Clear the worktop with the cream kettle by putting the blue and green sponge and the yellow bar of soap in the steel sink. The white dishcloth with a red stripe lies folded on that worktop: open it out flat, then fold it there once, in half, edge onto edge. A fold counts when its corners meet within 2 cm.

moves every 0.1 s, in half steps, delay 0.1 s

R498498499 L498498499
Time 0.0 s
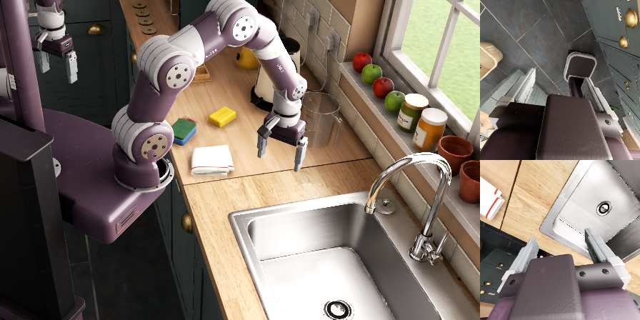C539 R543752563501600500588500452094e505641538 L383748644500600499588500452094e381635602

R498504499 L498504499
R500516497e500518500 L500516497e500518500
R500532497e498534499 L500532497e501534498
R498544499e500546500 L500544497e500546500
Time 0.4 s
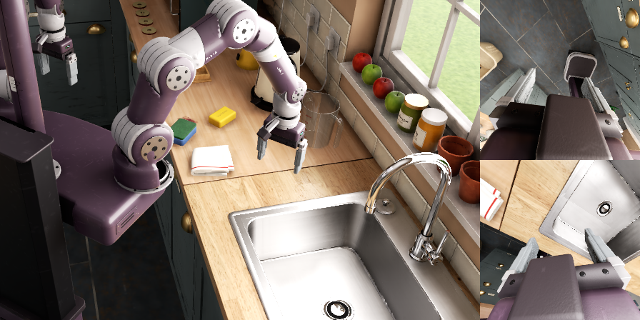C539 R543755563500600500588500452094e505643538 L383751644500600499588500452094e381636602

R498552499e505550504 L498552499e499550507
R498550499e505548504 L498550499e501548506
R498544499e502544501 L498544499e500544503
R498538499e498542499 L498538499e500540500
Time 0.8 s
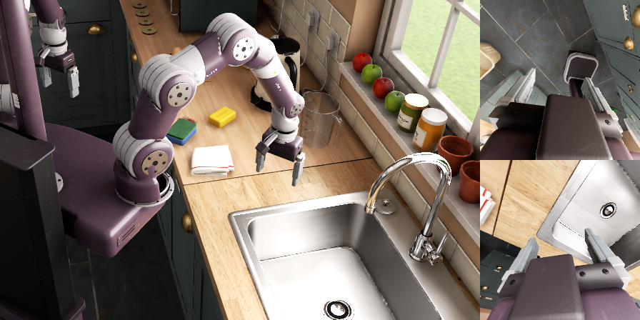C539 R543766563500600500588500452094e506653538 L383762644500600499588500452094e381646603

R500538497e500540500 L498538496e500542500
R500534497e498538499 L500536497e500540497
R500526497e495534496 L498526499e501534493
L498510499
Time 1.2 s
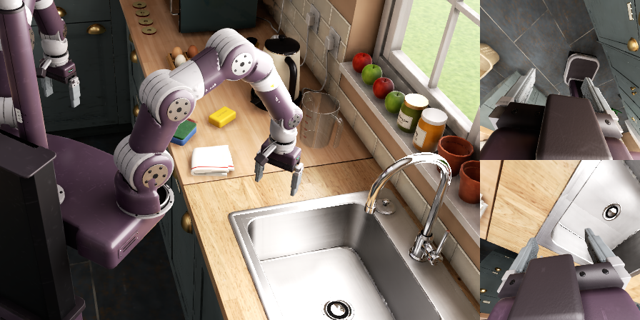C539 R543774563500600500588500452094e506662538 L383770644500600499588500452094e381655603

R498500499
hold
hold
hold
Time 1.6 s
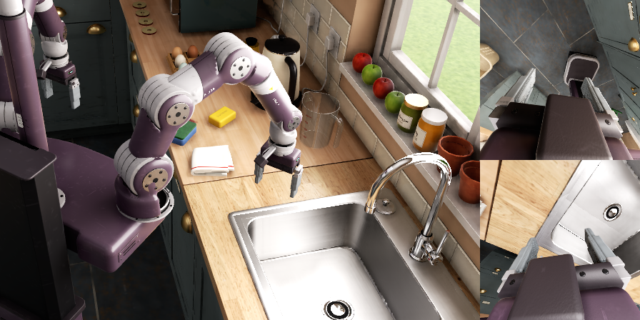C539 R543774563500600500588500452094e505664538 L383771644500600499588500452094e381657602

R489500511
R474500528
R458502548501498498500
R444504566504498498500
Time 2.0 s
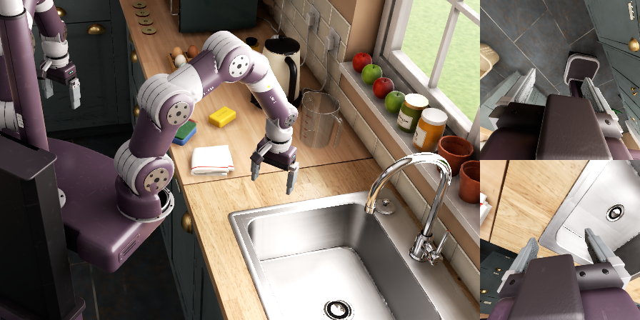C539 R539775567501600500588500452094e504664539 L383771644500600499588500452094e381657602

R434504575
R432502579503498500500
R432504581503498500500
R431504583506498499500
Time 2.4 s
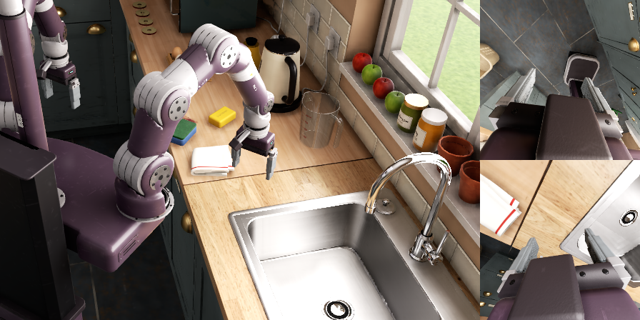C539 R527776581502600501588499453094e497664547 L383771644500600499588500452094e381657602

R431504583506498499500
R431504583
R431504583504498501500
R431504583506498499500
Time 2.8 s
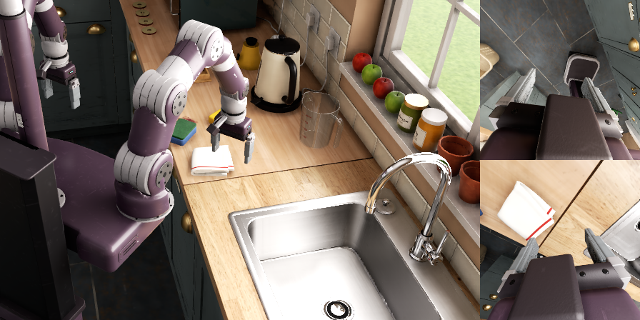C539 R513777599503600503589499454094e489667557 L383771644500600499588500452094e381657602

R432504581
R432504581504496501500
R431504583504496501500
R431504583506498499500
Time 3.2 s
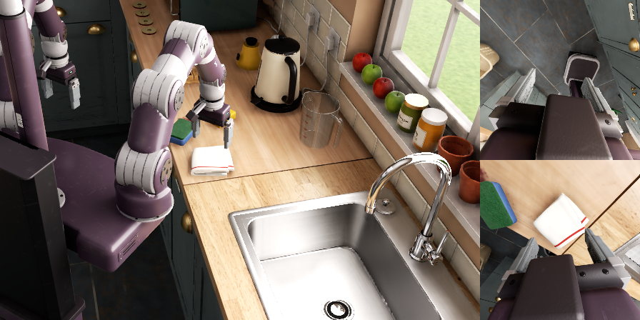C539 R496778619503600506590500456094e480672566 L383771644500600499588500452094e381657602

R431504583504498498500
R432504581504498498500
R436502579
R440502570504498501500
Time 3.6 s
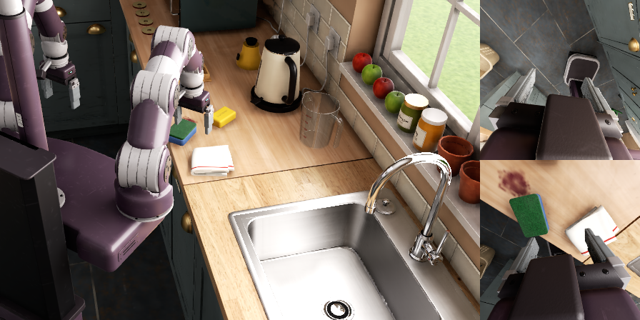C539 R481780636505600507590499457094e472680575 L383771644500600499588500452094e381657602

R456502554504498501500
R470502535
R487500517
hold
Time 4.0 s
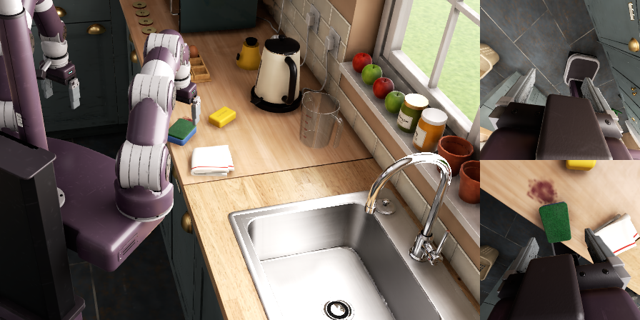C539 R473780646505600508591499458094e466688581 L383771644500600499588500452094e381657602

hold
hold
hold
hold
R502496494
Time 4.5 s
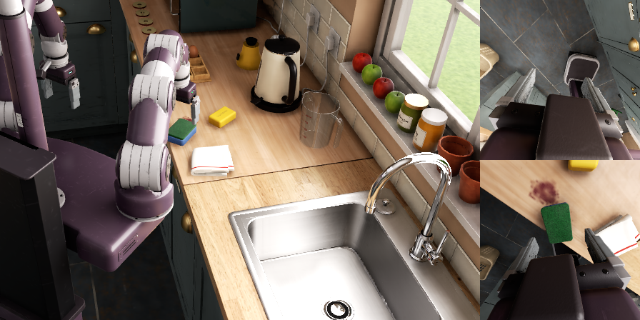C539 R472780647504599509591500458094e466688581 L383771644500600499588500452094e381657602

hold
hold
hold
R502510501
R502526504500502500500
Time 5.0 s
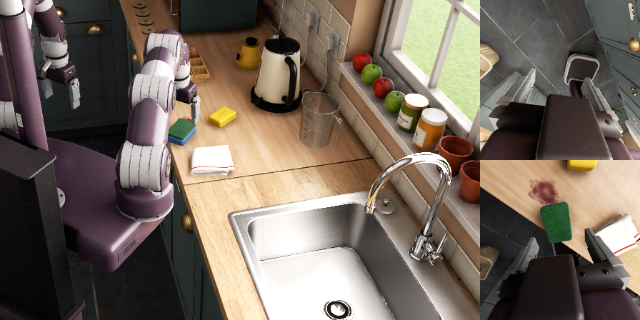C539 R472780647504599509591500458094e466688581 L383771644500600499588500452094e381657602

R502548507500506500500
R503560510503506500500
R502560507
R502552504
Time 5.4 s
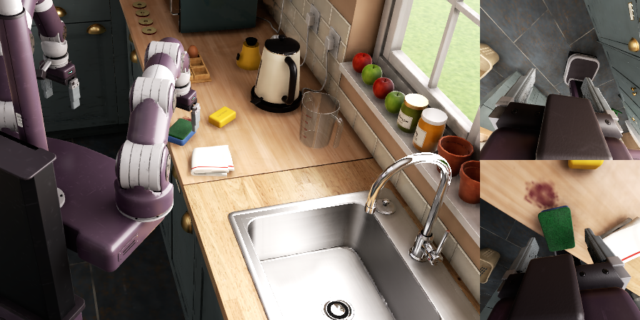C539 R473789649505600509589500455094e466696584 L383771644500600499588500452094e381657602

R502540501
R501530498
R502524497500500500500
R501518498
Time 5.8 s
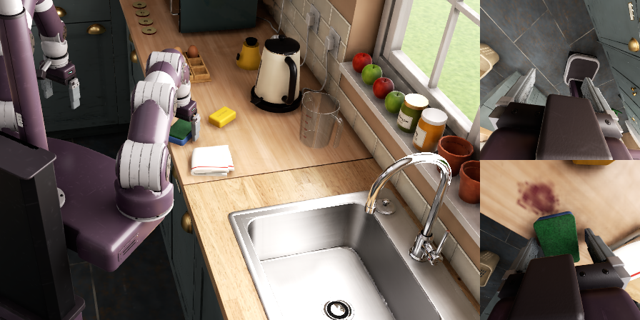C539 R473798650505599509589500455094e467703586 L383771644500600499588500452094e381657602

R501512498
hold
hold
R502498497
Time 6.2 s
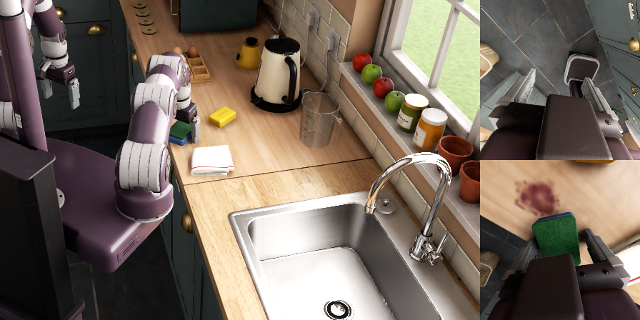C539 R473800650504599509589500455094e467705586 L383771644500600499588500452094e381657602

R502486497501500498462
R501482498
R500484497
R499490494
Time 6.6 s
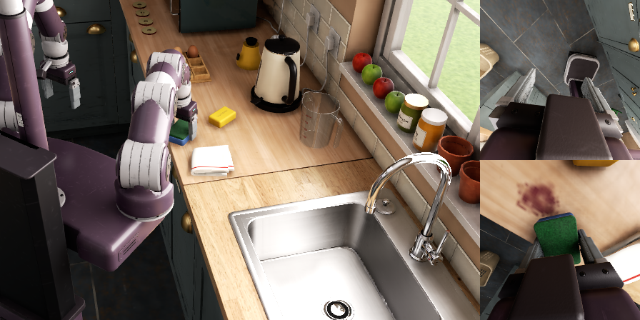C539 R473799650505599510589500455067e467703586 L383771644500600499588500452094e381657602

R501492496
hold
hold
hold
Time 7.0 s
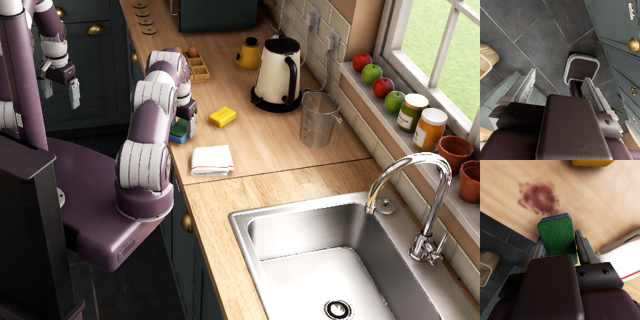C539 R473797650505599510589500455057e467702586 L383771644500600499588500452094e381657602

hold
R503480492500500500497
R508460486500500500496
R519442472500498500508
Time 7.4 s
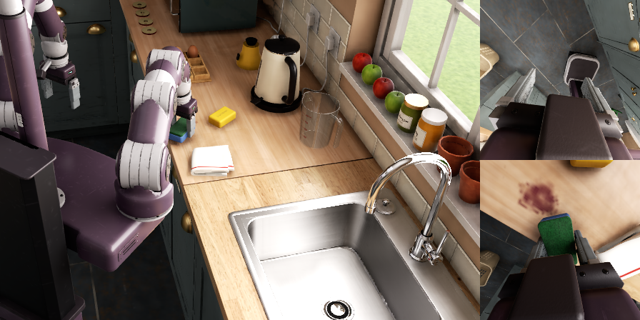C539 R473795649505599510589500455055e467701585 L383771644500600499588500452094e381657602

R531434456500496500508
R549448434499492502500
R559474417497486500500
R567490410497482500508
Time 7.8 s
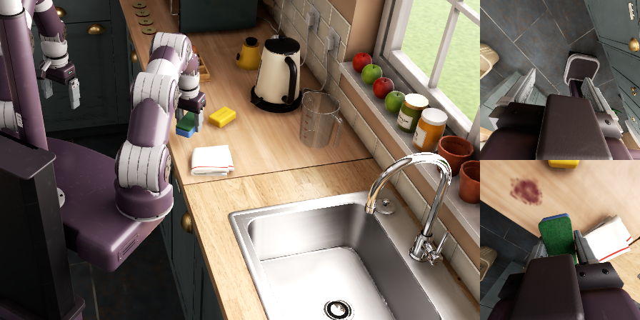C539 R479784641504599511591501458054e470686579 L383771644500600499588499452094e381657602

R567496410497482500500
R567498410498482499500
R568500409498482499500
R567498407498484499508
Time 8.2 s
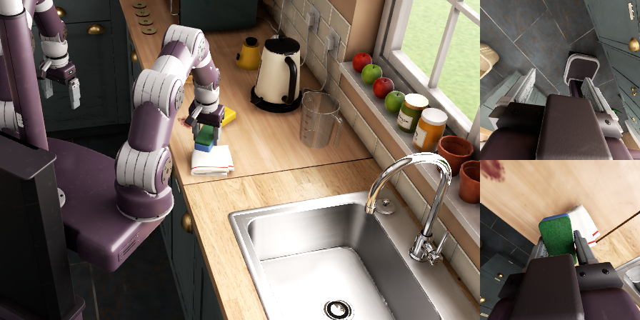C539 R495783621503599511596500472053e479676570 L383771644500600499588499452094e381657602

R565498409498484499500
R567500410499482502500
R567500410499482502500
R568500409498482499500
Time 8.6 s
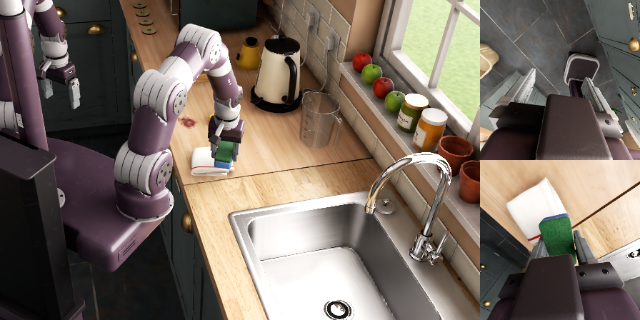C539 R510783602501599511599501485052e488671560 L383771644500600499588500452094e381657602

R567500410498484499508
R565498409498484499500
R565498409498482499500
R567500410498482499500
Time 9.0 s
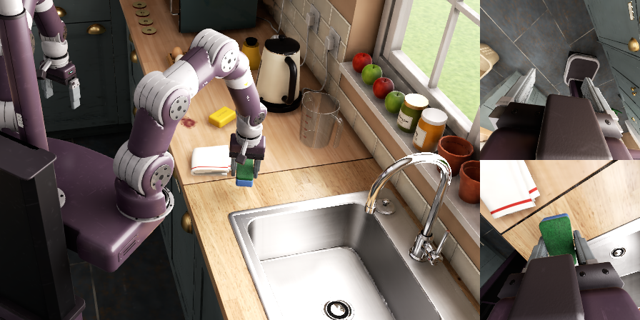C539 R524783584500599511600501497052e497668550 L383771644500600499588500452094e381657602

R567500410498482499500
R567500410498482499500
R567498410498484499508
R567498410498484499500
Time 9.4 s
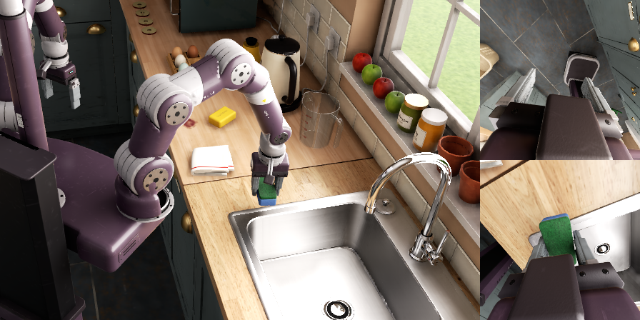C539 R538783565498599511599500510052e505668539 L383771644500600499588500452094e381657602

R567502410498482499500
R565518413498482499500
R557538423498484499500
R539568447500490497500
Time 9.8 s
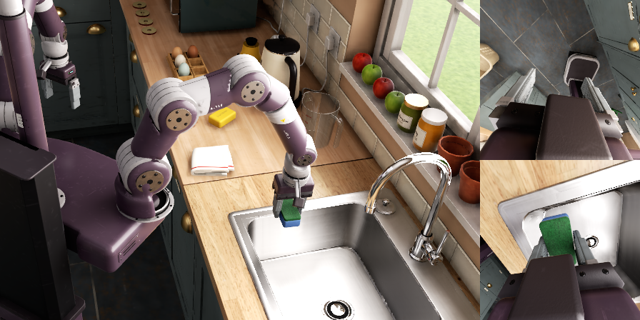C539 R551785549497599511598501521051e514671529 L383771644500600499588500452094e381657602

R519592472
R507604488
R502608494
R500608497
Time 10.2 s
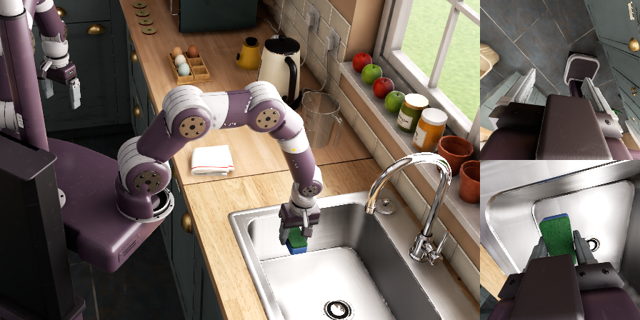C539 R556806542497599510597501526051e524686526 L383771644500600499588500452094e381657602

R498608499
R500602500501500498500
R498592499
R498572499
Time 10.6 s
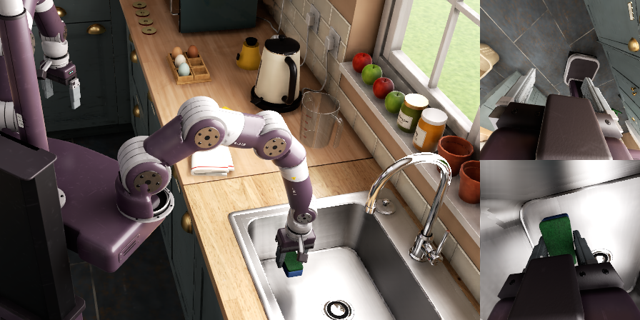C539 R556828542496599510597501526051e529705528 L383771644500600499588500452094e381657602

R498554499
R498538499
R498528499
R498516499
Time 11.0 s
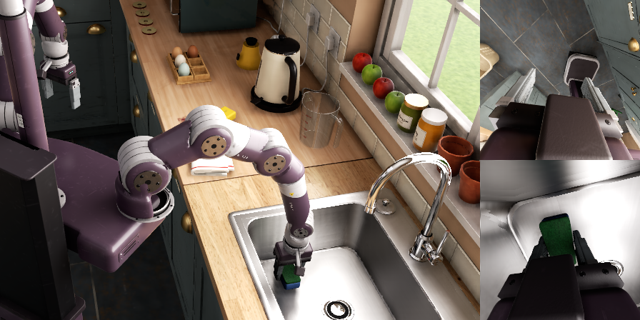C539 R556839542497599510597500526051e531718528 L383771644500600499588500452094e381657602

hold
hold
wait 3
R497498500
hold
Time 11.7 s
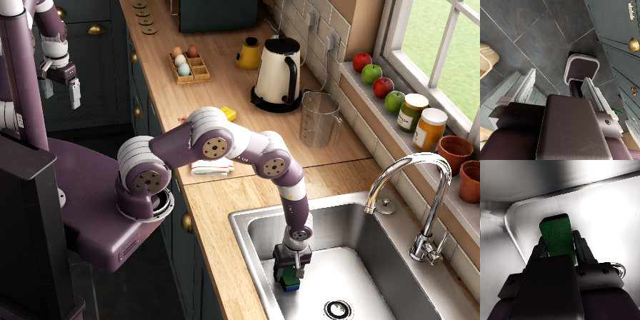C539 R556841542497599510597500526051e531720528 L383771644500600499588500452094e381657602

hold
hold
R498498499500500500532
hold
hold
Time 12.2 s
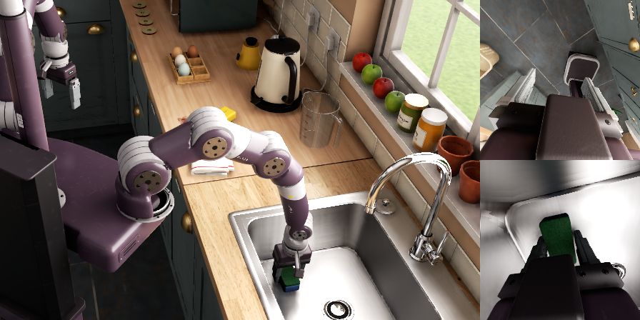C539 R556841542497599510597500526071e530720528 L383771644500600499588500452094e381657602

hold
hold
hold
R498478499
R498456499
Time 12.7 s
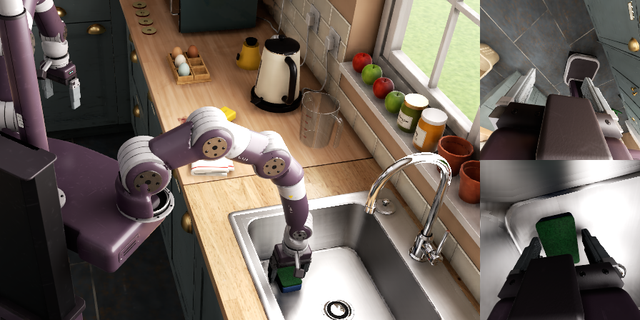C539 R556841542497599510597500526083e530720528 L383771644500600499588500452094e381657602

R498428499
R497406500
R497392500
R499388502
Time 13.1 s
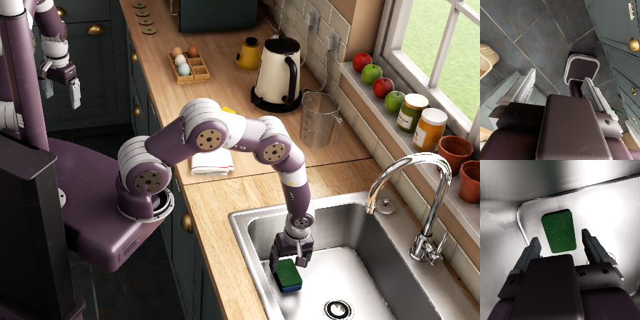C539 R556827542498599510597500526083e529706528 L383771644500600499588500452094e381657602

R495388506
R491390515500504500500
R481400538501510498500
R469414562503514500500
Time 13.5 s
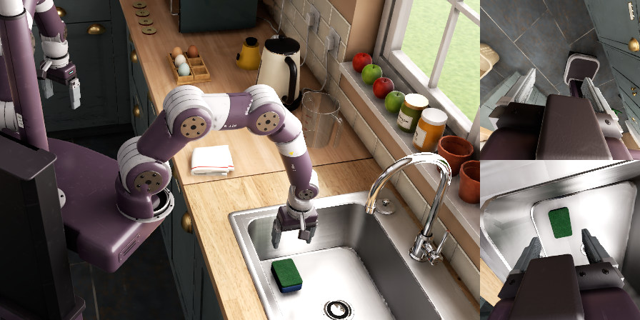C539 R555803544499599511597499525083e523686527 L383771644500600499588500452094e381657602

R462428579506516499500
R459442589507520498500
R455462597508522496500
R452478602510522497500
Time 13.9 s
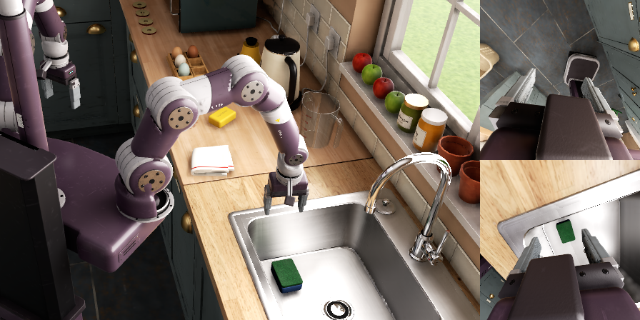C539 R548788559503599514599496512083e512673534 L383771644500600499588500452094e381657602

R452488604510522497500
R452492604511524499500
R452492604511524499500
R452490604510524497503
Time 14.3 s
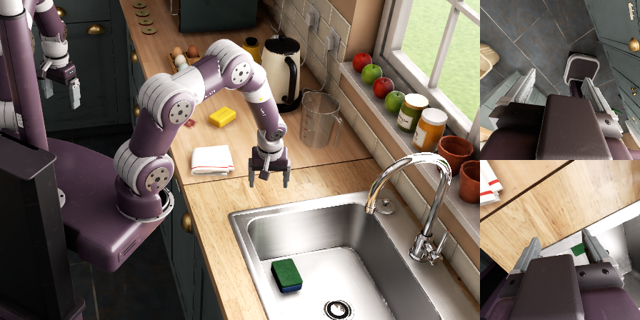C539 R538785581508598519600493495083e504671545 L383771644500600499588500452094e381657602

R452490604511524496500
R452492604511522496500
R452492604511522499500
R451492606512522497500
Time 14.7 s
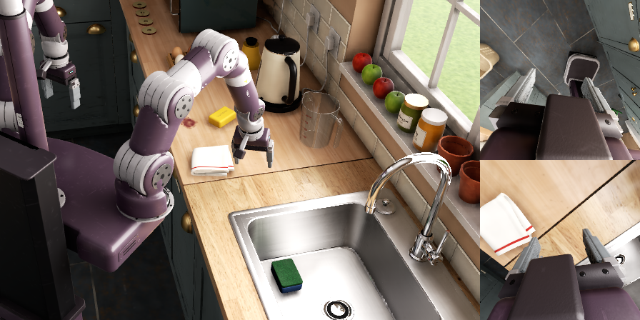C539 R528783603514596523597491478086e496671556 L383771644500600499588500452094e381657602

R451492606514522498500
R451492606514522498500
R452490604514522498500
R452490604514522498500
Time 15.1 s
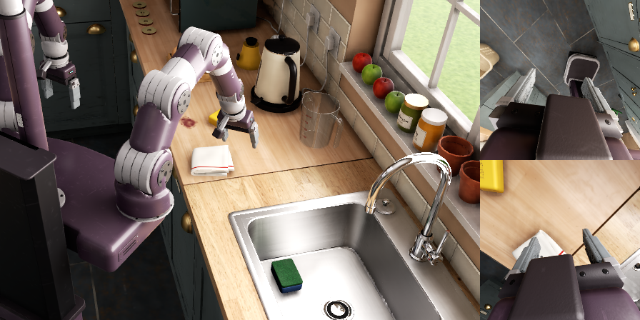C539 R519782623519594528593492463086e488676566 L383771644500600499588500452094e381657602

R452490604516522499500
R452492604516522499500
R454492598514520498500
R459492589511520499500
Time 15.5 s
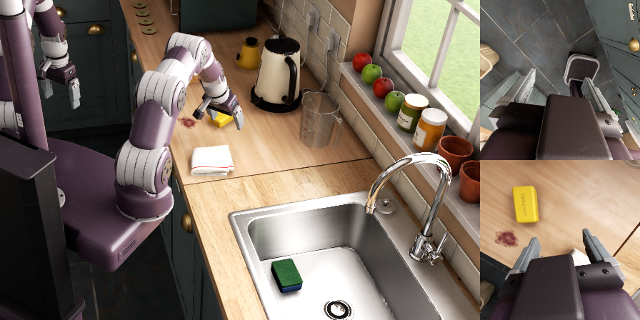C539 R508781647525591533584496446086e479685575 L383771644500600499588500452094e381657602

R469492570510516500500
R479494547508510499500
R488496521
R496498505
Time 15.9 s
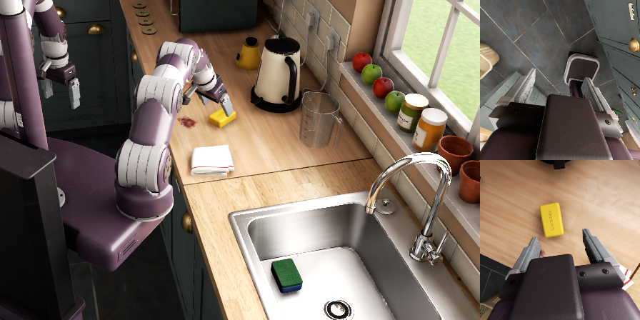C539 R501779663530589535577499437086e474694582 L383771644500600499588500452094e381657602

hold
hold
hold
hold
hold
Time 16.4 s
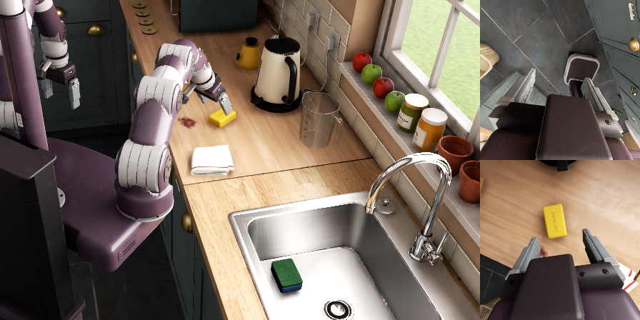C539 R500779664530588536577499436086e473695582 L383771644500600499588500452094e381657602

R502498497
hold
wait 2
R504512505503500500500
R509526515505498496500
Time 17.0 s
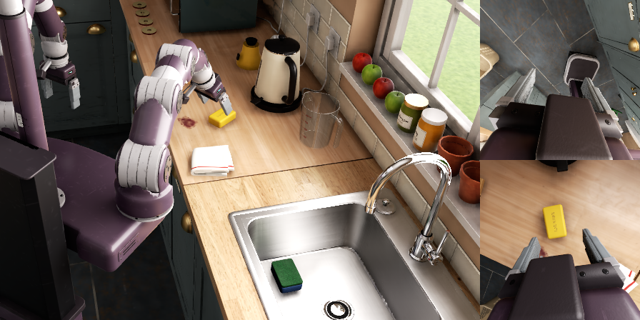C539 R500779664530588536577500436086e473695582 L383771644500600499588500452094e381657602

R516542528508498493500
R520552536508498493500
R520554533506498495500
R517546523504498498500
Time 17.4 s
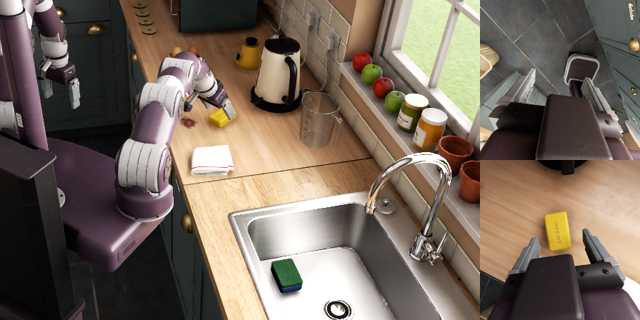C539 R503788670533586540578499437086e474706585 L383771644500600499588500452094e381657602

R515536514
R513526510
hold
R503502500
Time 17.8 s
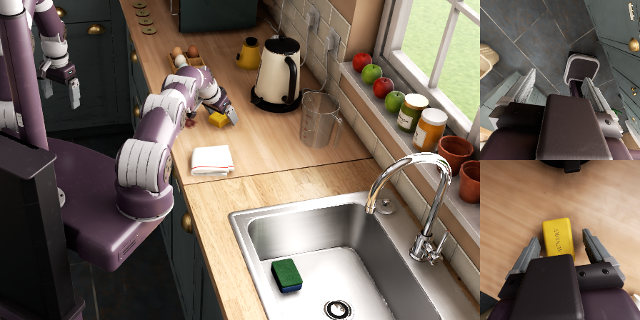C539 R506797674533585541578500438086e476720587 L383771644500600499588500452094e381657602

hold
hold
R500496497500500500460
R500494497
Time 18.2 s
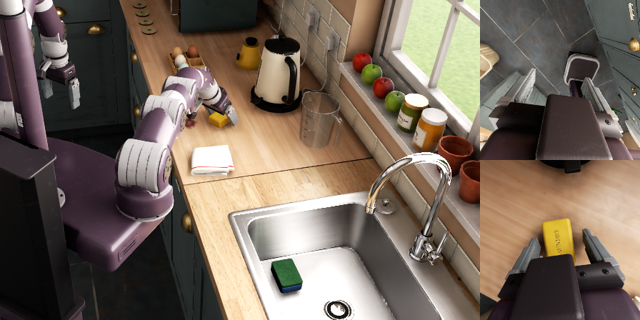C539 R506797674533585541578500438086e476721587 L383771644500600499588500452094e381657602

R500492497
R501492496
hold
hold
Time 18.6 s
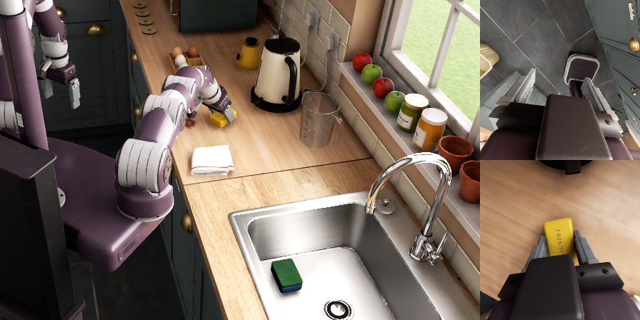C539 R506796674533585541578500438054e476721587 L383771644500600499588500452094e381657602

R501496496502500501490
hold
hold
R500498497
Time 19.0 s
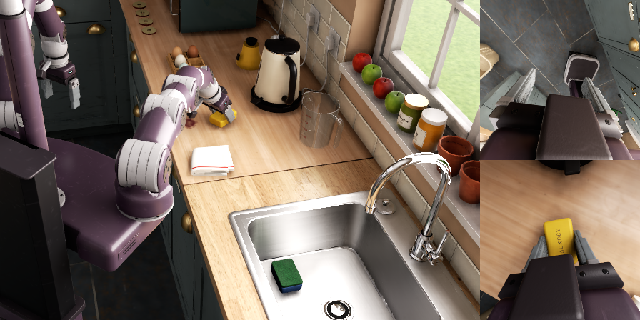C539 R507796674533585541578500438054e476720587 L383771644500600499588500452094e381657602

hold
hold
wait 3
R499496494
hold
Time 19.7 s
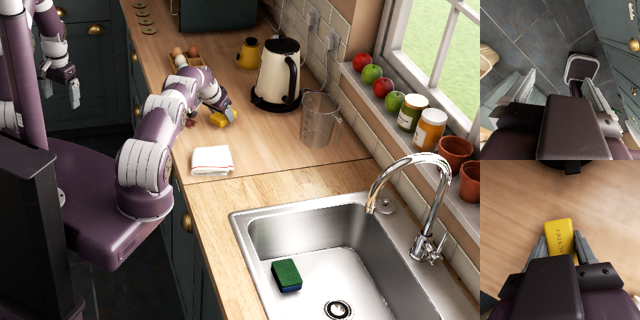C539 R506796674532585541578500438054e476720587 L383771644500600499588500452094e381657602

hold
R501496496
hold
R501494496
R502478491
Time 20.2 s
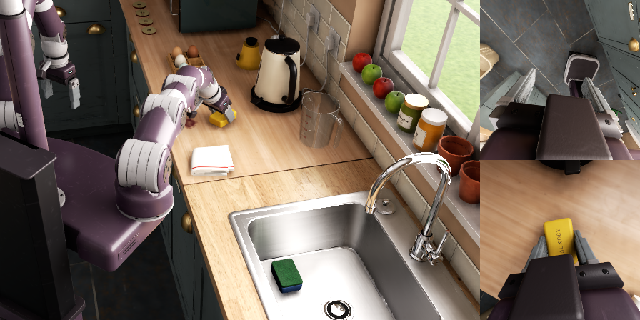C539 R506796674532585541578500438054e476720587 L383771644500600499588500452094e381657602

R507458485
R519438466
R530432445500502500500
R546448422498504499500
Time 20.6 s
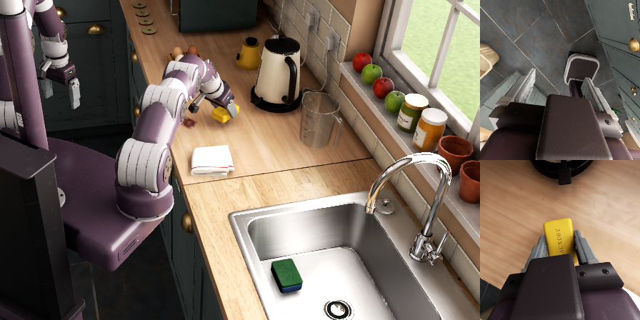C539 R509787670533584542579501438054e477709585 L383771644500600499588500452094e381657602

R556474404
R561492398497504500500
R561498398499506502500
R561498398499506502500
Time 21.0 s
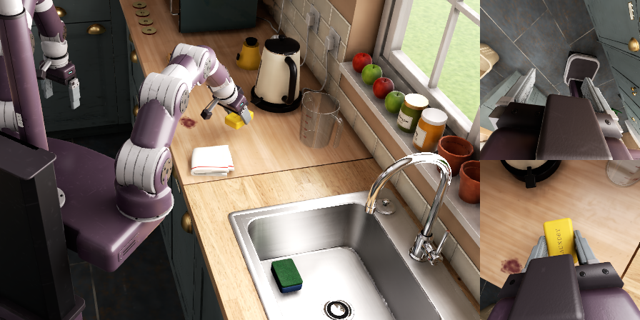C539 R519782654534585541577500437054e483691576 L383771644500600499588500452094e381657602

R561498398498506499500
R561500398
R560500397500504500500
R560500397499506502500
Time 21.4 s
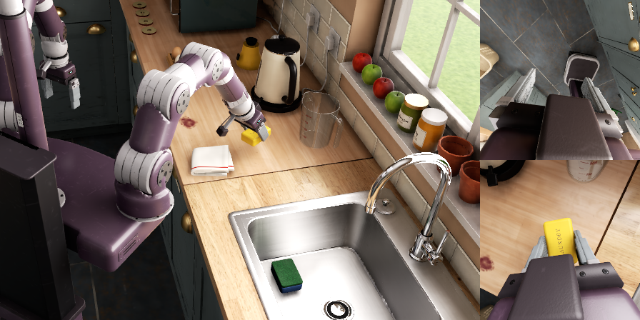C539 R532782633535584540575500434054e489685565 L383771644500600499588500452094e381657602

R561498398
R560498400498504499500
R560498400500506500500
R561500398500506500500
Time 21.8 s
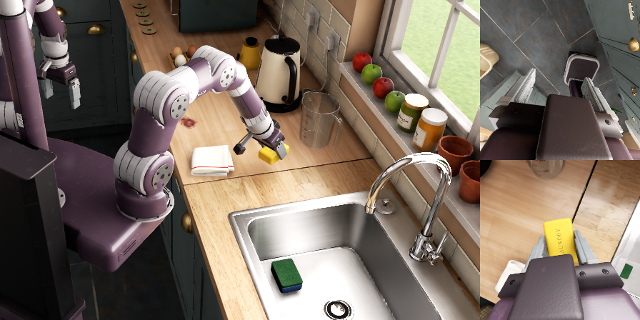C539 R547782610536585539573500432054e496680553 L383771644500600499588500452094e381657602

R560498400498506499500
R560498400
R559498401500504500500
R560498400500506500500
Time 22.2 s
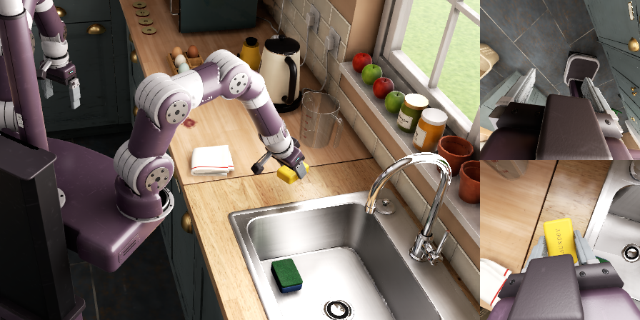C539 R558782591537585538571500430054e504677543 L383771644500600499588500452094e381657602

R559498401
R559498401498506499500e539498449
R560500400e542502449 Le500504500
R560506403500506500500e542510449
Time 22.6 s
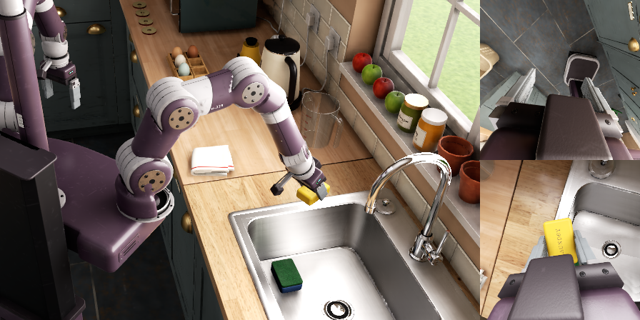C539 R573782568539585537569500427054e514675533 L383771644500600499588500452094e381657602

R555520409500506500500e544522453 Le500502500
R540552432
R526584457
R512604481
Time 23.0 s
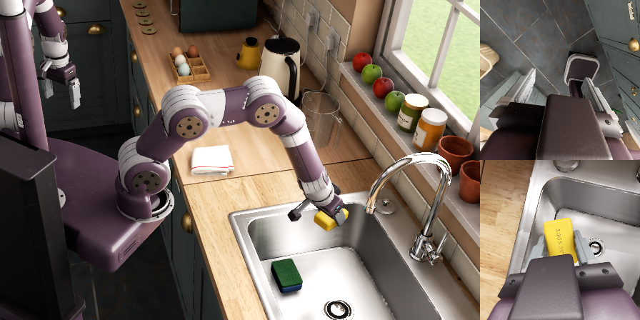C539 R582788552539585536567501426054e523680523 L383771644500600499588500452094e381658601

R502610494
R496610499
R496608499
R497606500
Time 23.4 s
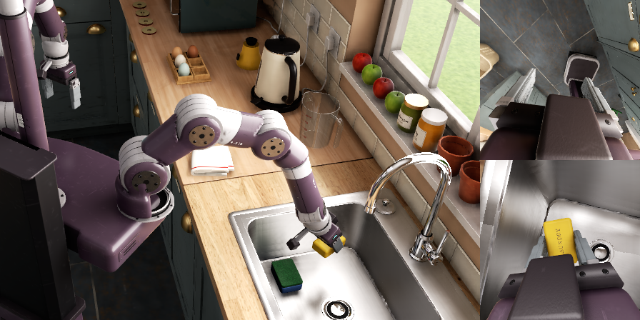C539 R584814550539585536567501426054e528701522 L383771644500600499588500452094e381658601

R497598500
R497576500
R497554500
R499538502
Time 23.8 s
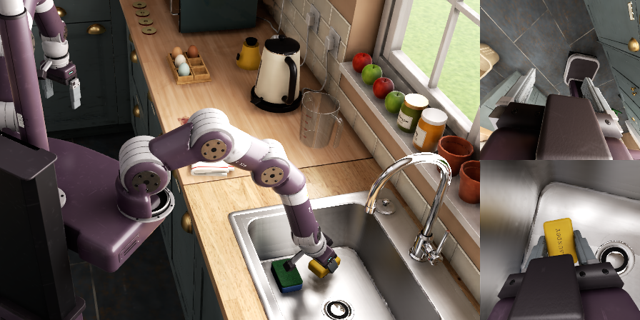C539 R584834550539585536567500425054e530721522 L383771644500600499588500452094e381658601

R499528502
R499514502
R496504502
hold
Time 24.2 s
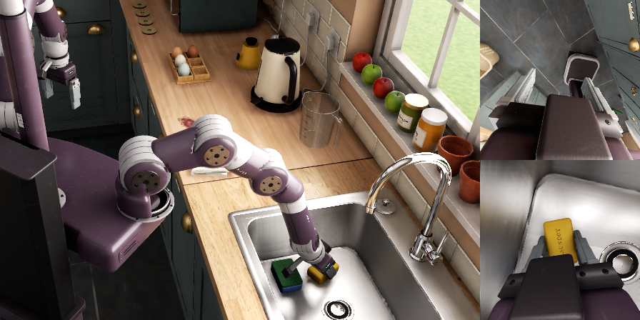C539 R584839550539585535566500425054e530728523 L383771644500600499588500452094e381658601

R497498500
hold
hold
R498498499500500500515
hold
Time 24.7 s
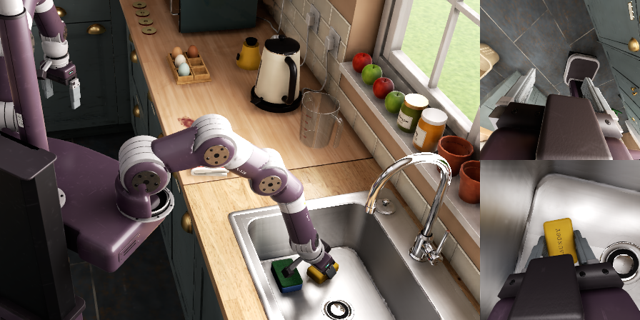C539 R584839550540585535567500425054e530728523 L383771644500600499588500452094e381658601

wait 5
R497498500
R498498503
hold
hold
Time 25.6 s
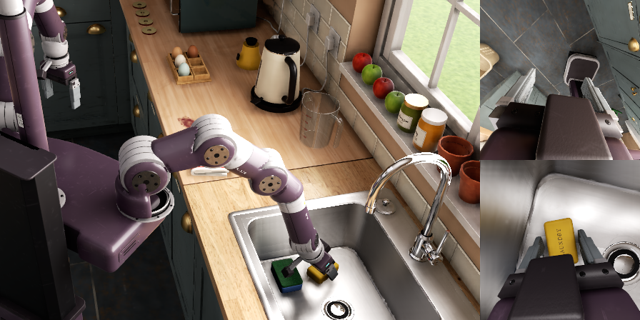C539 R584839550540585535567500425069e530728523 L383771644500600499588500452094e381658601

hold
R498480499
R498460499498500499500
R498434496491504495500
R499416494483506489500
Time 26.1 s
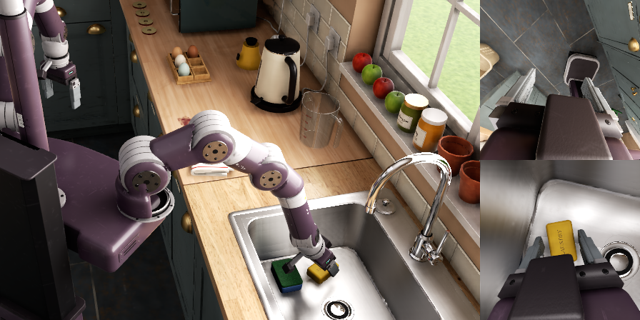C539 R584834550540585534566498425069e529725523 L383771644500600499588500452094e381658601

R502402494475508486500
R501398493473508486500
R497394498481504495500
R492396504491500505500
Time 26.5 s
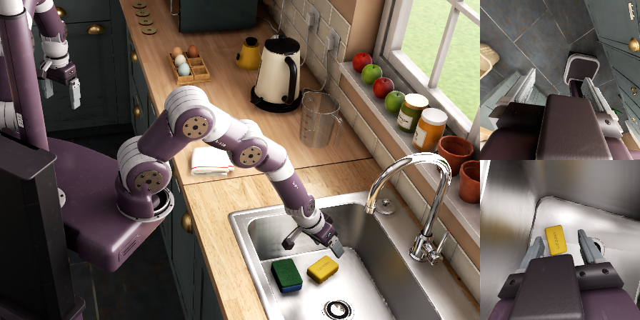C539 R584813549550585517561480423069e516711526 L383771644500600499588500452094e381658601

R480400520495494509500
R463408535494488511500
R446420550493484512500
R435434558495480514493
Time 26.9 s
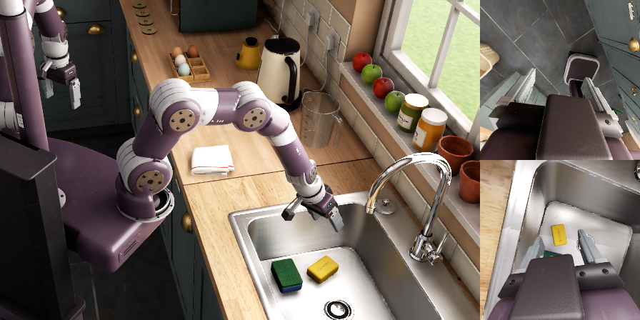C539 R580793554544588516566480428069e516688529 L383771644500600499588500452094e381658601

R428460563495478514500
R429480566492476514492
R436492559493478512500
R446498547494484511500
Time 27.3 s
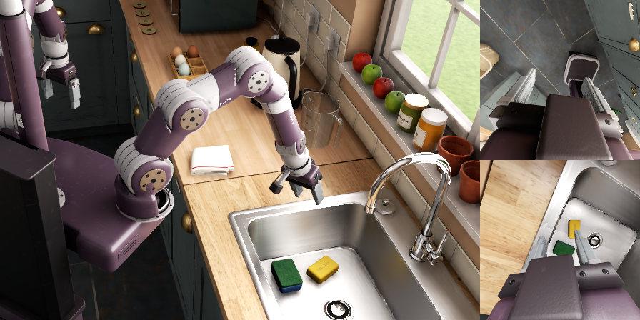C539 R566785568534593517578483440056e516672539 L383771644500600499588500452094e381658601

R452502536495486509500
R453500534497486508500
R446498544497484510494
R432496561495478514500
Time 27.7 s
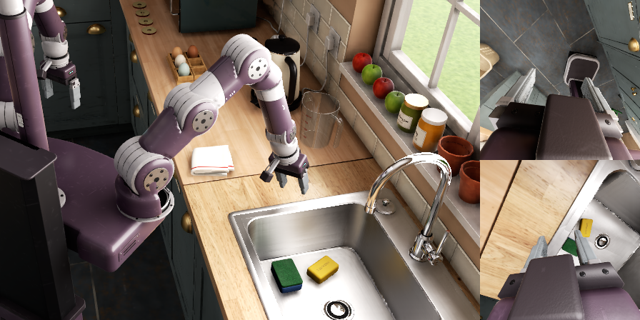C539 R556784576527595517585485449050e514669546 L383771644500600499588500452094e381657601

R421496573492474514500
R417494578490472513500
R418492576490472513500
R420492574489474511500
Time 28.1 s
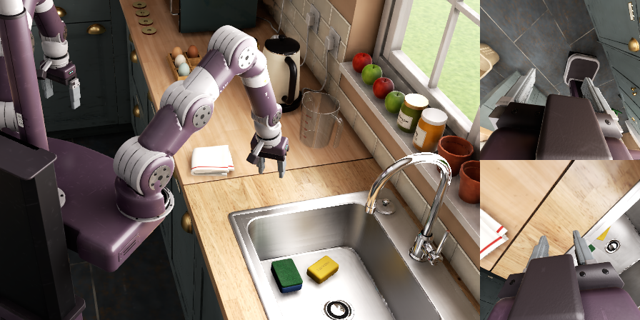C539 R540784592515598514594490466050e507668555 L383771644500600499588500452094e381658601

R420494574487474510497
R421494573487474510497
R425492571489474511500
R429492566490474510500
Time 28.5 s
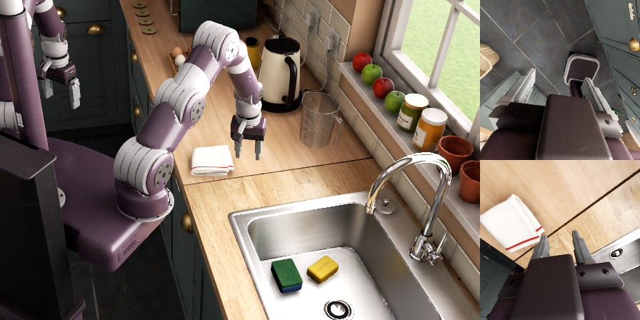C539 R523782607506600506599495485047e497671565 L383771644500600499588500452094e381657601

R440494555491480508500
R457496540492486507500
R474498523496492505500
hold
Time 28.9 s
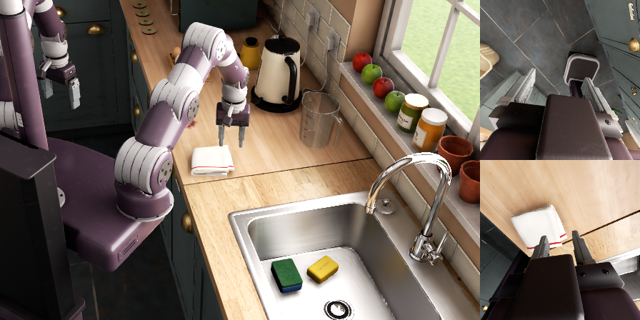C539 R511782618500600500600500499047e491675572 L383771644500600499588500452094e381657601

R500498500
hold
hold
hold
hold
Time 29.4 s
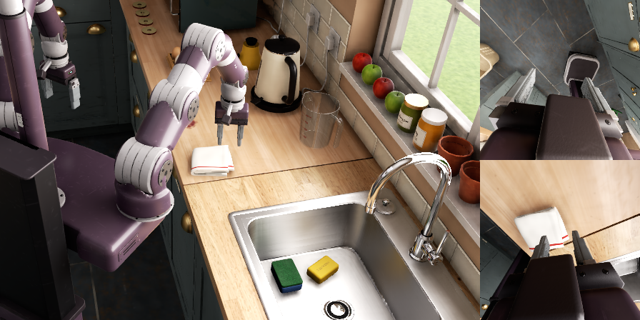C539 R511782619500600500600500500047e490676573 L383771644500600499588500452094e381657601

R502498497
hold
R501498496500498500500
R500500497
hold
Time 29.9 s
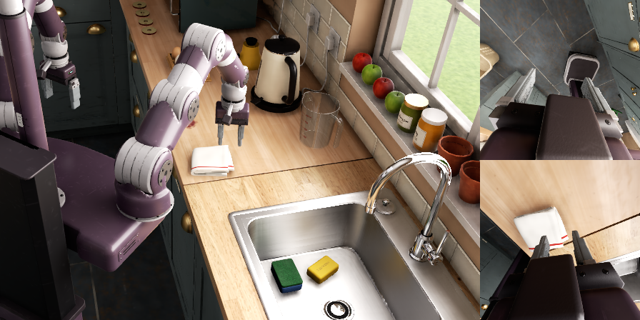C539 R511782619500600500600500500047e490676572 L383771644500600499588500452094e381657601

R500500500
R494508508
R488518519500496500500
R484534531500494500500
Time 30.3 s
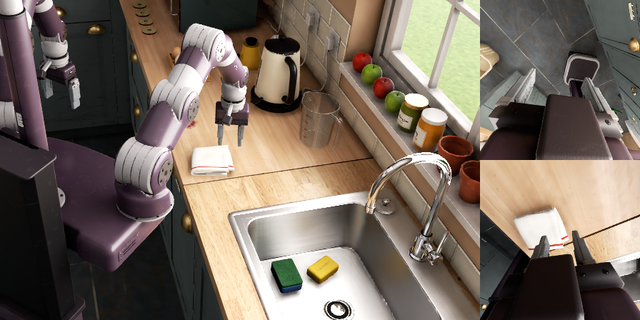C539 R511783620500600500600500500047e490677573 L383771644500600499588500452094e381657601

R482546537501494498500
R487546523
R495538506
R498528499
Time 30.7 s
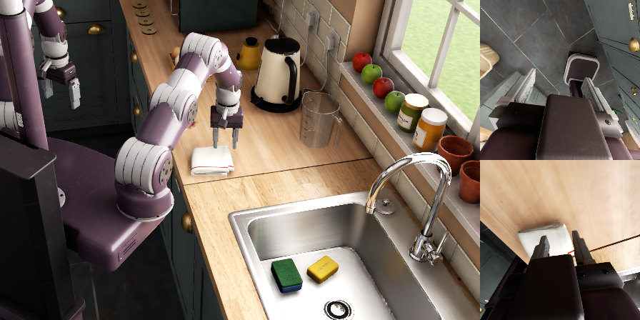C539 R507791626500600499600500504047e489686579 L383771644500600499588500452094e381657601

R500522497
R500512497
hold
hold
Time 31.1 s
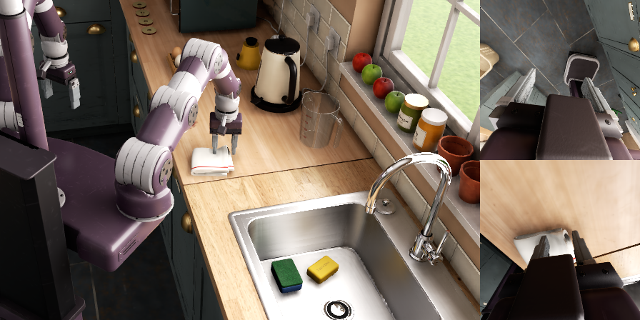C539 R507796626500600500600500504047e489690580 L383771644500600499588500452094e381657601

hold
R497498498500500500485
R492498497500500500469
R490496497
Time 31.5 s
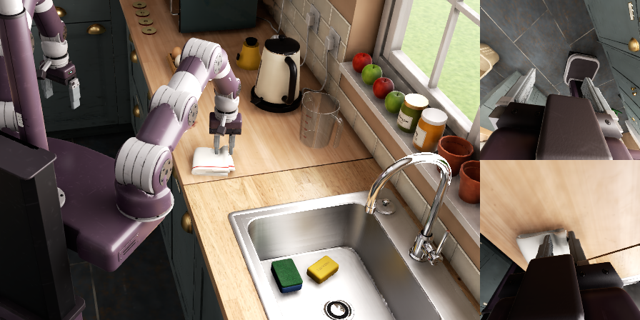C539 R507796626500600500600500504033e489690580 L383771644500600499588500452094e381657601

R488496499500500500492
R488498499500500500492
R490498497
hold
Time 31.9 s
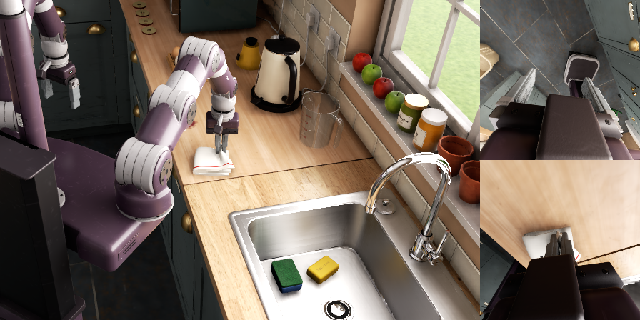C539 R505796626500600500600500504009e488689580 L383771644500600499588500452094e381657601

hold
hold
R514498498500496500500
R531496496500494500500
R552494495502490501500
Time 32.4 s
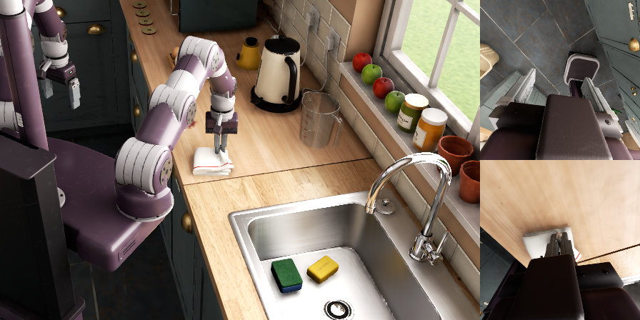C539 R504796626500600500600500504009e488689580 L383771644500600499588500452094e381657601

R569494495502488501500
R578494497502486497500
R579496496504484495500
R579496496506484495500
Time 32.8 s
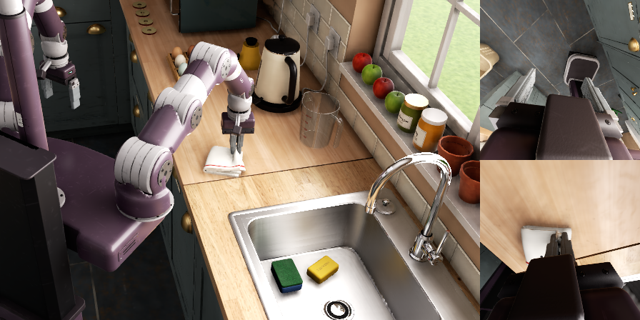C539 R518795626500600501599499514009e495692578 L383771644500600499588500452094e381657601

R579498496508486493500
R578498497508486493500
R572498498508486493500
R557496498506490495500
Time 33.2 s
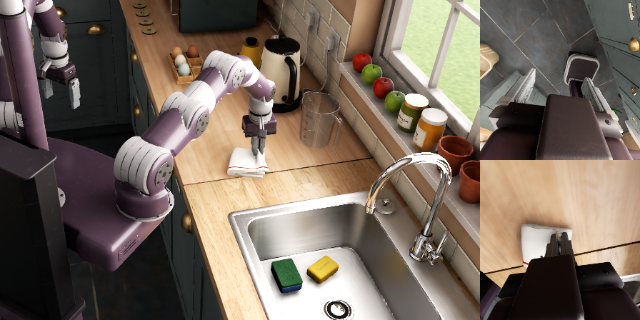C539 R535795626504600505597495524009e503696575 L383771644500600499588500452094e381657601

R538498497504494495500
R518498496
R504498498501498498500
R498498499
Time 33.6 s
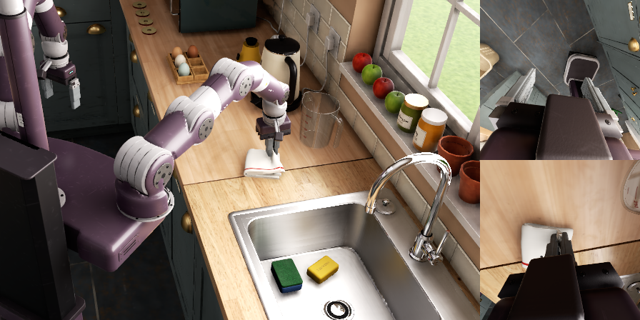C539 R544794626506599508595492529009e507699573 L383771644500600499588500452094e381657601

hold
hold
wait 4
R485488496495500496500
R468478493491500493500
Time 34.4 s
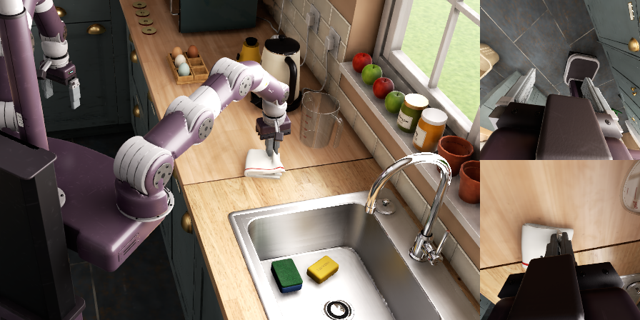C539 R544794625506599508595492530009e507699573 L383771644500600499588500452094e381657601

R447474490490500490500
R430474489493500487500
R420480486497500485500
R417488486501500486500
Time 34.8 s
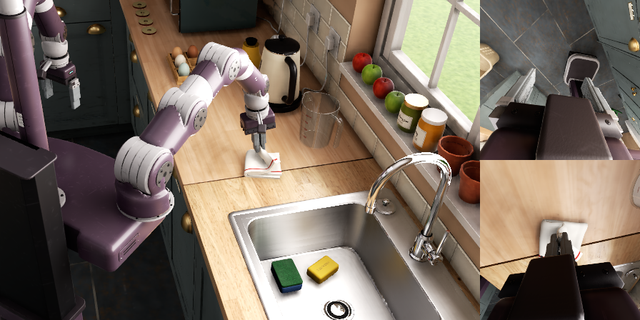C539 R534790624513599503594487530009e499689575 L383771644500600499588500452094e381657601

R417492486501500488500
R415496485501500488500
R417502483
R415506485
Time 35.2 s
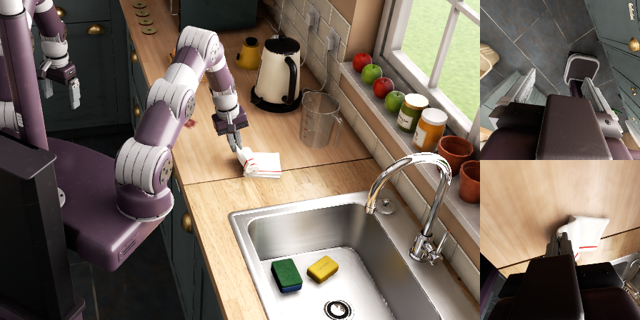C539 R514789621524597504592476530009e487680576 L383771644500600499588500452094e381657601

R418512485
R423516486
R434518487
R446522488
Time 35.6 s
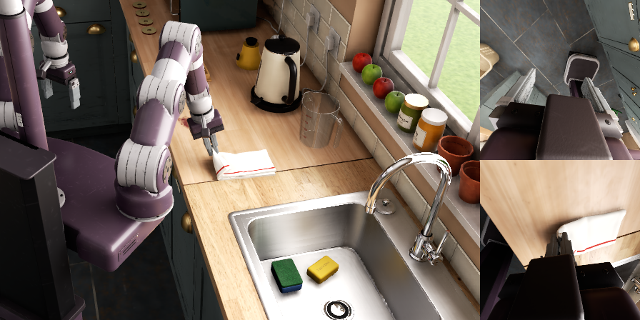C539 R497791619524597504592476530008e477678578 L383771644500600499588500452094e381657601

R457520490
R466518491500500500500
R481510495
hold
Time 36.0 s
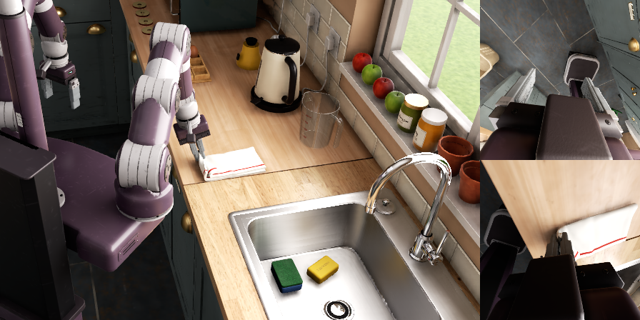C539 R488796617524597504592476530008e471679579 L383771644500600499588500452094e381657601

hold
hold
hold
hold
R502498497
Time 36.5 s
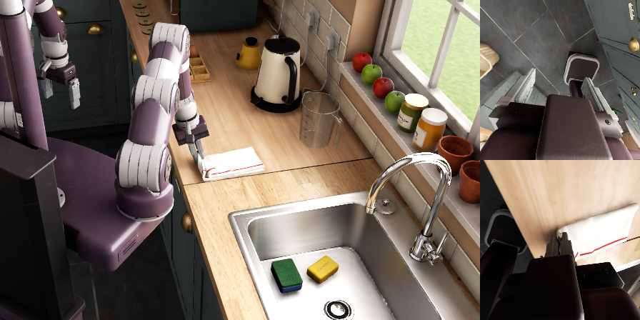C539 R488796617524597504592476530008e470680580 L383771644500600499588500452094e381657601

hold
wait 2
R500498497500500500518
hold
hold
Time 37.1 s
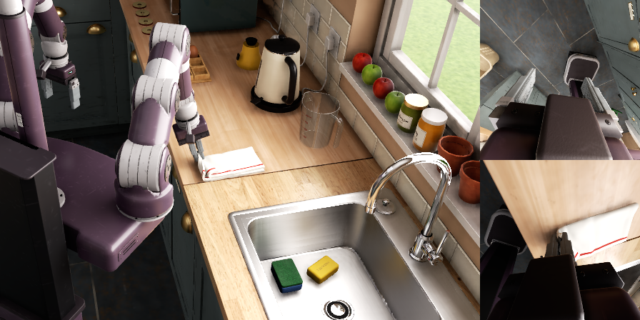C539 R488796617524597504592476530008e470680580 L383771644500600499588500452094e381657601

hold
hold
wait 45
R495494496500500503500
R483484492501500508500
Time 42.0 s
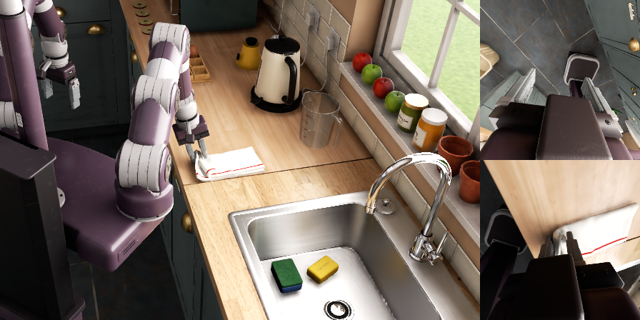C539 R488796617524597504592476530026e470680580 L383771644500600499588500452094e381657601

R477476490502504514500
R483472489499512517500
R493472489498522519500
R503472490498528519500
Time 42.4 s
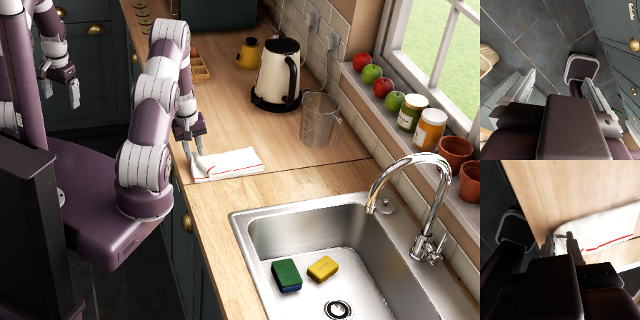C539 R485792616516599504595484526026e471675577 L383771644500600499588500452094e381657601

R508472493498532519500
R509474492498532519500
R513478490499532514500
R519486489499534507500
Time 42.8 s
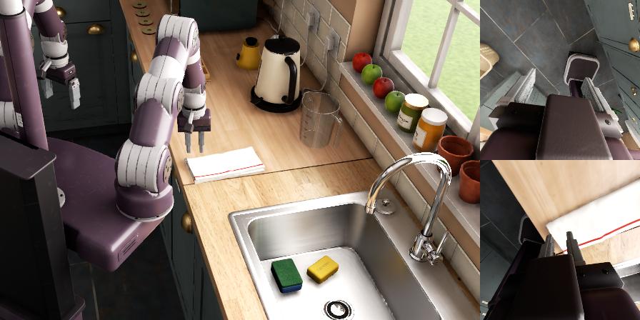C539 R486786615503600500600497505026e476672574 L383771644500600499588500452094e381658601

R520492488502536501500
R521494486500538500500
R521494486500538500500
R523496487500536500500
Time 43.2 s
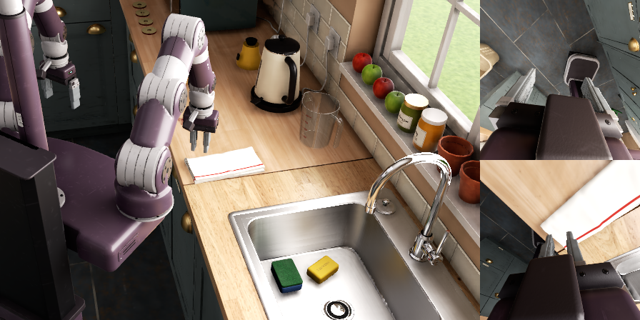C539 R489784613500600500598500482026e479670572 L383771644500600499588500452094e381657601

R524496486500536500503
R524496486498536499500
R521496486498536499500
R521496486500536500500
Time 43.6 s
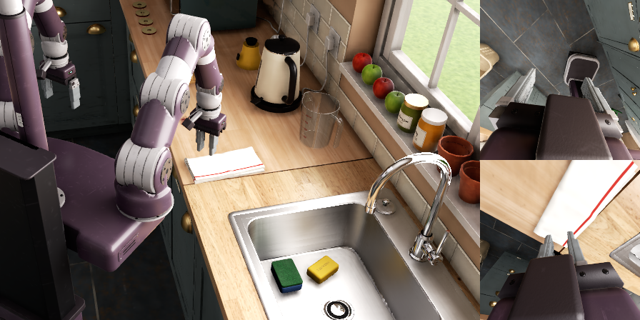C539 R495783610500600500588500453029e482670571 L383771644500600499588500452094e381657601

R521494486501536498500
R523494487501536498500
R524496486500536500500
R522496484500536500500
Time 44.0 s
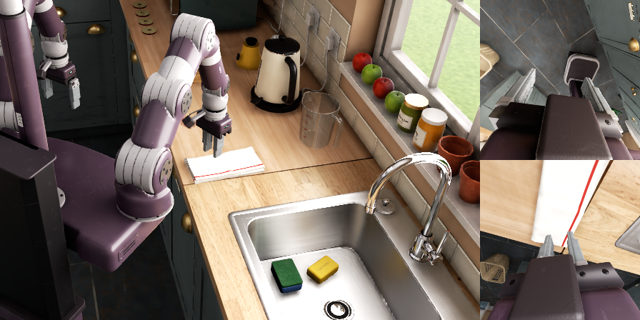C539 R499783608500600500572500431029e485669569 L383771644500600499588500452094e381657601

R521496486500536500500
R523496487500536500500
R521496489500536500503
R520494488500534500500
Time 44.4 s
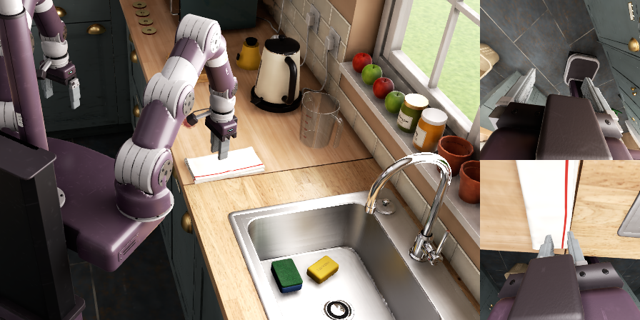C539 R504782605500600500551500414029e488668567 L383771644500600499588500452094e381657601

R517496488500528500500
R512498491498518499500
R508498493498510499500
hold
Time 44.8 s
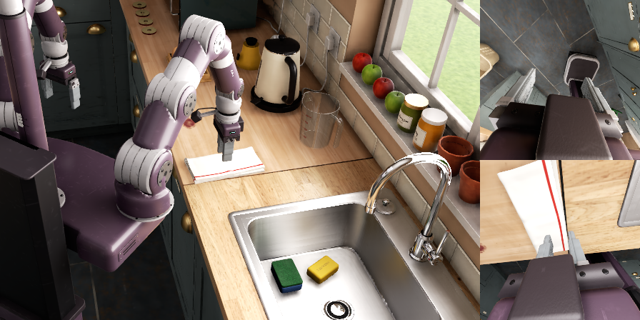C539 R508782603500600500532500405032e490668566 L383771644500600499588500452094e381657601

R500498497
hold
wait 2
R508510499
R517526501500496500500
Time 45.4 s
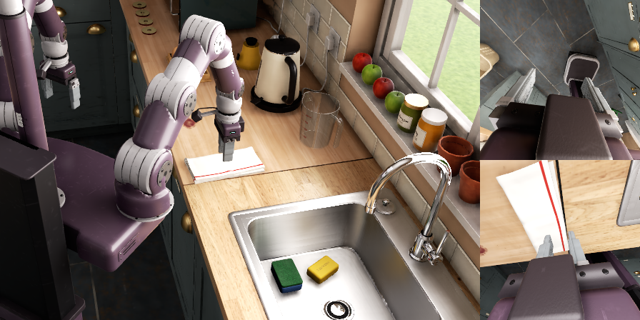C539 R508782603500600499531499405032e490668566 L383771644500600499588500452094e381657601

R523544503502494501500
R523554503503492500500
R516550499
R506538499
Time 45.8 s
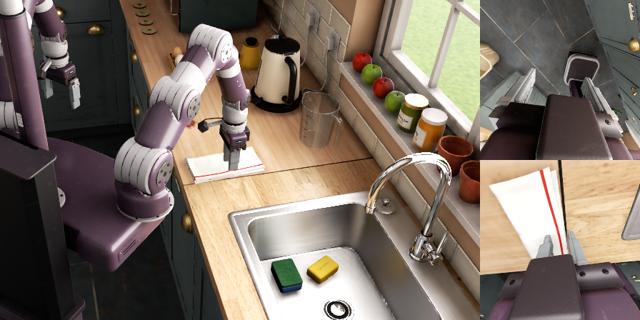C539 R512790604499600500534500406032e494675569 L383771644500600499588500452094e381658601

R498528499
R498520499
R500512497500500500500
hold
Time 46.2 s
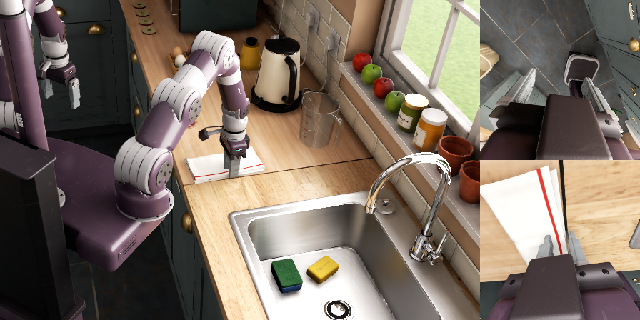C539 R513797604500600500535500406032e496680572 L383771644500600499588500452094e381657601

hold
hold
R499498502500500500489
R496498505500500500478
R495498506
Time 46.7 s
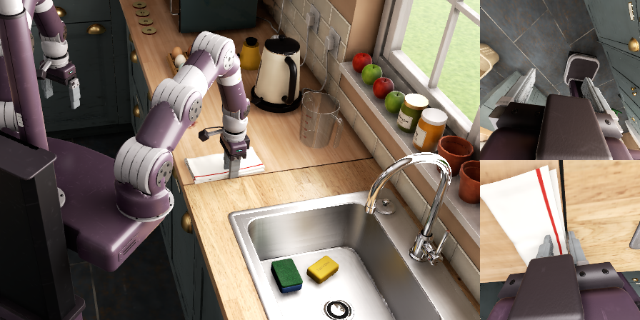C539 R513798604500600500535500406028e496681572 L383771644500600499588500452094e381657601

R498498506500500500495
R498498506500500500495
R498498506
R498500503
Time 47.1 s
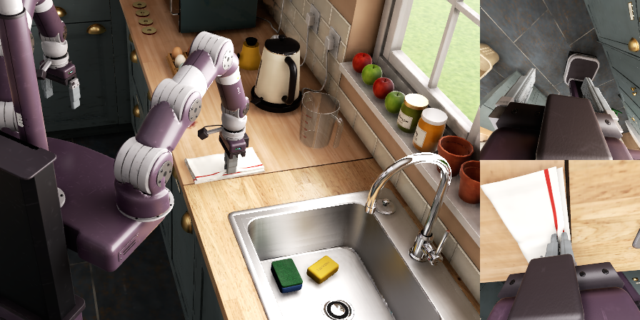C539 R512798606500600500535500406007e495682573 L383771644500600499588500452094e381657601

hold
hold
hold
R498492506495500496500
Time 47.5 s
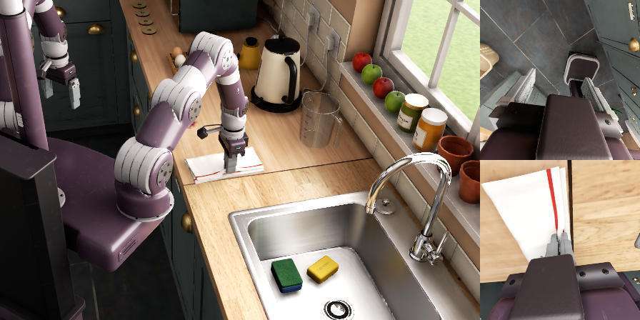C539 R512798607500600500535500406007e495682573 L383771644500600499588500452094e381657601

R494484518491500495500
R486480537486500495500
R481480551486500495500
R475484564
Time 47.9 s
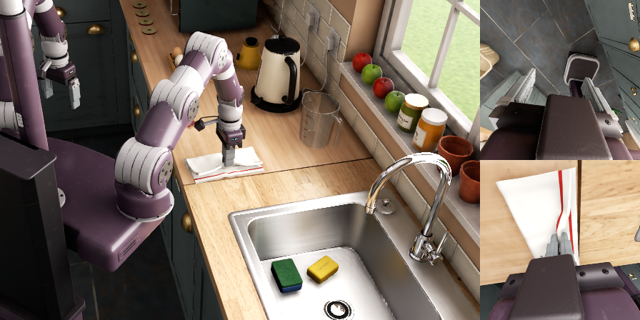C539 R510795613503600492535492407008e492683575 L383771644500600499588500452094e381657601

R472488572
R472494575504500501500
R472498575509500502500
R471502576516500502500
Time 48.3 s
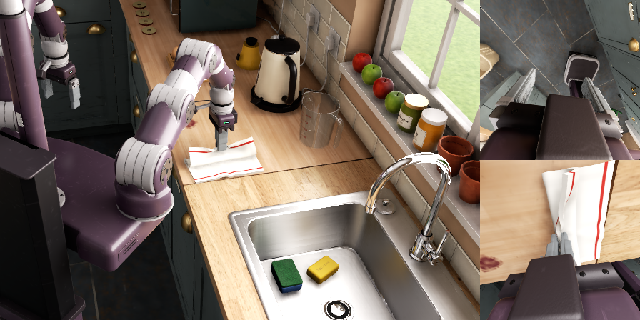C539 R504793628503600492535491407008e486690581 L383771644500600499588500452094e381657601

R472504579524500501500
R475508572524500501500
R478510561523498500500
R483512548518500499500
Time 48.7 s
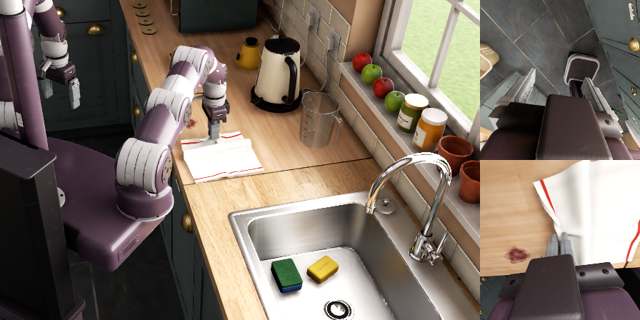C539 R498795644502600505535504406007e482698585 L383771644500600499588500452094e381657601

R487510536514500498500
R492504519
hold
hold
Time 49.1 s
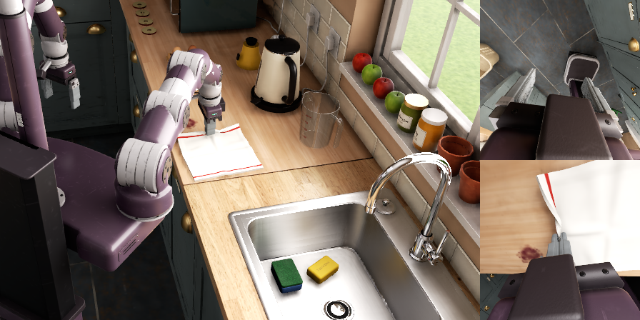C539 R495796651503599513535511407004e480702586 L383771644500600499588500452094e381657601

hold
hold
R502498497500500500522
hold
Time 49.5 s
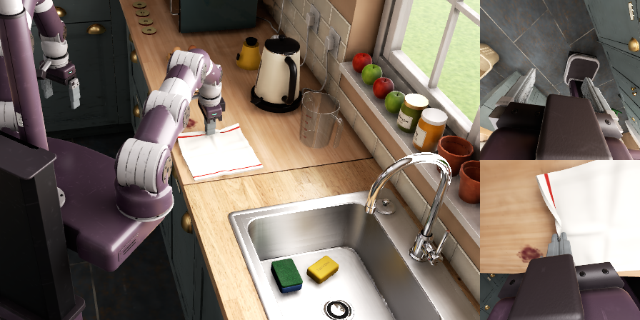C539 R495796651503599513535511407004e480702586 L383771644500600499588500452094e381657601

hold
hold
R498498499
R495488509504500501500
R493474515506500499500
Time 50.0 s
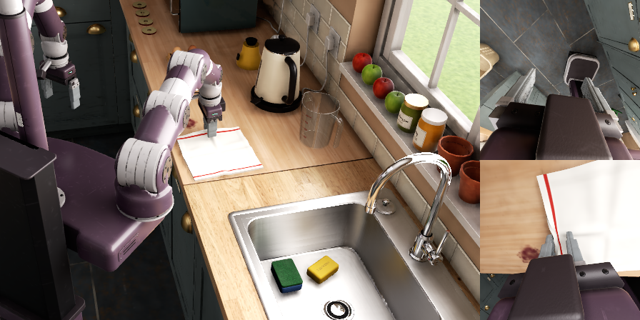C539 R496796651503599513535511407026e480702586 L383771644500600499588500452094e381657601

R498452499503500500500
R505440471497500500500
R516450437493500502500
R525470408490500503503
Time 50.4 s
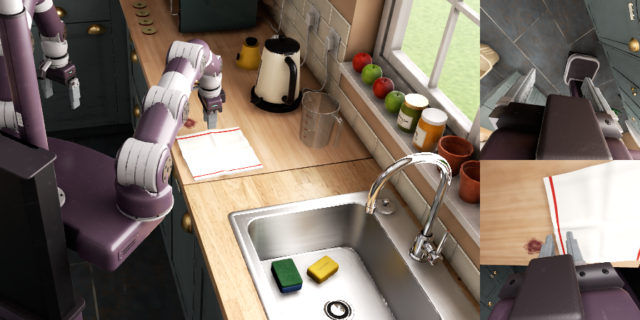C539 R495788651504599515535512407026e480694584 L383771644500600499588500452094e381657601

R528484395490500503500
R529488394490500503500
R529490394488500503500
R529490394488500503500
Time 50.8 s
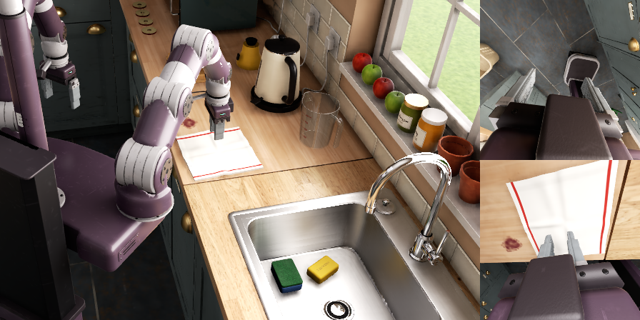C539 R501784631502600509535508407029e484679577 L383771644500600499588500452094e381657601

R526492398489500501500
R524492407490500503503
R520494429
R512496451494500501500
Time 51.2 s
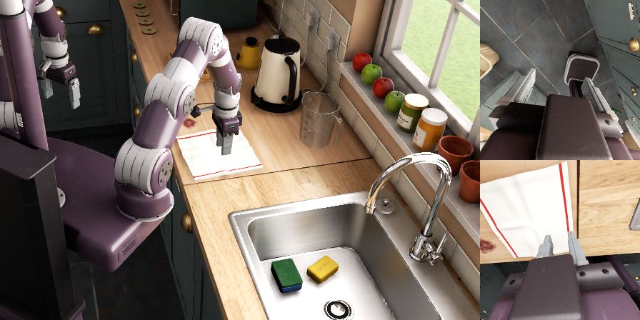C539 R507782611500600503535502406032e488671569 L383771644500600499588500452094e381658601

R505498474
hold
hold
hold
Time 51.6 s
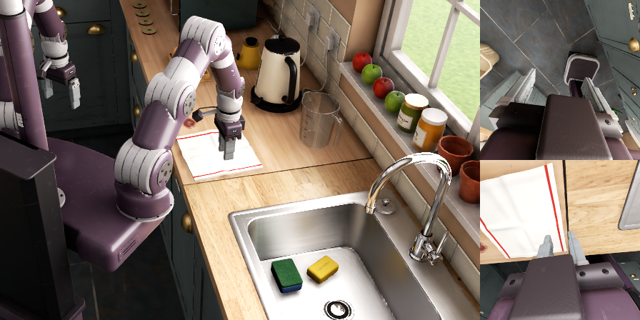C539 R508782605500600500535500406032e490669566 L383771644500600499588500452094e381658601

R504514501
R512530504500502500500
R517550508
R518562509500504500500
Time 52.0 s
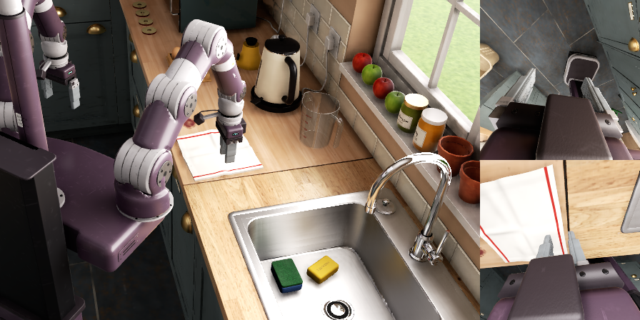C539 R510786606500600500534500406032e491672568 L383771644500600499588500452094e381657601

R511558506
R503544502
R498530499
R498522496
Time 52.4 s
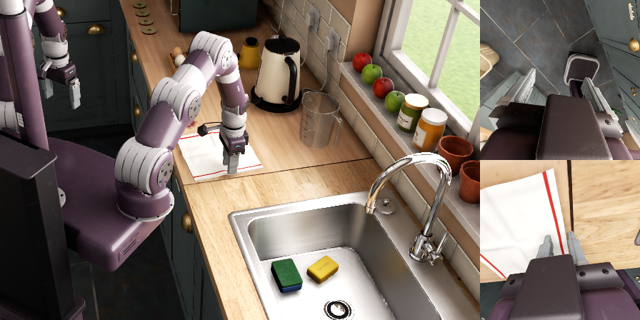C539 R512798607500600499533499406032e494681573 L383771644500600499588500452094e381657601

R500512497
hold
hold
R499502502500500500489
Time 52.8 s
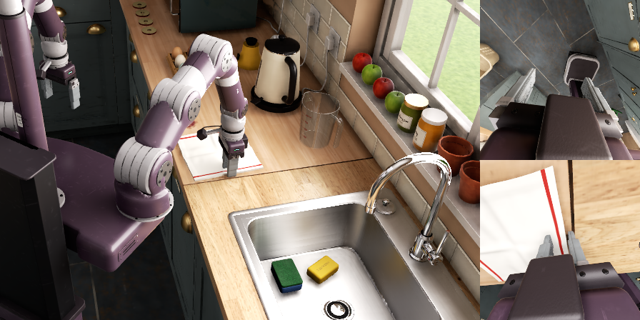C539 R512800607500600500533500406032e495684573 L383771644500600499588500452094e381657601

R498502506500500500478
R496502505
R496500505500500500495
R497502508500500500495
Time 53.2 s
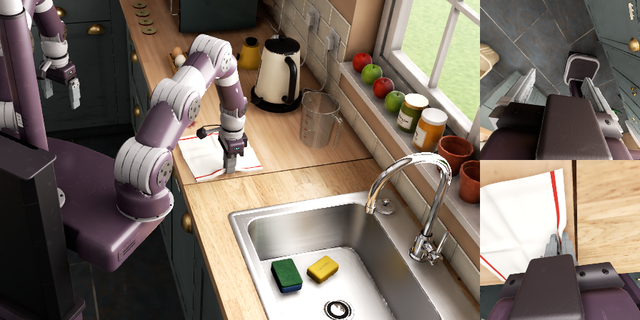C539 R512800609500600500533500406011e494684574 L383771644500600499588500452094e381658601

R496504505
hold
hold
R498502499500500500490
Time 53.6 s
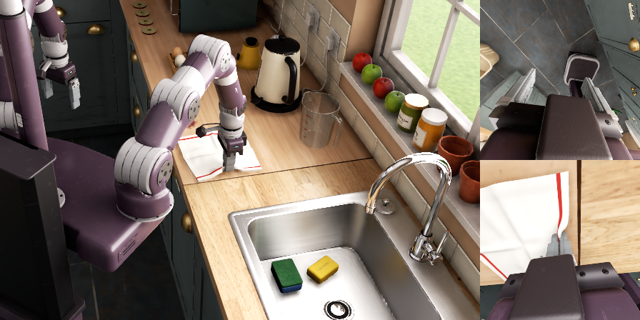C539 R511799610500600500533500406005e494684574 L383771644500600499588500452094e381658601

hold
hold
hold
R496492505496500499500
R495480514490500497500
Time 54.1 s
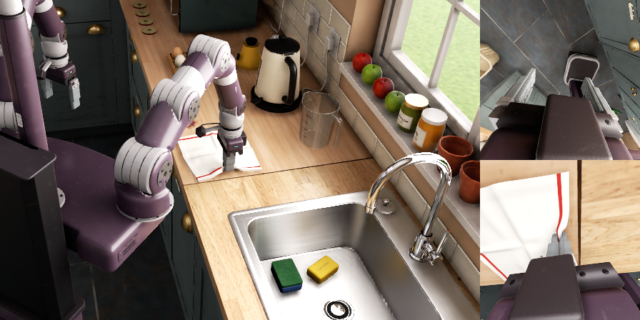C539 R511799610501600500533500406005e494684575 L383771644500600499588500452094e381658601

R490470530488500496500
R484464543488500496500
R480472555
R477482566502500501500
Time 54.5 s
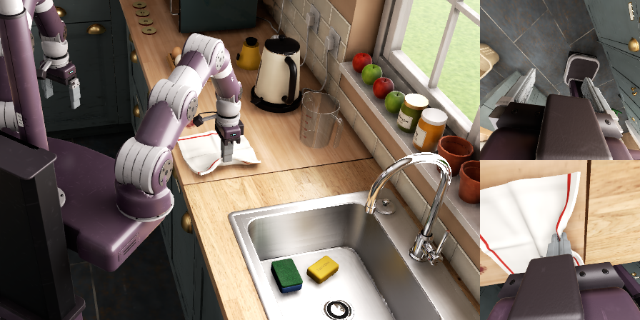C539 R509794616503600492533491406004e489685577 L383771644500600499588500452094e381657601

R475492572507500501500
R475498572512500501500
R475504572517500501500
R475508572520498500500
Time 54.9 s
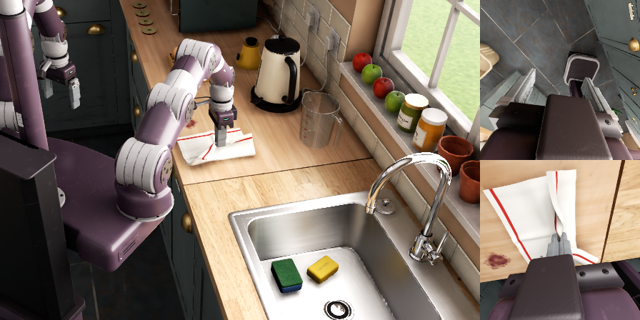C539 R503792631503600495533494406004e485692582 L383771644500600499588500452094e381657601

R477510566520498500500
R480512558517500501500
R486512545513500500500
R491512531508500499500
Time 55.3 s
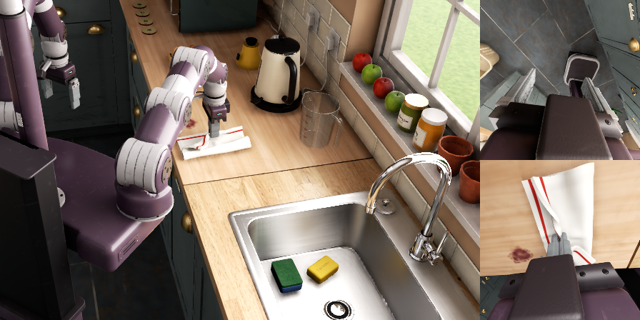C539 R498794646502600506533505406004e482699585 L383771644500600499588500452094e381657601

R495506516
hold
hold
hold
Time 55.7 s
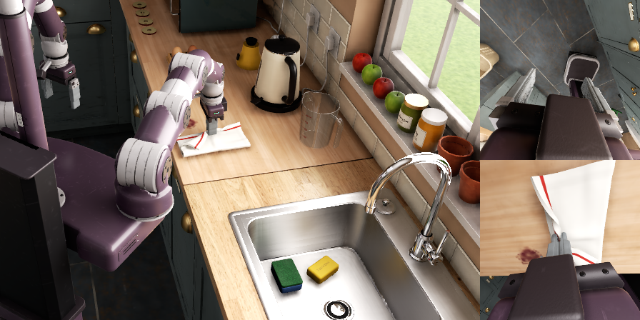C539 R497796650503600509533508406004e481703586 L383771644500600499588500452094e381657601

R501498496502500501522
hold
hold
hold
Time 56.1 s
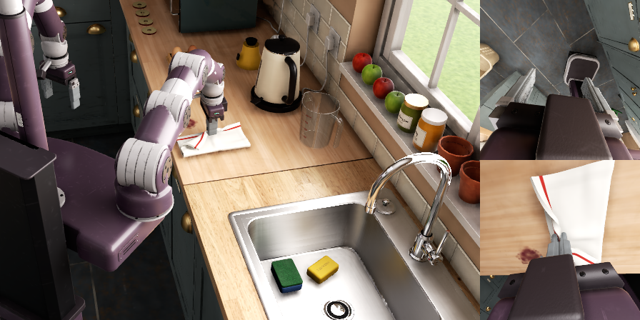C539 R497796650502599510533509406004e481703586 L383771644500600499588500452094e381657601

hold
hold
R500498500
R497492508504500498500
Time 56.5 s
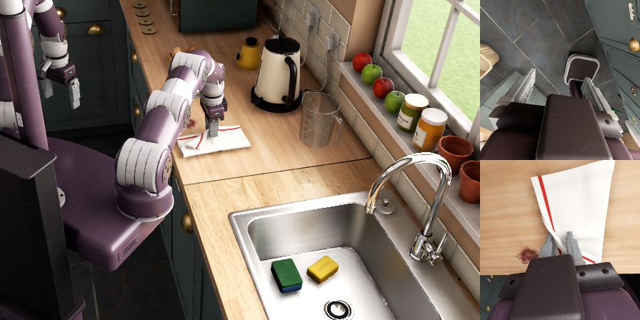C539 R497796650502599510533509406026e481703586 L383771644500600499588500452094e381657601

R494482518507500498500
R491464518508500499500
R491448511508500499505
R498438480503500500500
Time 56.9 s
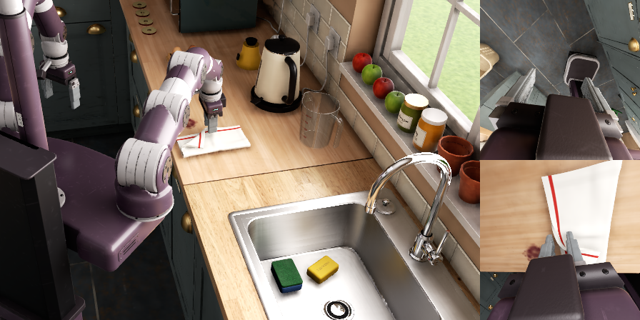C539 R496793653503599513534511406026e480701586 L383771644500600499588500452094e381657601

R502436448494500501506
R504446430489500501500
R504456430488500503500
R504470445489500504500
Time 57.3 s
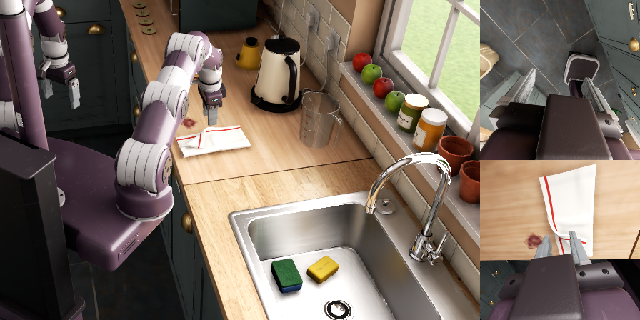C539 R495780646504599513534511406037e479685581 L383771644500600499588500452094e381657601

R504480462490500503500
R502490478
R500494490497500500503
hold
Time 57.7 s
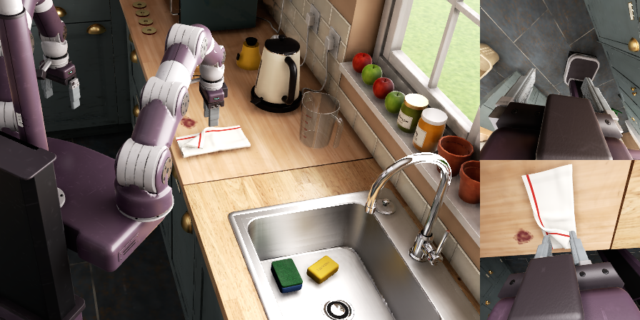C539 R496775638502600507534506406037e480679578 L383771644500600499588500452094e381658601

hold
hold
hold
R502504497500494500496
R502510497500488500488
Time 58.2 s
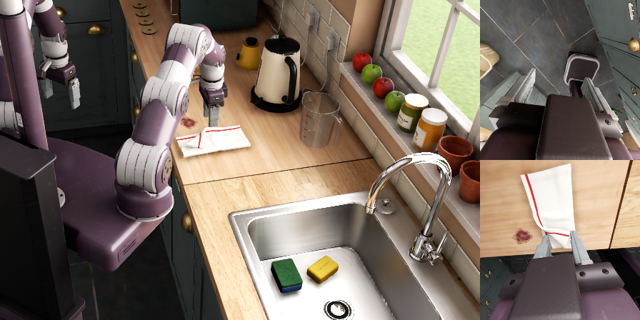C539 R496775637502600506534505406040e480679578 L383771644500600499588500452094e381657601

R504516498498478499500
R506520499498470499491
R506526499498466499500
R506528499498464499491
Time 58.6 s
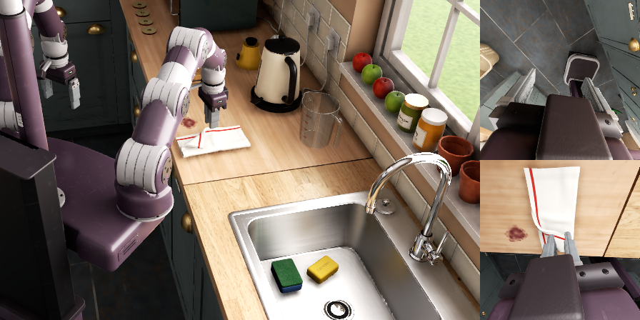C539 R497779638502600505547504412020e481682579 L383771644500600499588500452094e381657601

R506526499498462499500
R506526499498464499495
R506526499498464499500
R506528499498468499495
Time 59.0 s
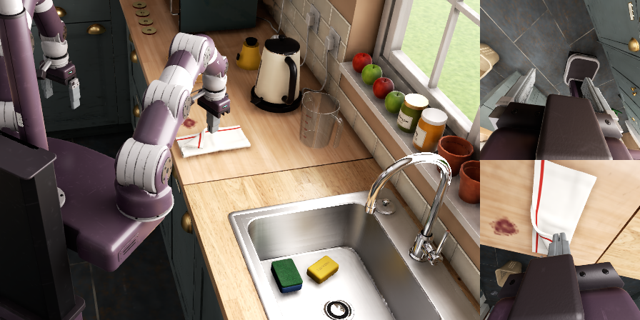C539 R498785638501600504569502428001e482687581 L383771644500600499588500452094e381657601

R504534498497478500500
R498540499496488502500
R487538500496494502500
R475528503497498500500
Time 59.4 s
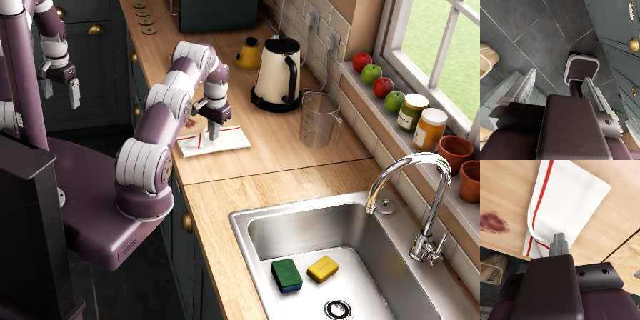C539 R498794638500600501581501441000e483694583 L383771644500600499588500452094e381657601

R462512506
R453498509
R444490510
R441490510503500500500
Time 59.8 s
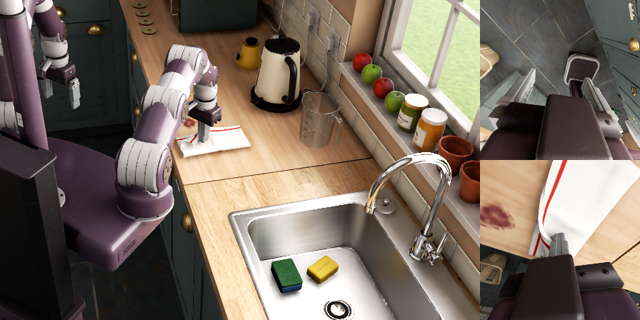C539 R489796640500600500581500442000e479697585 L383771644500600499588500452094e381657601

R440490512
R440484512504500501513
R455464508507500501500
R473442502507500501532
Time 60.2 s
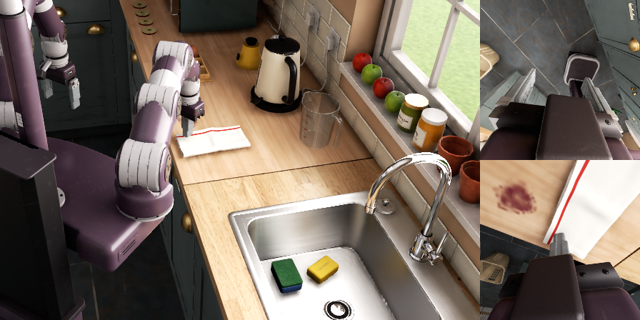C539 R477793643501600503581501442011e471695586 L383771644500600499588500452094e381657601

R498422496508500499500
R513414493508500499508
R518428493507500501500
R514448495
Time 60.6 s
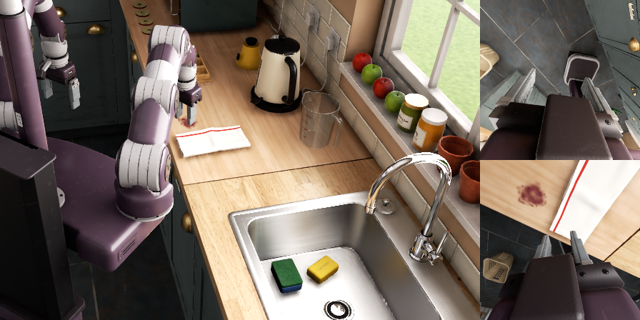C539 R476777643501600509581504442040e469682581 L383771644500600499588500452094e381657601

R508474496
R504490498500500500500
hold
hold
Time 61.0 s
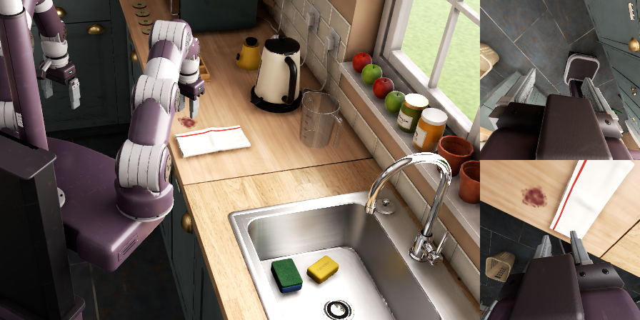C539 R478773643501599510581505442040e470678579 L383771644500600499588500452094e381658601

hold
hold
hold
hold
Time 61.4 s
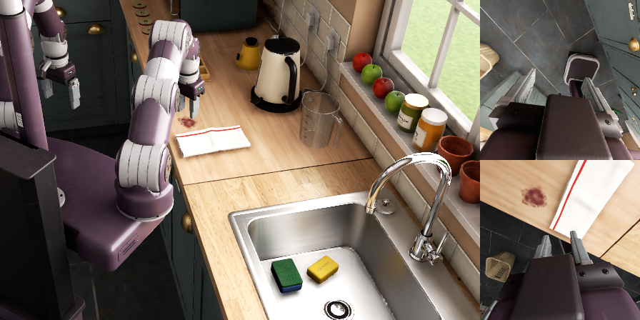C539 R478773643501599510581505442040e470678579 L383771644500600499588500452094e381657601

hold
hold
hold
hold
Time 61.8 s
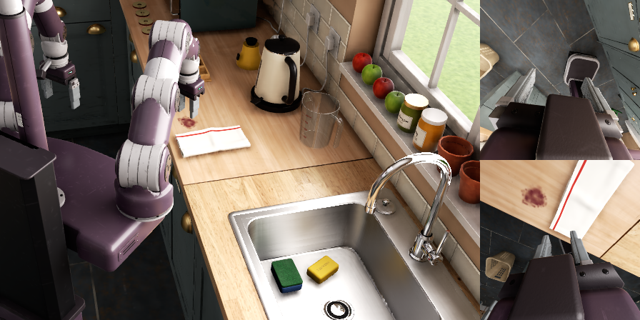C539 R478773643501599510581505442040e470678579 L383771644500600499588500452094e381657601

done
